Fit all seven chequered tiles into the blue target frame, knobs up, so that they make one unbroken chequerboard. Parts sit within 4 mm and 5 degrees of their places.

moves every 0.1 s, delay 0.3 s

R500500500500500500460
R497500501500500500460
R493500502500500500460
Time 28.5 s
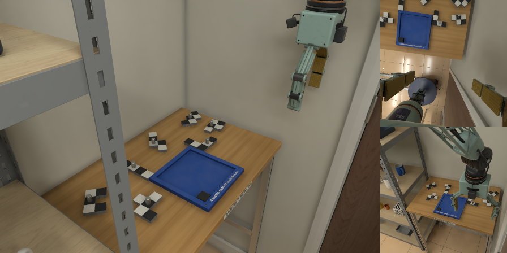C531 R580596442500600500559500581176e616427367

R483500505500500500460
R470500509500500500460
R459501513500500500460
R454501516500501500460
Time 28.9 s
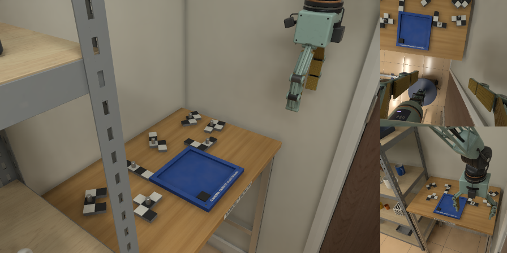C531 R578596442500600500559500581152e616427368

R454500519500501501460
R453500522500501501460
R455501524501501501460
R456502525501501502460
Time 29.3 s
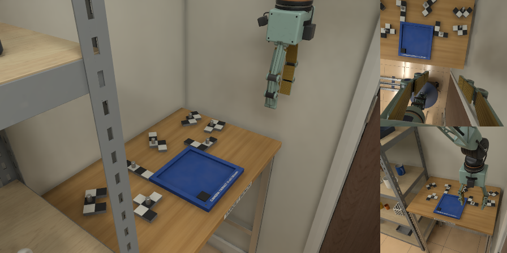C531 R561596448501600500559500580094e607431373

R458505527501501502472
R459510530501501502500
R461519533501502502500
R463526535
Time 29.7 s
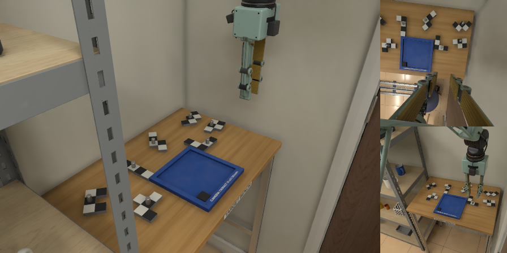C531 R541596459502600499561500579036e595439381

R464531537502502502500
R466533538502502502500
R469533541
R471533543502501502500
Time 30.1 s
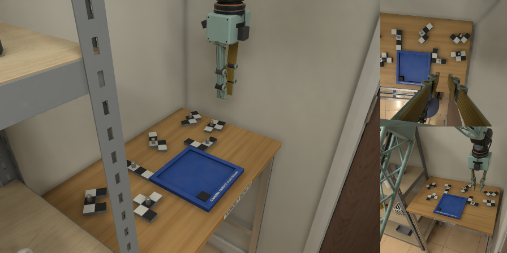C531 R525604473502600498562500578030e583452393

R473533544
R475533544503501502500
R477533546
R478533547503501502500
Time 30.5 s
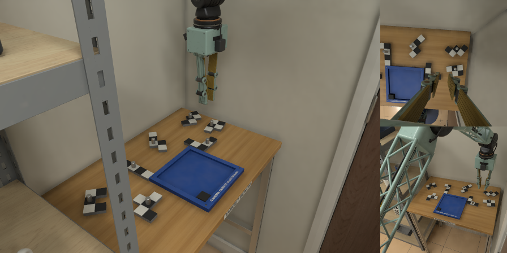C531 R511618490502600498564501577030e571472408

R483532541
R488529533
R493521521
R497513511
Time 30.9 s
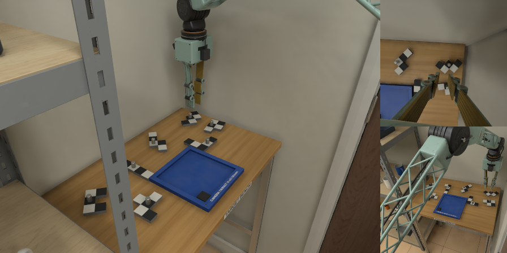C531 R501633511502600498565500576030e562501425

R500506503
R501502501502500502500
hold
R501499501
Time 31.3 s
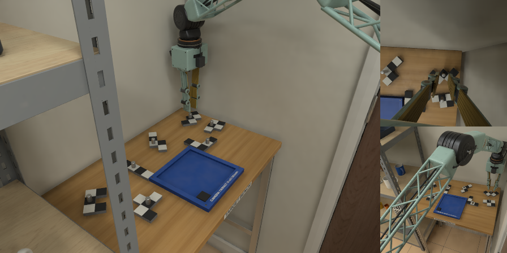C531 R498640516501600499565500576030e560509428

hold
hold
R500504500
R500509500
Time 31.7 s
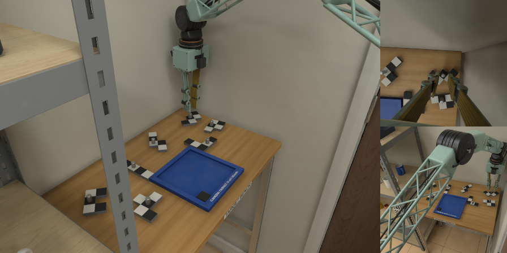C531 R499640516500600500565500576030e561508428

R500515500
R500516500
R500514500
R500509500
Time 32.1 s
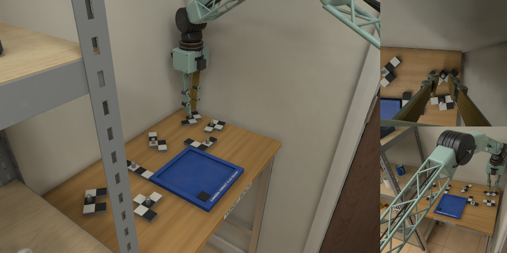C531 R499642516500600500565500576030e561508428

R500504500
hold
hold
R500500500500500500470
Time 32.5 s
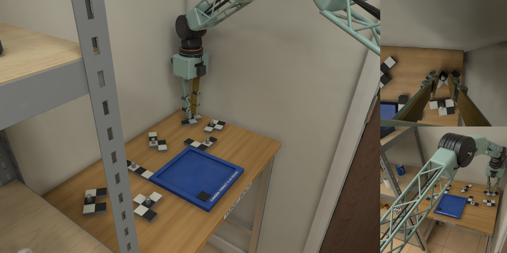C531 R499648516500600500565500576030e560512429

hold
hold
hold
hold
hold
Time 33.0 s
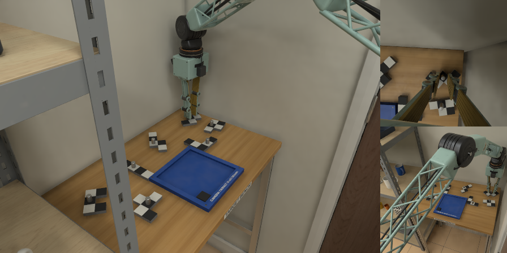C531 R499648516500600500565500576019e560512429

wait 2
R500496499
R500489497
R500476488500502500500
R501468477500503500500
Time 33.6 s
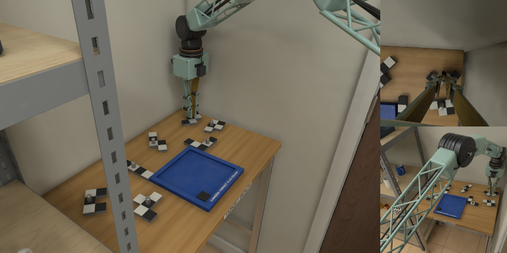C531 R499648516500600500565500576012e560512429

R503472460500506499500
R504482447499509499500
R504492439498512499500
R504497437498515499500
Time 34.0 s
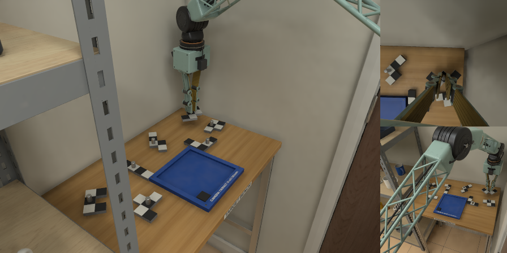C531 R499638509499600501568500573012e561502425

R504500436497518499500
R504500436497521499500
R504499437497522499500
R504500437497523498500
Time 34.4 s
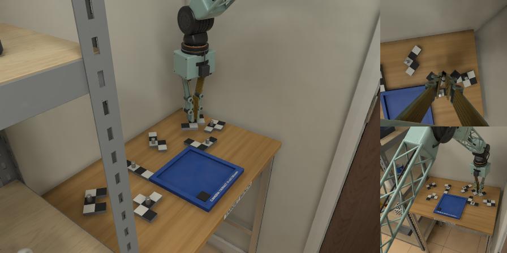C531 R501635483498600503581500558012e562481410

R504500436497522499500
R504500436497521499500
R504499437497519499500
R503500438497516499500
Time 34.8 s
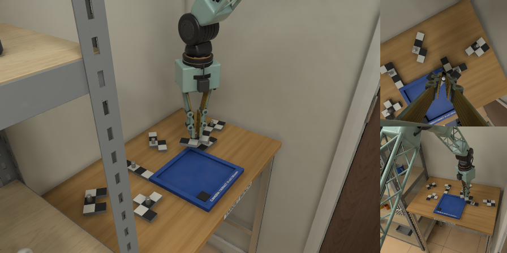C531 R503635456499600502596500528012e562468396

R504503440497512499500
R504506445497509499500
R502512459497506499500
R501517474498504499500
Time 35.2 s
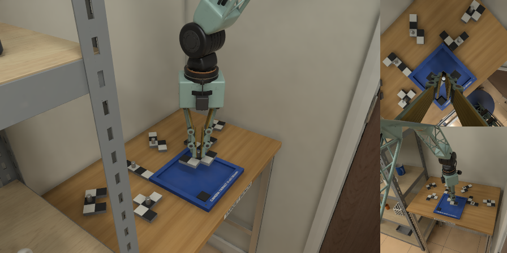C531 R504635429499600502600501502012e561458381

R500517488
R500511496
R500504500
R500502501
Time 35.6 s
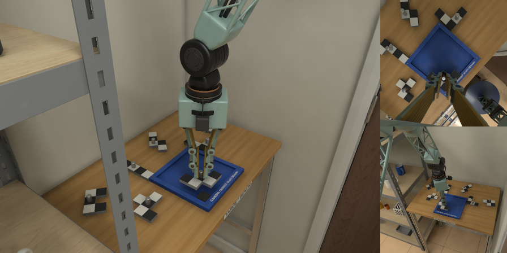C531 R506641413500600501600500494012e556457374

hold
hold
hold
hold
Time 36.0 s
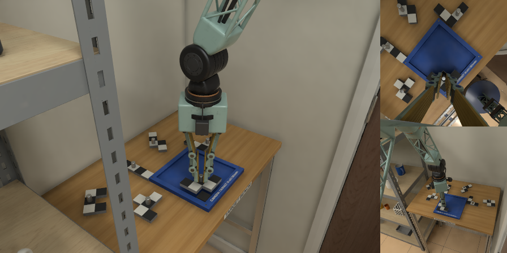C531 R506642413500600500600500494012e556458375

R500500499
R500501498
R499503499
R500504500
R500505500
R500505499
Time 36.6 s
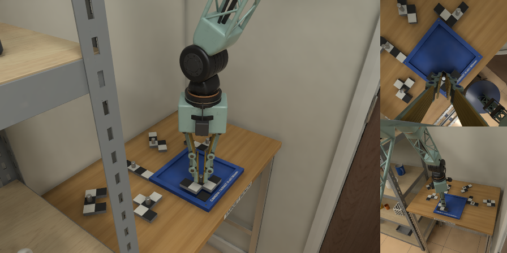C531 R505642413500600500600500494012e555458375

R500505499
R501504498
R500503498
R500503499
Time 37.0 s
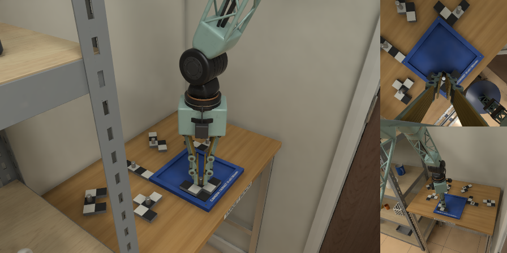C531 R505645412500600500600500494012e554460375

hold
hold
hold
R500500499499500500515
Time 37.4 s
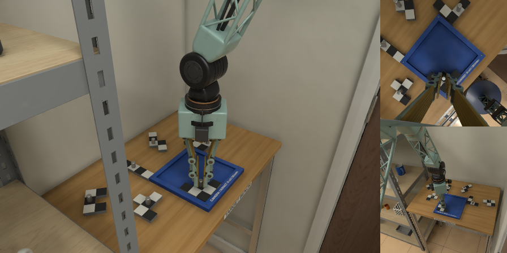C531 R506646412500600501600500493012e553460376

R500500499499500500511
hold
hold
hold
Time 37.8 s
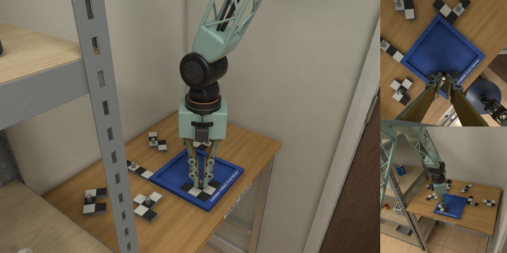C531 R506646412500600500600500493012e554460376

hold
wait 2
R500495500
R500489501500500500506
R498482504
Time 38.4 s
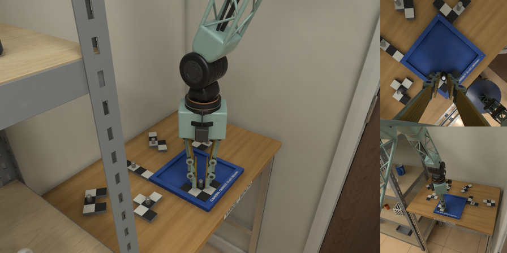C531 R506646412500600500600500493023e553460376

R494480509500501500500
R486486520
R477494532500501500500
R469501543500502500500
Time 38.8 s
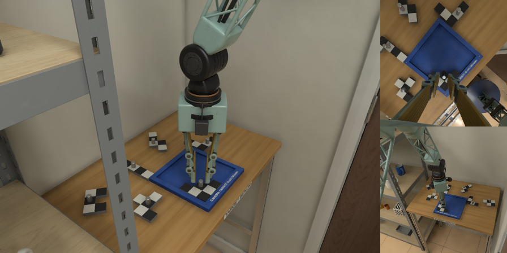C531 R505641413500600500600500493029e556458374

R465501548500503500500
R463501552501504500500
R463502553501504501500
R463501553502504502500
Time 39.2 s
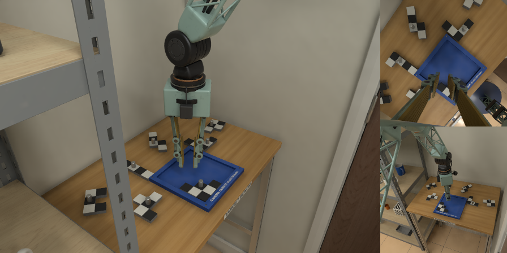C531 R494638427501600499600499491029e554462379

R463502552502504502500
R465502549502503502500
R467503547502502502500
R475505536503502502500
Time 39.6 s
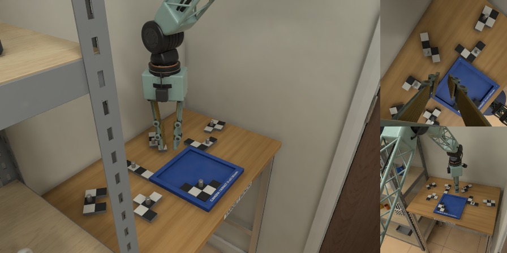C531 R479638450502600498599498485029e547476391

R483508524
R491509512
R496509505
hold
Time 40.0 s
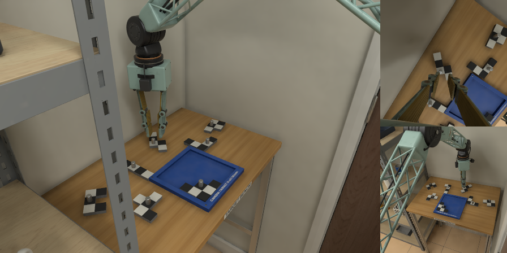C531 R467639467502600498598498481029e541493400

hold
hold
hold
R500504500
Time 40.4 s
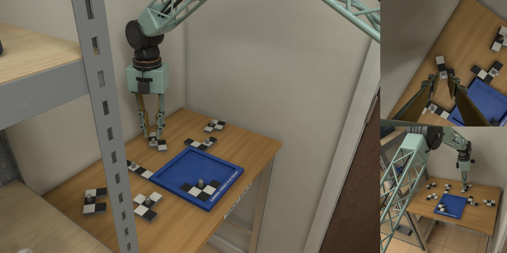C531 R465642469500600500598500481029e540496402

R500508500
R499512500
R499513500
R500511500
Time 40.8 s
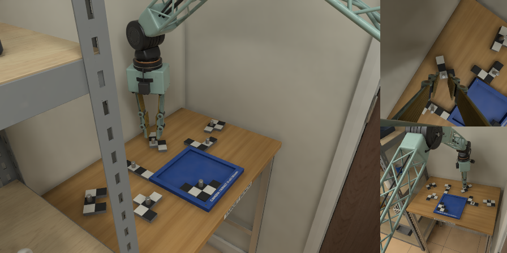C531 R465642469500600500598500481029e540496402

R500508500
hold
hold
R501500499500500500470
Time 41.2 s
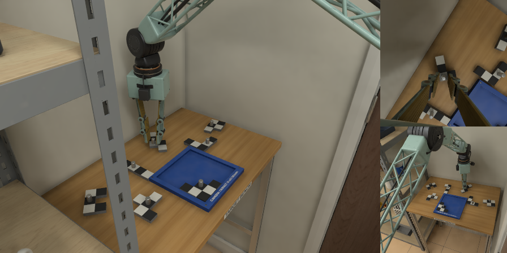C531 R465648469500600500598500481029e539499403

hold
R500501500
hold
hold
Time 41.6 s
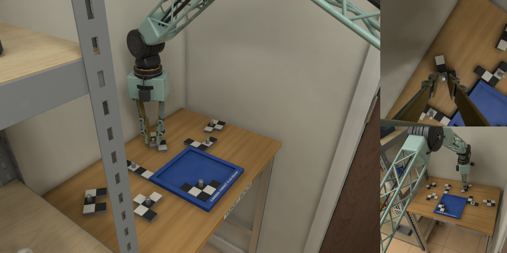C531 R465648469500600500598500481016e539499403

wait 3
R500496500
R501490498500499500500
R505478490500497500500
R509470480500494500500
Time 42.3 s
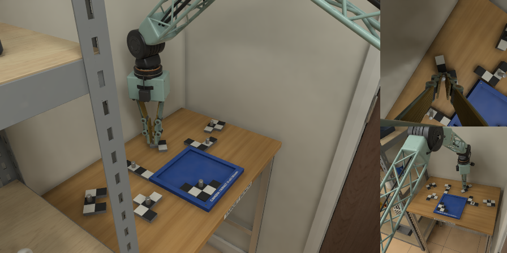C531 R465648469500600500598500481012e539499403

R515471466500488500500
R520480454499483499500
R523491447499478498500
R525496445498474497500
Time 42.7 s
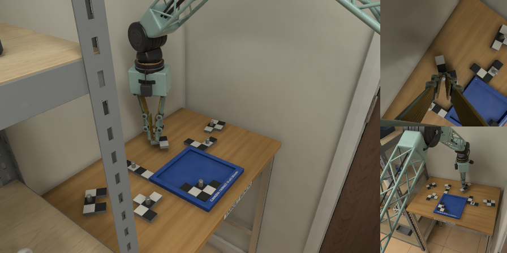C531 R468638463498600501599502488012e543486396

R525500443498472497500
R525500444498473498500
R524502447498477498500
R521506453498482498500
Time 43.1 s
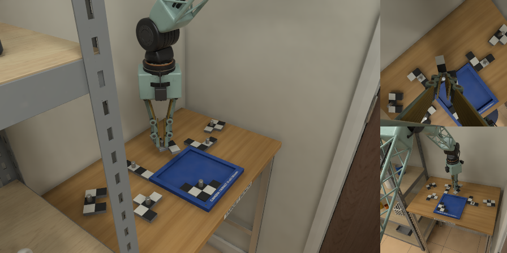C531 R476635443498600502598501518012e547473386

R515513466498488498500
R510517479498493498500
R505516491
R501509497498499499500
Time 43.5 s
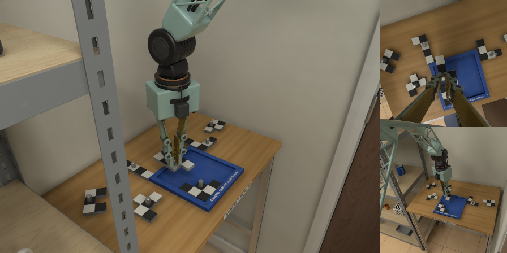C531 R486636421498600502587500550012e550462374

R500504500
R500502500
hold
hold
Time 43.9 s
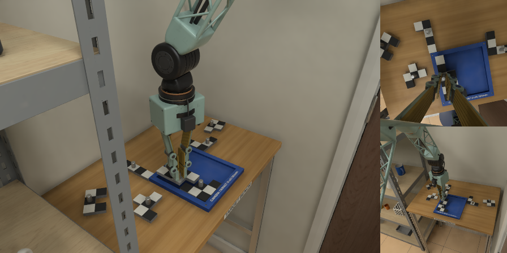C531 R489642415500600500583500556012e548464374

R500501500
hold
R500502500
R500503500
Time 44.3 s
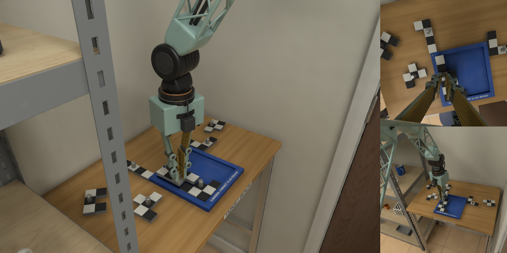C531 R489643415500600500583500556012e548464374

R500505500
R500505500
R500505500
R499505499
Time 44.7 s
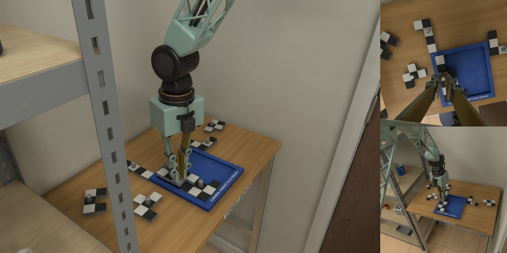C531 R489643415500600500583500556012e547465375

R499504499
R500503499
R500502499
hold
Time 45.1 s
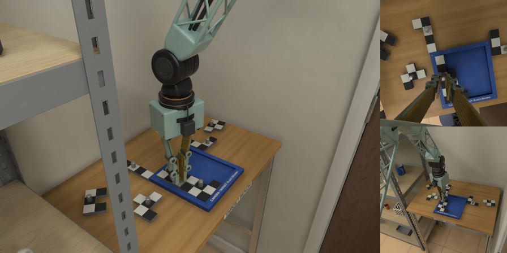C531 R489646415500600500583500556012e546466375

hold
R500501499500500500515
R500501499500500500511
hold
hold
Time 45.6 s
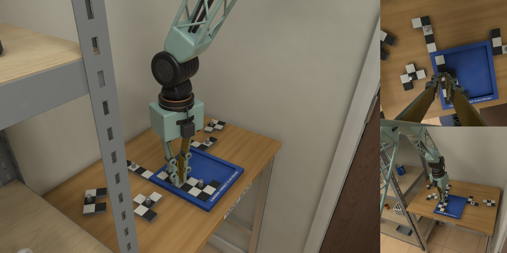C531 R489647415500600500583500556012e546466375

hold
hold
hold
hold
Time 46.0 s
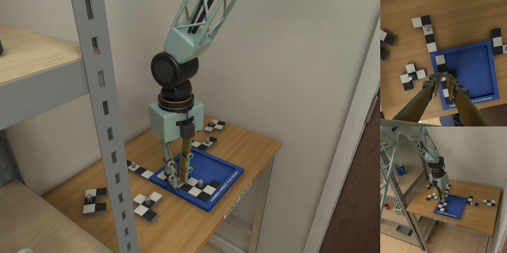C531 R489647414500600500583500556023e546466375

R500494500
R499488501500500500506
R497481502
R492480505500501500500
R480485511500504500500
R467494519500506500500
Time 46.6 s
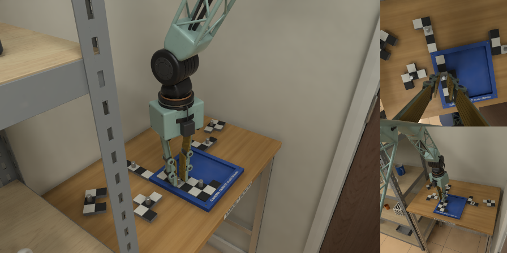C531 R489644414500600500583500556025e547465374

R455501526499509500500
R449501529500511500500
R447502530501511501500
R450503528501510501500
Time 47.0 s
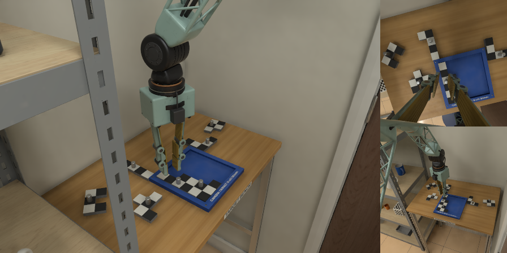C531 R478638421500600500587500550029e544469376

R462505522501508502500
R474508515501505502500
R487509507
R495509503502501503500
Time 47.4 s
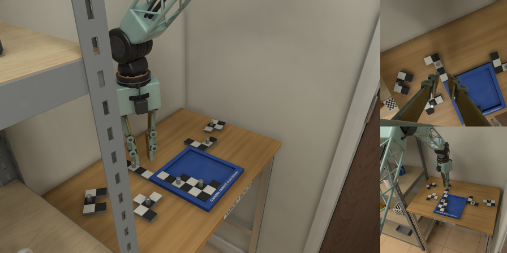C531 R459638431502600499593498538029e535481380

R499505501
hold
hold
R500500500500500500500
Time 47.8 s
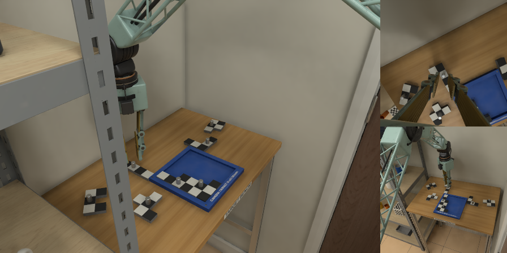C531 R452642435501600499594499533029e531488383

R500500500
hold
R501501500
R500504500
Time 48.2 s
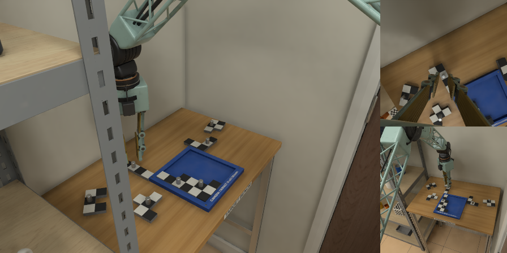C531 R452642436500600500594500533029e532488383

R500507500
R500511500
R500512500
R500511500
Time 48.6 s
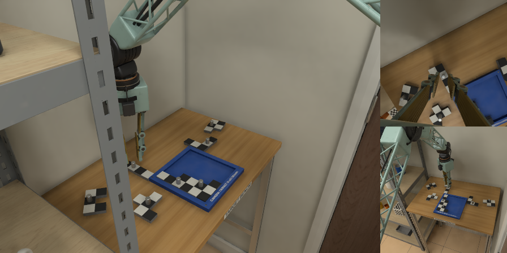C531 R452642436500600500594500533029e531488383

R500508500
R500504500
hold
R500500500500500500470
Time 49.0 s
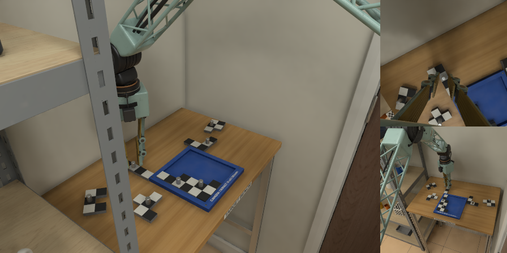C531 R452647436500600500594500533029e530491384

hold
hold
hold
hold
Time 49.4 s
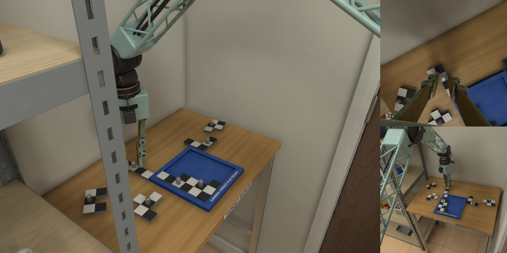C531 R452648436500600500594500533029e530491384

hold
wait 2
R500496500
R501490500
R502478499
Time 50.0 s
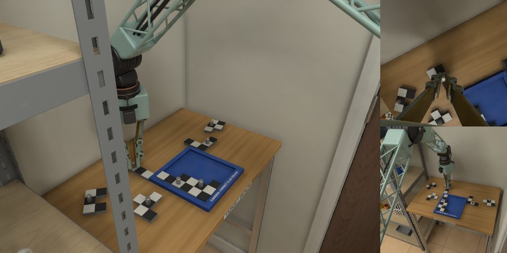C531 R452648436500600500594500533012e530491384

R504470499
R512472498
R523482496
R538492493
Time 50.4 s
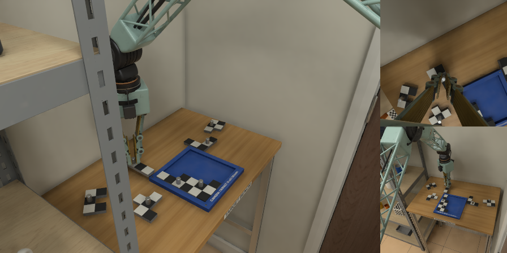C531 R453642435500600500594500533012e531488383

R550496491
R557499490
R558500490
R555503490
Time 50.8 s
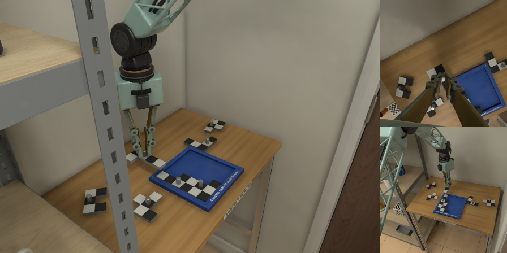C531 R465635433499600501594501533012e539477381

R549506491
R536512494
R522516496
R510516499
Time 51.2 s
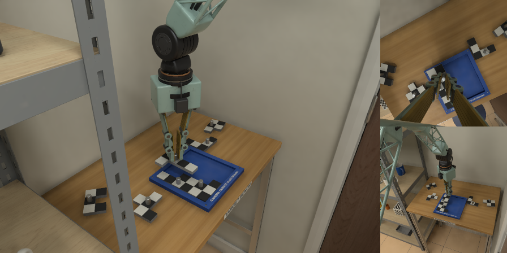C531 R489636429498600501594502533012e552464380

R503510499
R500504500
hold
hold
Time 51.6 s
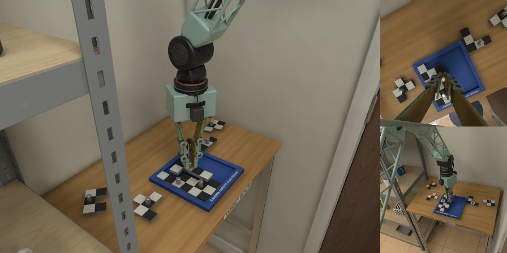C531 R498642427500600500594500533012e554464382

hold
R500500500
R501501500
R501502500
R500504500
R500505500
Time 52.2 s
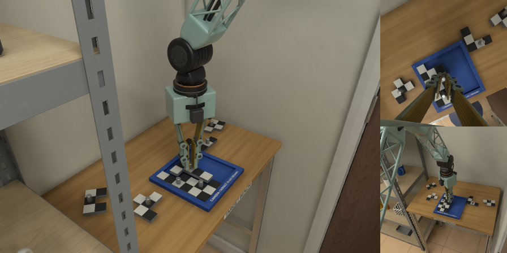C531 R498643427500600500594500533012e553464382

R500505500
R500505499
R500505498
R500504498
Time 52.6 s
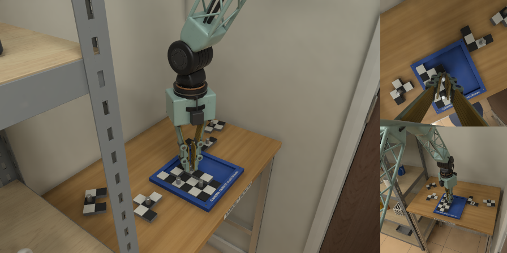C531 R498645428500600500594500533012e553465383

R500503499
R500502499
hold
hold
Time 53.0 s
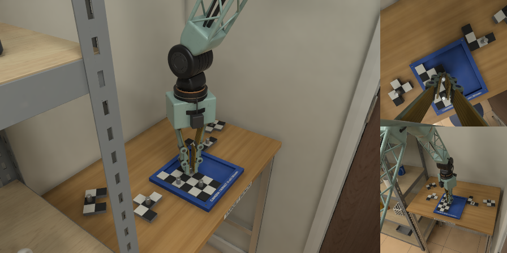C531 R498646427500600500594500533012e552466383

R500501499500500500514
R500501499500500500511
hold
hold
hold
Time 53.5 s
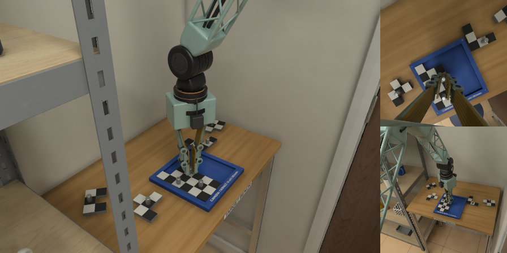C531 R498647427500600500594500533012e552467383

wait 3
R500494501
R500487500500500500506
R497479498499500500500
R490477496
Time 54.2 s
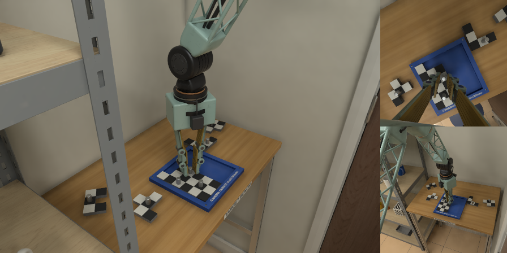C531 R498647427500600500594500533023e551467383

R476484491498499499500
R461494485497497498500
R448502481496496497500
R440501477496496498500
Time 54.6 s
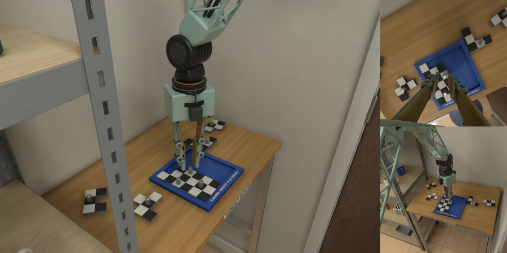C531 R496639426500600500594500533029e554463380

R437501475496495499500
R436502475496494499500
R436502475496494500500
R436502475496495501500
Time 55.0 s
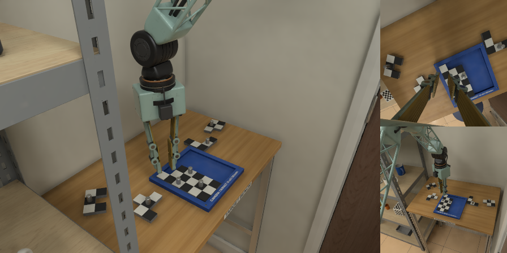C531 R476637418504600495593498537029e542470376

R438501476497496501500
R442502478498496502500
R454505482
R468508487499499503500
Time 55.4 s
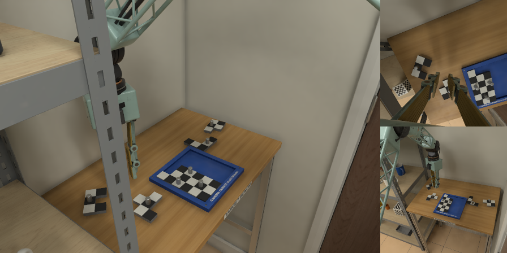C531 R449637408508599490589497545029e526485371

R483510493
R493509498
R499505501
hold
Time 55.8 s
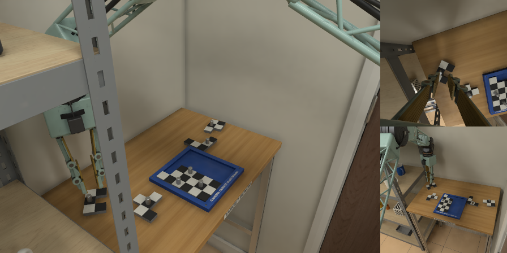C531 R429639400509599488587498549029e515498366

hold
hold
R500505500
R500508500
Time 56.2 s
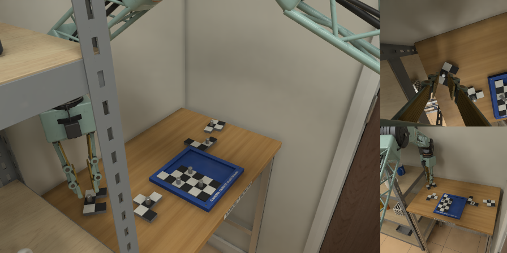C531 R427641399507599488587499549029e515500367

R500512500
R501513500
R500512500
R500509500
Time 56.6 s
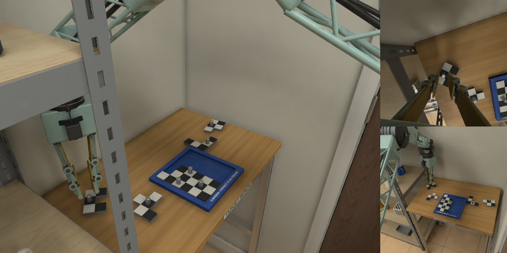C531 R427643399507599488587500549029e514500367

hold
R500501500
hold
R500500500500500500470
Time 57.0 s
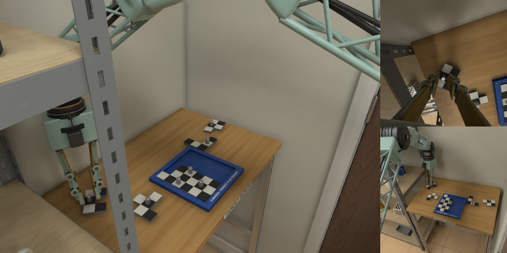C531 R427648399507599488587500548029e513503367

hold
hold
hold
hold
hold
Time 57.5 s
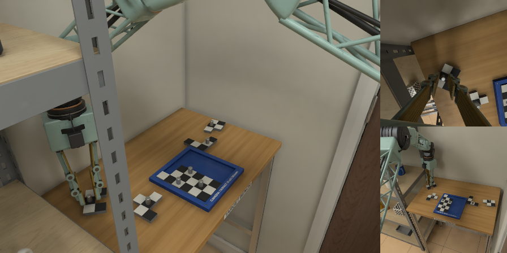C531 R427648399507599488587500548027e513503367

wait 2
R500496500500499500500
R502489501500498500500
R511477503500493500500
R522469506500487500500
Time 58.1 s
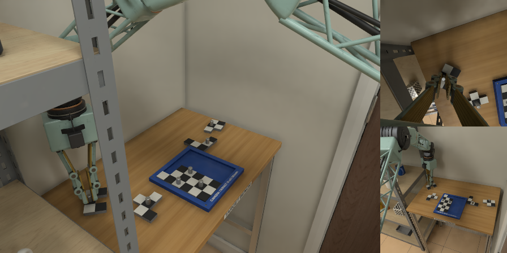C531 R427648399507599488587500548012e513503368

R537472510500477499500
R548482513500468499500
R556493515500462498500
R561497517500459497500
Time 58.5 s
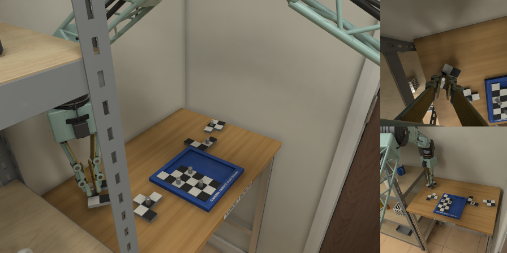C531 R432640401507599489582501558012e518495367

R561499517500458497500
R561499516501458497500
R562499516501458497500
R561500516501458497500
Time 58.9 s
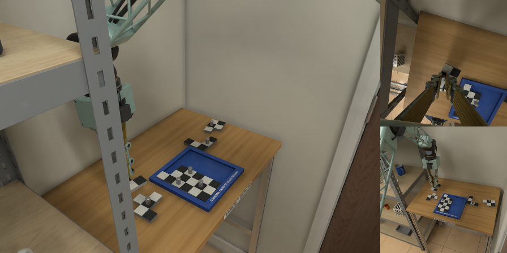C531 R458635408511599495533501594012e532476368

R561500517501458497500
R561499517501458498500
R561499517500458498500
R561500516500459498500
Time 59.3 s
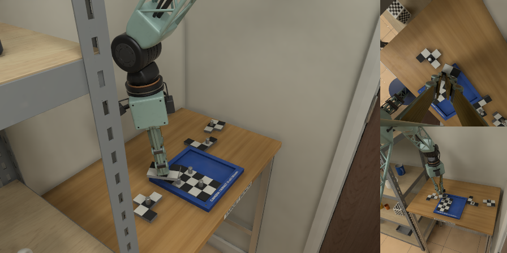C531 R481635414512599503478500598012e542467369

R557503515501462498500
R550506513501467498500
R537512510500476497500
R523517507500486497500
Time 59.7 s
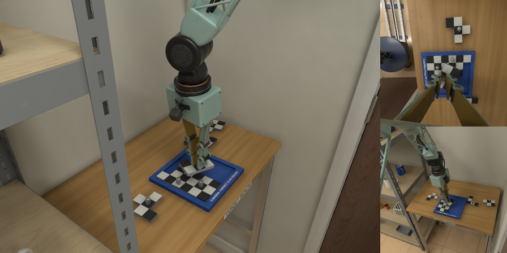C531 R507635421507599510425499566012e557455372

R510516503500493498500
R503510501
R501503500
R500502500
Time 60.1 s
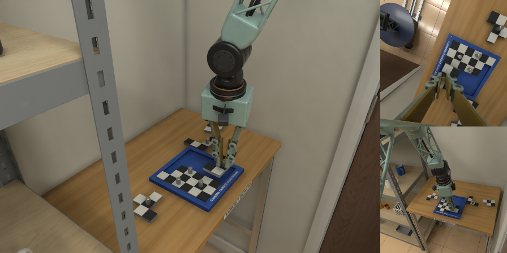C531 R524640425504599512406499533012e564453377

hold
hold
hold
hold
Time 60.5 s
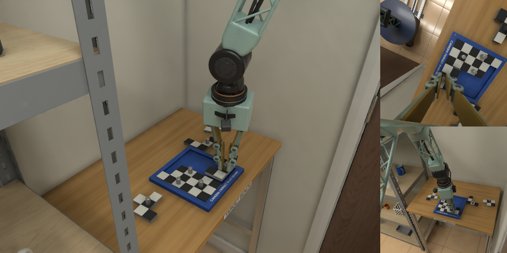C531 R525643426504599513405500532012e563455378

R500501501
R499502501
R499503501
R500504500
R500505500
R500505500
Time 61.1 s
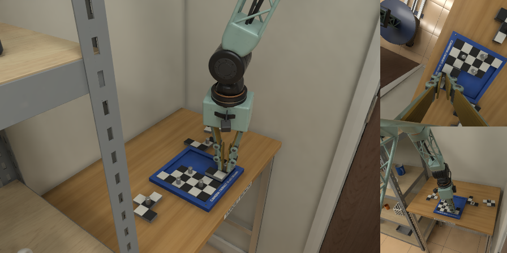C531 R524643426504599513405500532012e562455379

R500504499
R501504499
R501503499
R501503500
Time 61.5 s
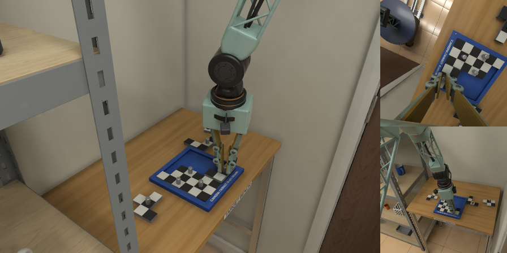C531 R524645426504599513405500531012e562456380

hold
hold
R500500500
hold
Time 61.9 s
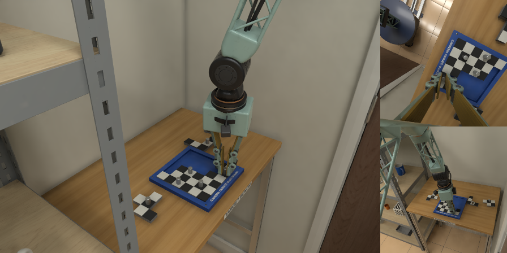C531 R525647426504599513405500532012e561457380

hold
hold
R500500500500500500514
R500500500500500500511
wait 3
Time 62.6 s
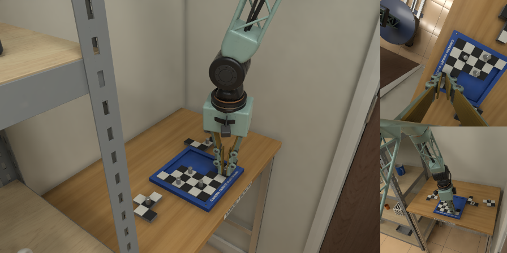C531 R525647426504599513405500532012e561457380

hold
R500495500
R499488499500500500506
R494481496
R487478493499501501500
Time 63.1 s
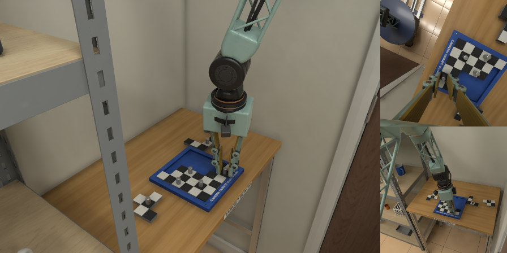C531 R525646426504599513405500532023e561457380

R472485486497501501500
R458494479495501501500
R446501473495501501500
R442501470495501502500
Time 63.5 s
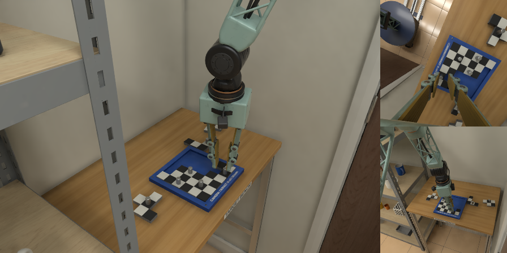C531 R521638423503599512405499532029e563453376

R441500468494501503500
R440502469494501503500
R442501470495501503500
R446502471
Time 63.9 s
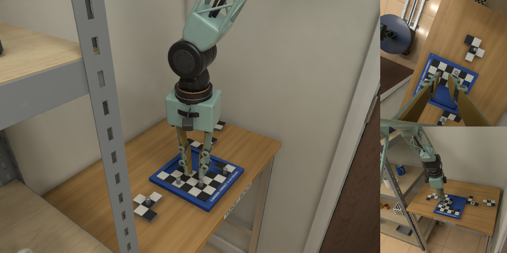C531 R498638412503600506406501534029e554456370

R457505478
R470508484
R484510493
R494509497
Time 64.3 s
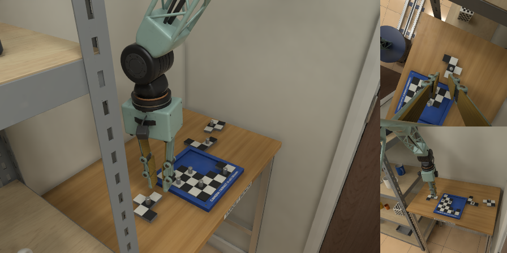C531 R473638398502600501406502535029e540465362

R499506500499501502500
R500502500
hold
hold
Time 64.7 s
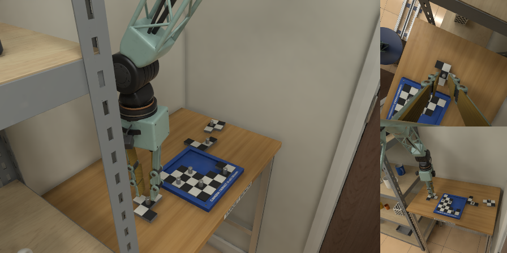C531 R469642396501600500407501536029e537468362

R500503500
R499507500
R499511500
R500513500
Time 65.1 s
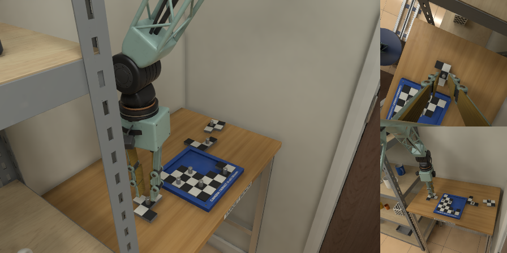C531 R469642396500600500407500536029e537467362

R500511500
R500508500
R500504499
hold
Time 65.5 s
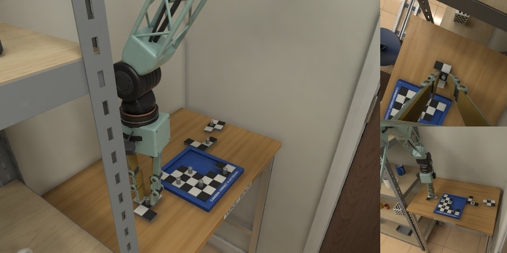C531 R468647396500600500407500536029e534471363

hold
R500499500500500500470
R500500500
hold
hold
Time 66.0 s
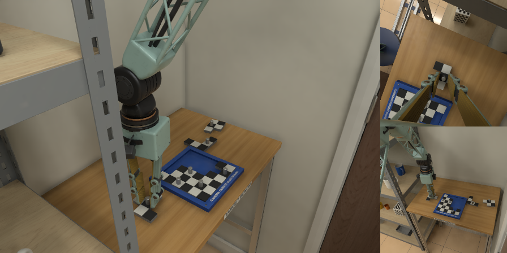C531 R468648396500600500407500536029e534471363

hold
hold
hold
hold
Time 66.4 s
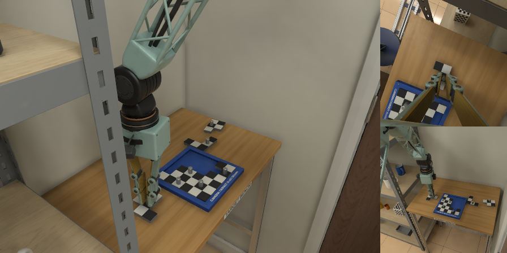C531 R468648396500600500407500536012e534471363

R500495501
R501488501500503500500
R503476502500510500500
R505470504500518500500
R508474507500528500500
R512485510499536499500
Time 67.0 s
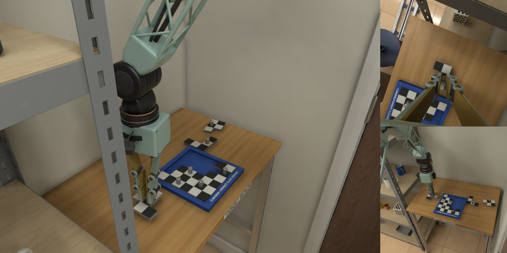C531 R469645397500600500408500539012e535470363

R516494515499541499500
R520498518499543499500
R523500520500543500500
R525500522500542500500
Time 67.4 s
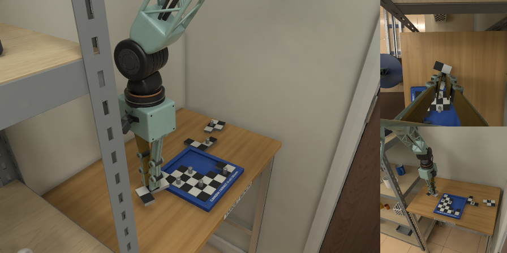C531 R473635400500600500435500576012e542463362

R526499523500543499500
R526500524500543499500
R526500523501543499500
R526499522501543499500
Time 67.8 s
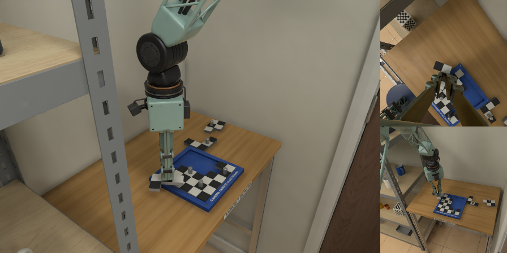C531 R483635409499600499495501600012e547461368

R526499522500543499500
R526500523500543499500
R526501523500543499500
R525500522501543499500
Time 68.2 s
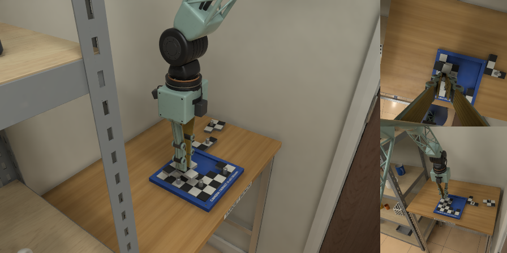C531 R496635420499600500564501577012e555458376

R522500520501543499500
R520500518500542499500
R516502514500540499500
R512504511500537499500
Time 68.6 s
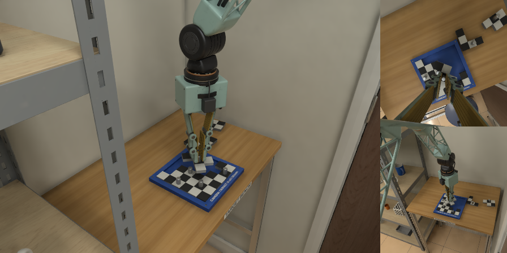C531 R505635429499600500595501530012e560458380

R508511507501528499500
R505517504501519499500
R502516502501510499500
R500510501
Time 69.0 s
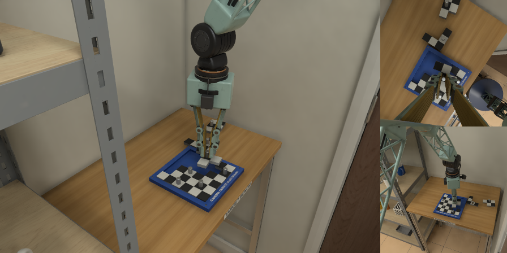C531 R511637434499600499596500472012e564458385

R500504500
R500502499500500501500
hold
hold
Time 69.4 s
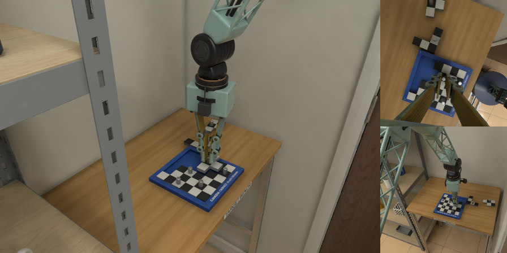C531 R512642435501600500592500460012e562462388

hold
R501500501
R501501501
R501502500
R500503500
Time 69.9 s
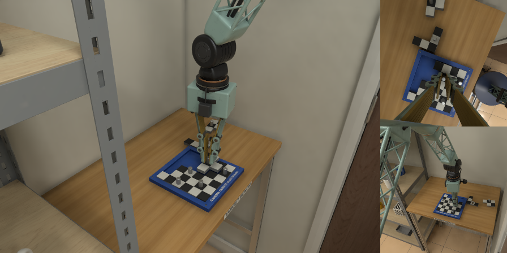C531 R512643435500600500592500460012e562462388

R500504500
R500506500
R501506500
R501505500
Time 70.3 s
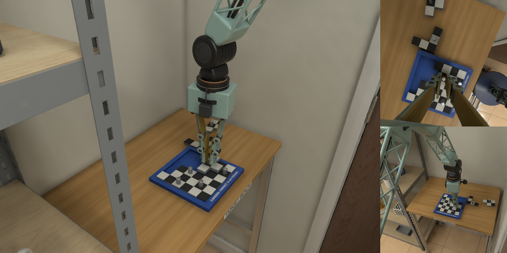C531 R513644435500600500592500460012e562462388

R501503499
R501502499
R501502500
R501501500
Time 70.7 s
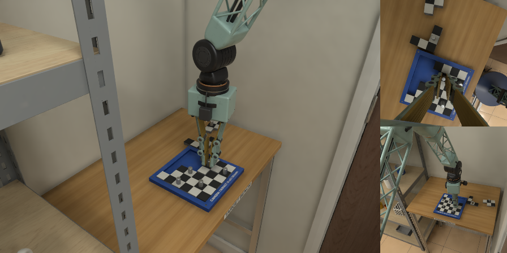C531 R513646435500600500592500460012e561464389

hold
hold
R501501500500500500514
R501501500500500499511
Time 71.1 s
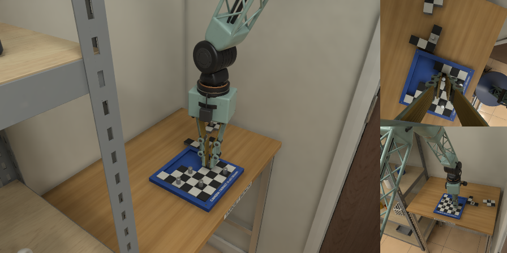C531 R513647435500600500592500460012e560464389

hold
R501501500500500500500
R500500500
hold
hold
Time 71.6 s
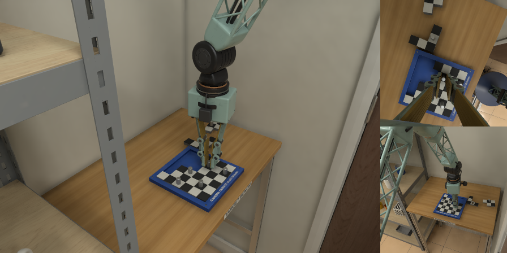C531 R513647435500600500592500460021e560464390

hold
R500494500
R500488502500500500506
R501480511500502500500
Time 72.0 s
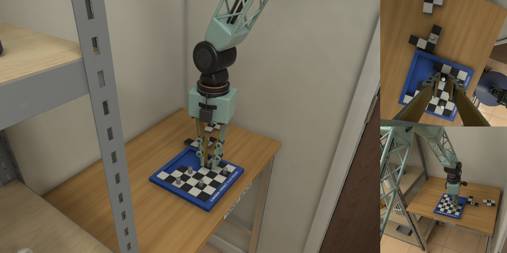C531 R513647435500600500592500460023e560464390

R502479523500505500500
R504486539500509500500
R505495553500513500500
R506501563499518500500
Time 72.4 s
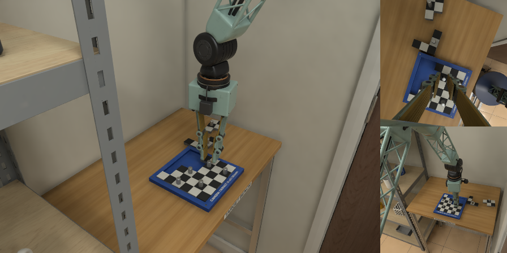C531 R513641438500600500591500458029e563461388

R506501565500521500500
R506501566501523500500
R506501566502523500500
R507501565502520500500
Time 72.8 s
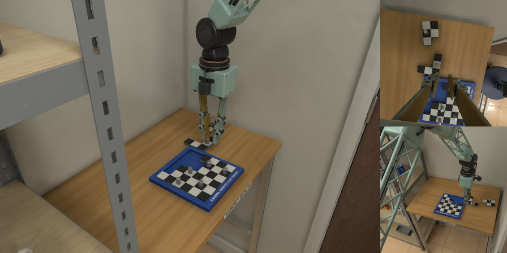C531 R516638461500600498579499439029e567466398

R506502559503516500500
R504505547503511500500
R503508532503507500500
R501509517
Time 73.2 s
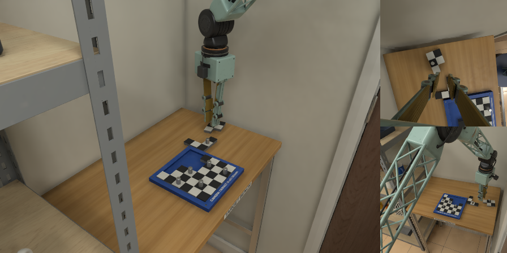C531 R518638489500600497557498418029e570478413

R500509507
R500506501
hold
hold
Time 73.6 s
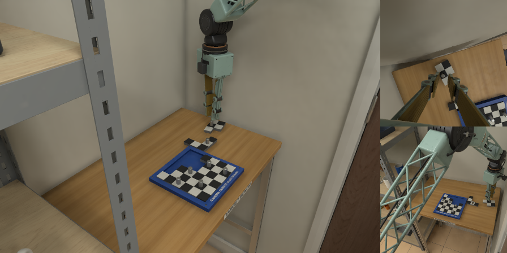C531 R520641501500600498549498413029e571487422

hold
R500504500
R500507500
R500512500
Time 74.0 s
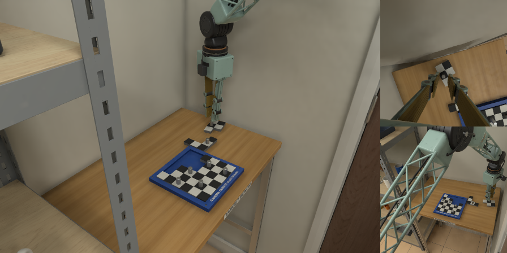C531 R520642501500600500549500413029e571487421

R500513500
R500511500
R500507500
R500504500
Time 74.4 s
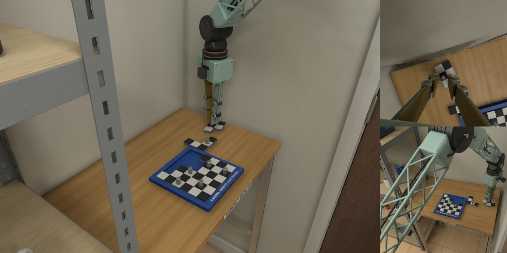C531 R520645501500600500549500413029e571489422

hold
hold
R500499500500500500470
R500500500
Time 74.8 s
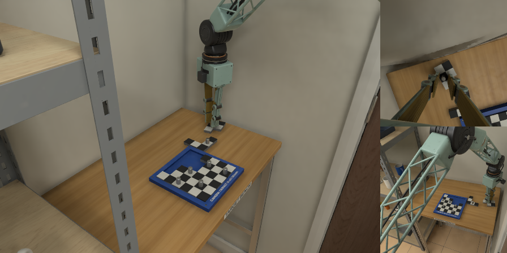C531 R520648501500600500549500413029e570491423

hold
hold
hold
hold
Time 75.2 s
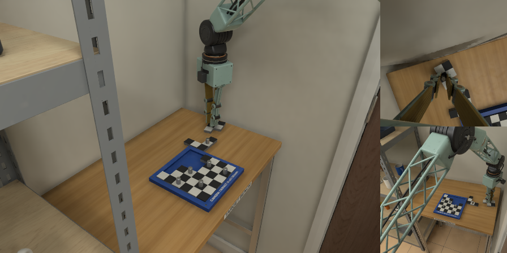C531 R520648501500600500549500413013e570491423

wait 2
R500496499
R499489497500499500500
R496477489500493500500
R493469479500486500500
R488471464500476500500
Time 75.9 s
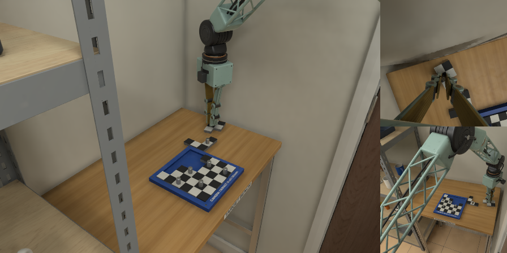C531 R520648501500600500549500413012e570490423

R484482452499468499500
R481492444499462499500
R480497441498459499500
R480499440498458499500
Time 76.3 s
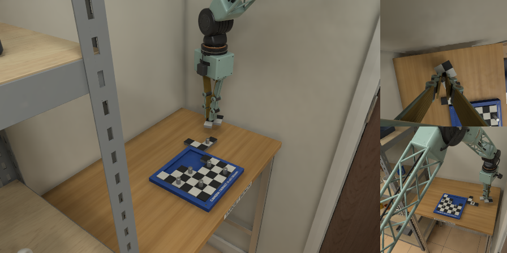C531 R516636489499600502571502430012e569476411

R480501441498458499500
R482503444498461499500
R483506450498466499500
R487512464498476500500
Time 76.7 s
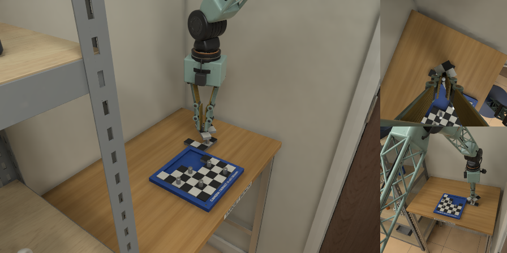C531 R508635467500600502597501476012e565469400

R492517477498485500500
R497516490498493500500
R499511497
R500504500499500501500
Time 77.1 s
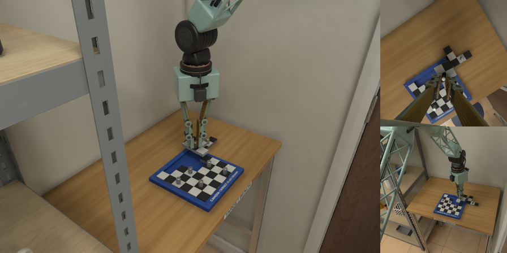C531 R501637446500600502597499525012e559466390

R500501500
hold
hold
hold
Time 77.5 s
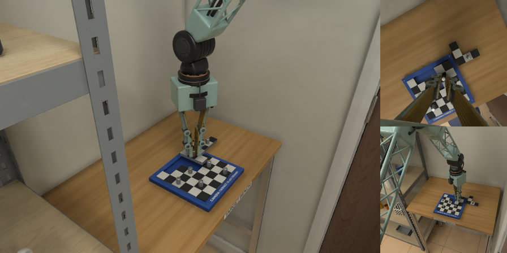C531 R501642444500600500595500531012e556468391

R499501500
R499501501
R500502501
R500503500
R500505500
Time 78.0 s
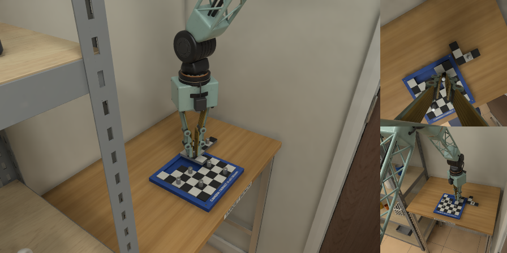C531 R500643443500600500595500531012e556468391

R500505500
R500505500
R500505501
R501505501
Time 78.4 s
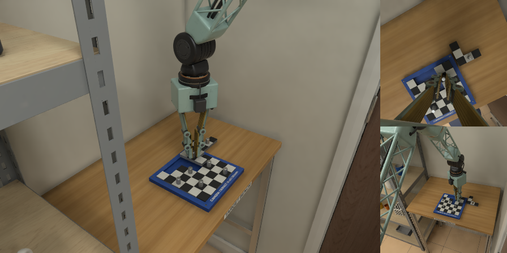C531 R500644444500600500595500531012e556469391

R501503501
R501502500
hold
hold
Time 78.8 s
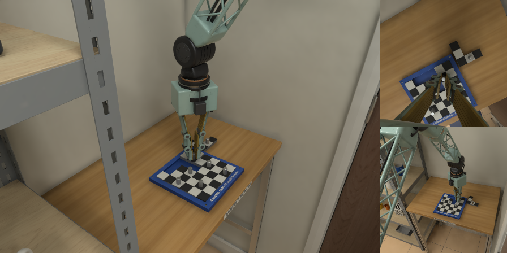C531 R500646444500600500595500531012e555471392

hold
R500500500500500500515
R500500500500500500511
hold
hold
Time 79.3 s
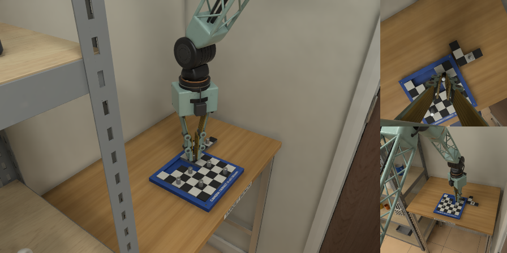C531 R501647444500600500595500531012e555471393

hold
hold
hold
hold
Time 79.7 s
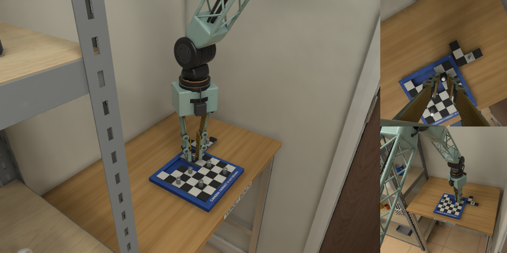C531 R501647444500600500595500531023e555471393

R500495500
R500488501500500500506
R502481503500502500500
R504479508500507500500
R510485521500516500500
R517494533499525500500
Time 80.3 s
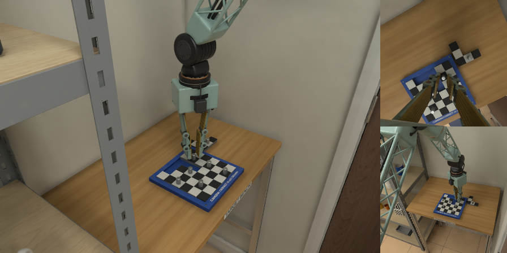C531 R501643444500600500595500531024e556469392

R522501543499532500500
R524502545500534500500
R519503537501528500500
R514507526501520499500
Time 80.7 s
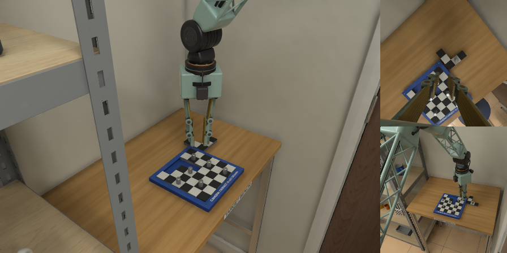C531 R506638455500600500600500503029e561467394

R507509514501511499500
R502509505
R500505501
hold
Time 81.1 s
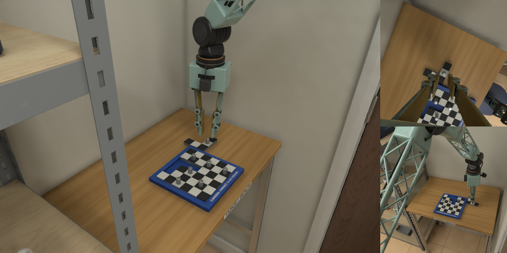C531 R514641469500600499594500465029e566473405

hold
hold
R500503500
R500507500
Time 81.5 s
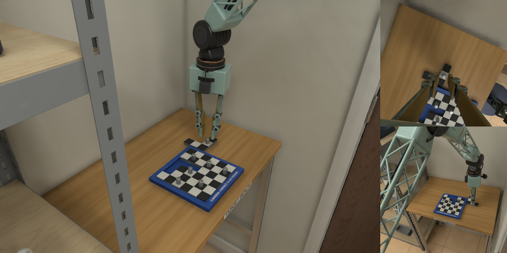C531 R514642470500600500593500465029e566473405

R500511500
R500513500
R500511500
R500508500
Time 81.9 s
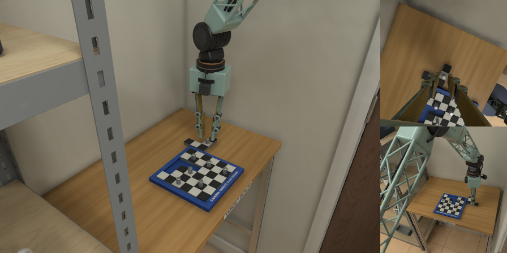C531 R514644470500600500594500465029e565474406

hold
R500501500
hold
R500500500500500500470
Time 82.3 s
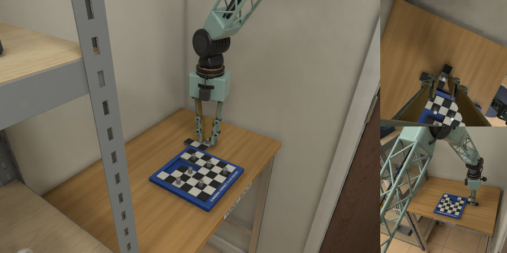C531 R514648470500600500594500465029e564477407

R500501500
hold
hold
hold
hold
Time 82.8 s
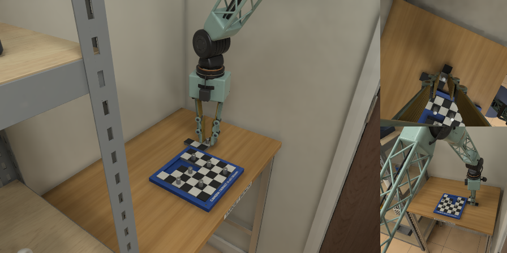C531 R514648470500600500594500465022e564477407

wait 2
R500495500
R500488499500497500500
R499476498500490500500
R497468497500482500500
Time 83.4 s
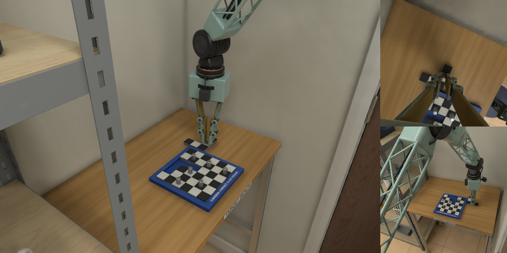C531 R514648470500600500594500465012e564477407

R495473494500472500500
R493484492499464499500
R491495489499459499500
R488498487500458500500
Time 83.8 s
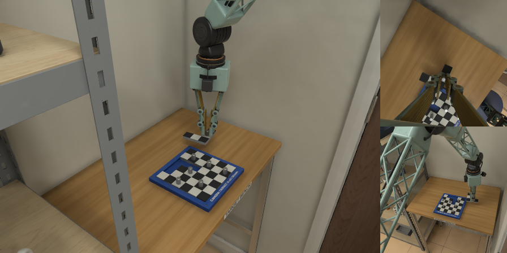C531 R513636468499600501600501491012e567470402

R486500483500457500500
R484500481500458500500
R482500479499458500500
R482499479499457500500
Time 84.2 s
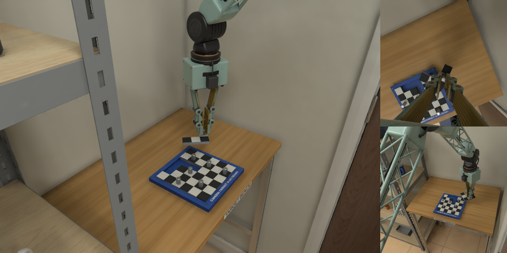C531 R509635463500600500590500544012e565469400

R481499478499457501500
R481500478499458501500
R481500478499457501500
R482500478500457500500
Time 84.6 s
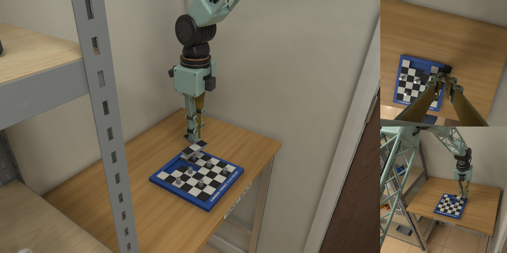C531 R501635454501600500544500590012e560468395

R483499479500457501500
R484500481499458501500
R487500484499458500500
R488501486499458500500
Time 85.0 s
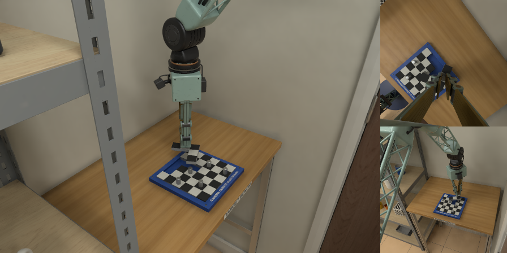C531 R493635445500600500481500598012e556468389

R491502489499459501500
R493505492499463501500
R496512495500472501500
R498517497500481500500
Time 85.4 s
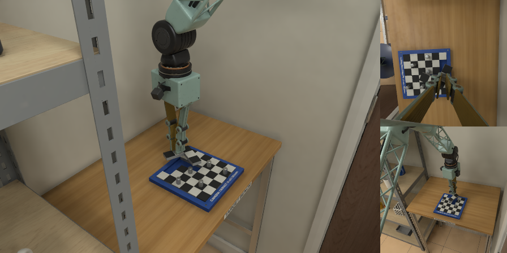C531 R487635438500600500421500561012e551468384

R499515498500491500500
R500510499500497500500
R500504500
R500502501
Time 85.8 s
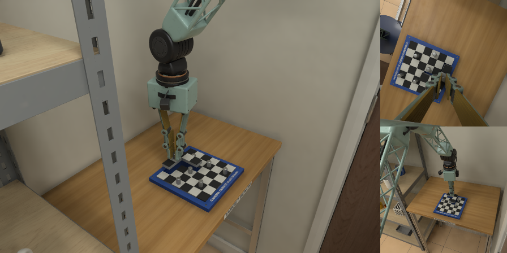C531 R486641436500600500406500535012e549470385

hold
hold
hold
R500500499500499500500
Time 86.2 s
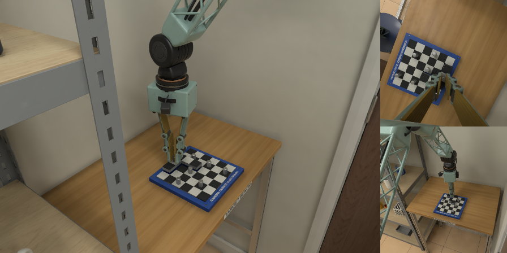C531 R486643436500600500406500534012e548472386

R500501499500498500500
R500502499
R500503500
R500504500
R500505500
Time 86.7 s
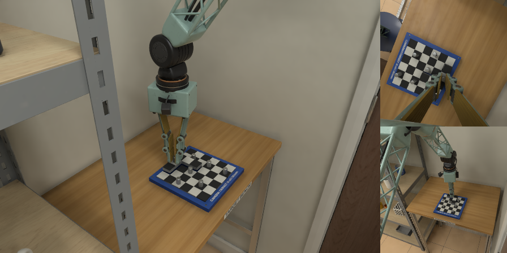C531 R486643436500600500405500532012e548472386

R500505500
R500505500
R500504500
R500504500
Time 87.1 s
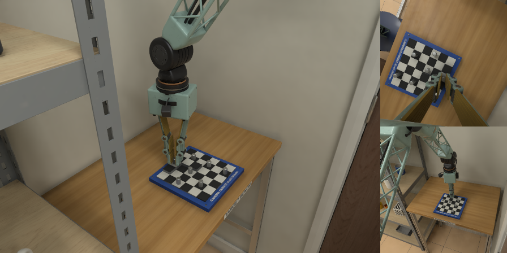C531 R486645436500600500405500532012e547473386

hold
hold
hold
R500500500500500500514
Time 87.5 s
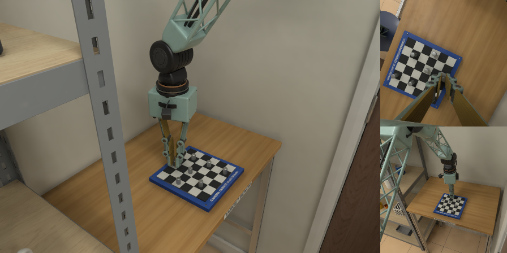C531 R486647436500600500405500532012e547474387

R500500500500500500511
hold
hold
hold
hold
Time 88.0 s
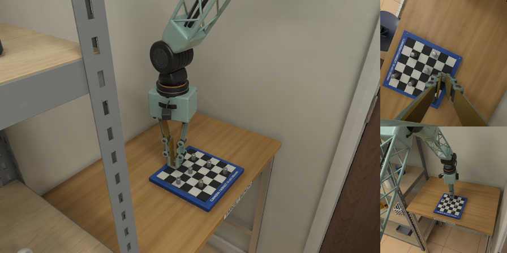C531 R486647436500600500405500532019e547474387

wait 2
R500497500
R500491500500500500540
R501478499500500500540
R503467496500500500540
R510458487500500500540
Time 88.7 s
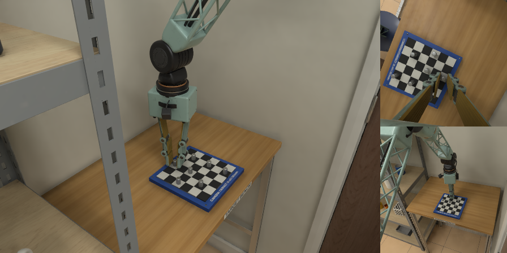C531 R486646436500600500405500532023e547474387

R517457478500500499540
R523458469500500499528
R525463466
R522475471
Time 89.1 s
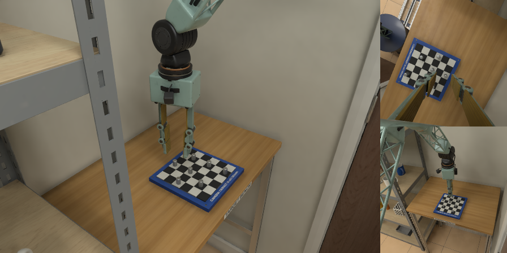C531 R488631432499600500405499532058e553465381

R516487479
R508497489
hold
hold
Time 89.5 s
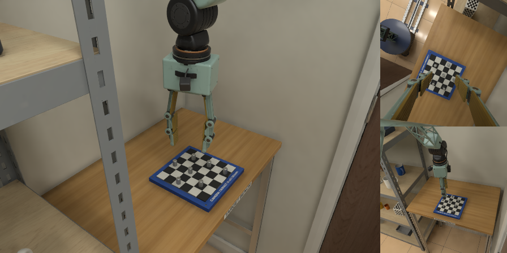C531 R498618419498600502405498533078e564449369

hold
hold
R500500500
hold
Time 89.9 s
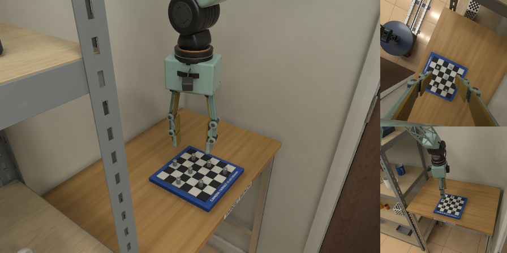C531 R499617418500600501405500532078e565448368

hold
hold
hold
hold
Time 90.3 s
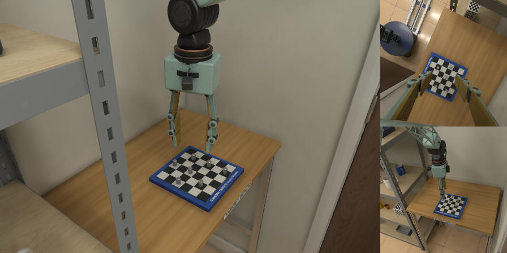C531 R499617418500600500405500532078e565448368

hold
hold
hold
hold
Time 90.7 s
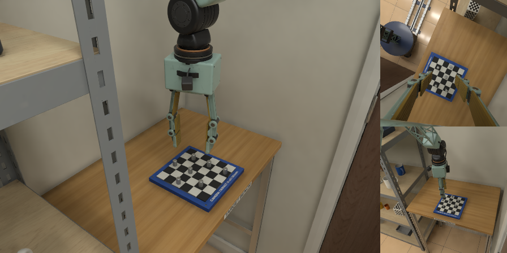C531 R499617418500600500405500532078e565448368

hold
hold
hold
hold
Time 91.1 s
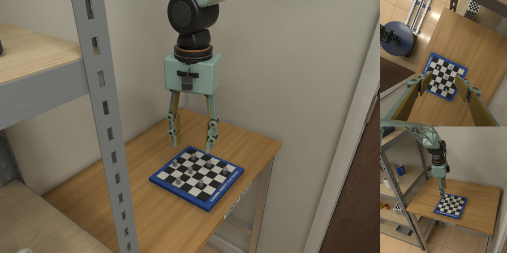C531 R499617418500600500405500532078e565448368

done
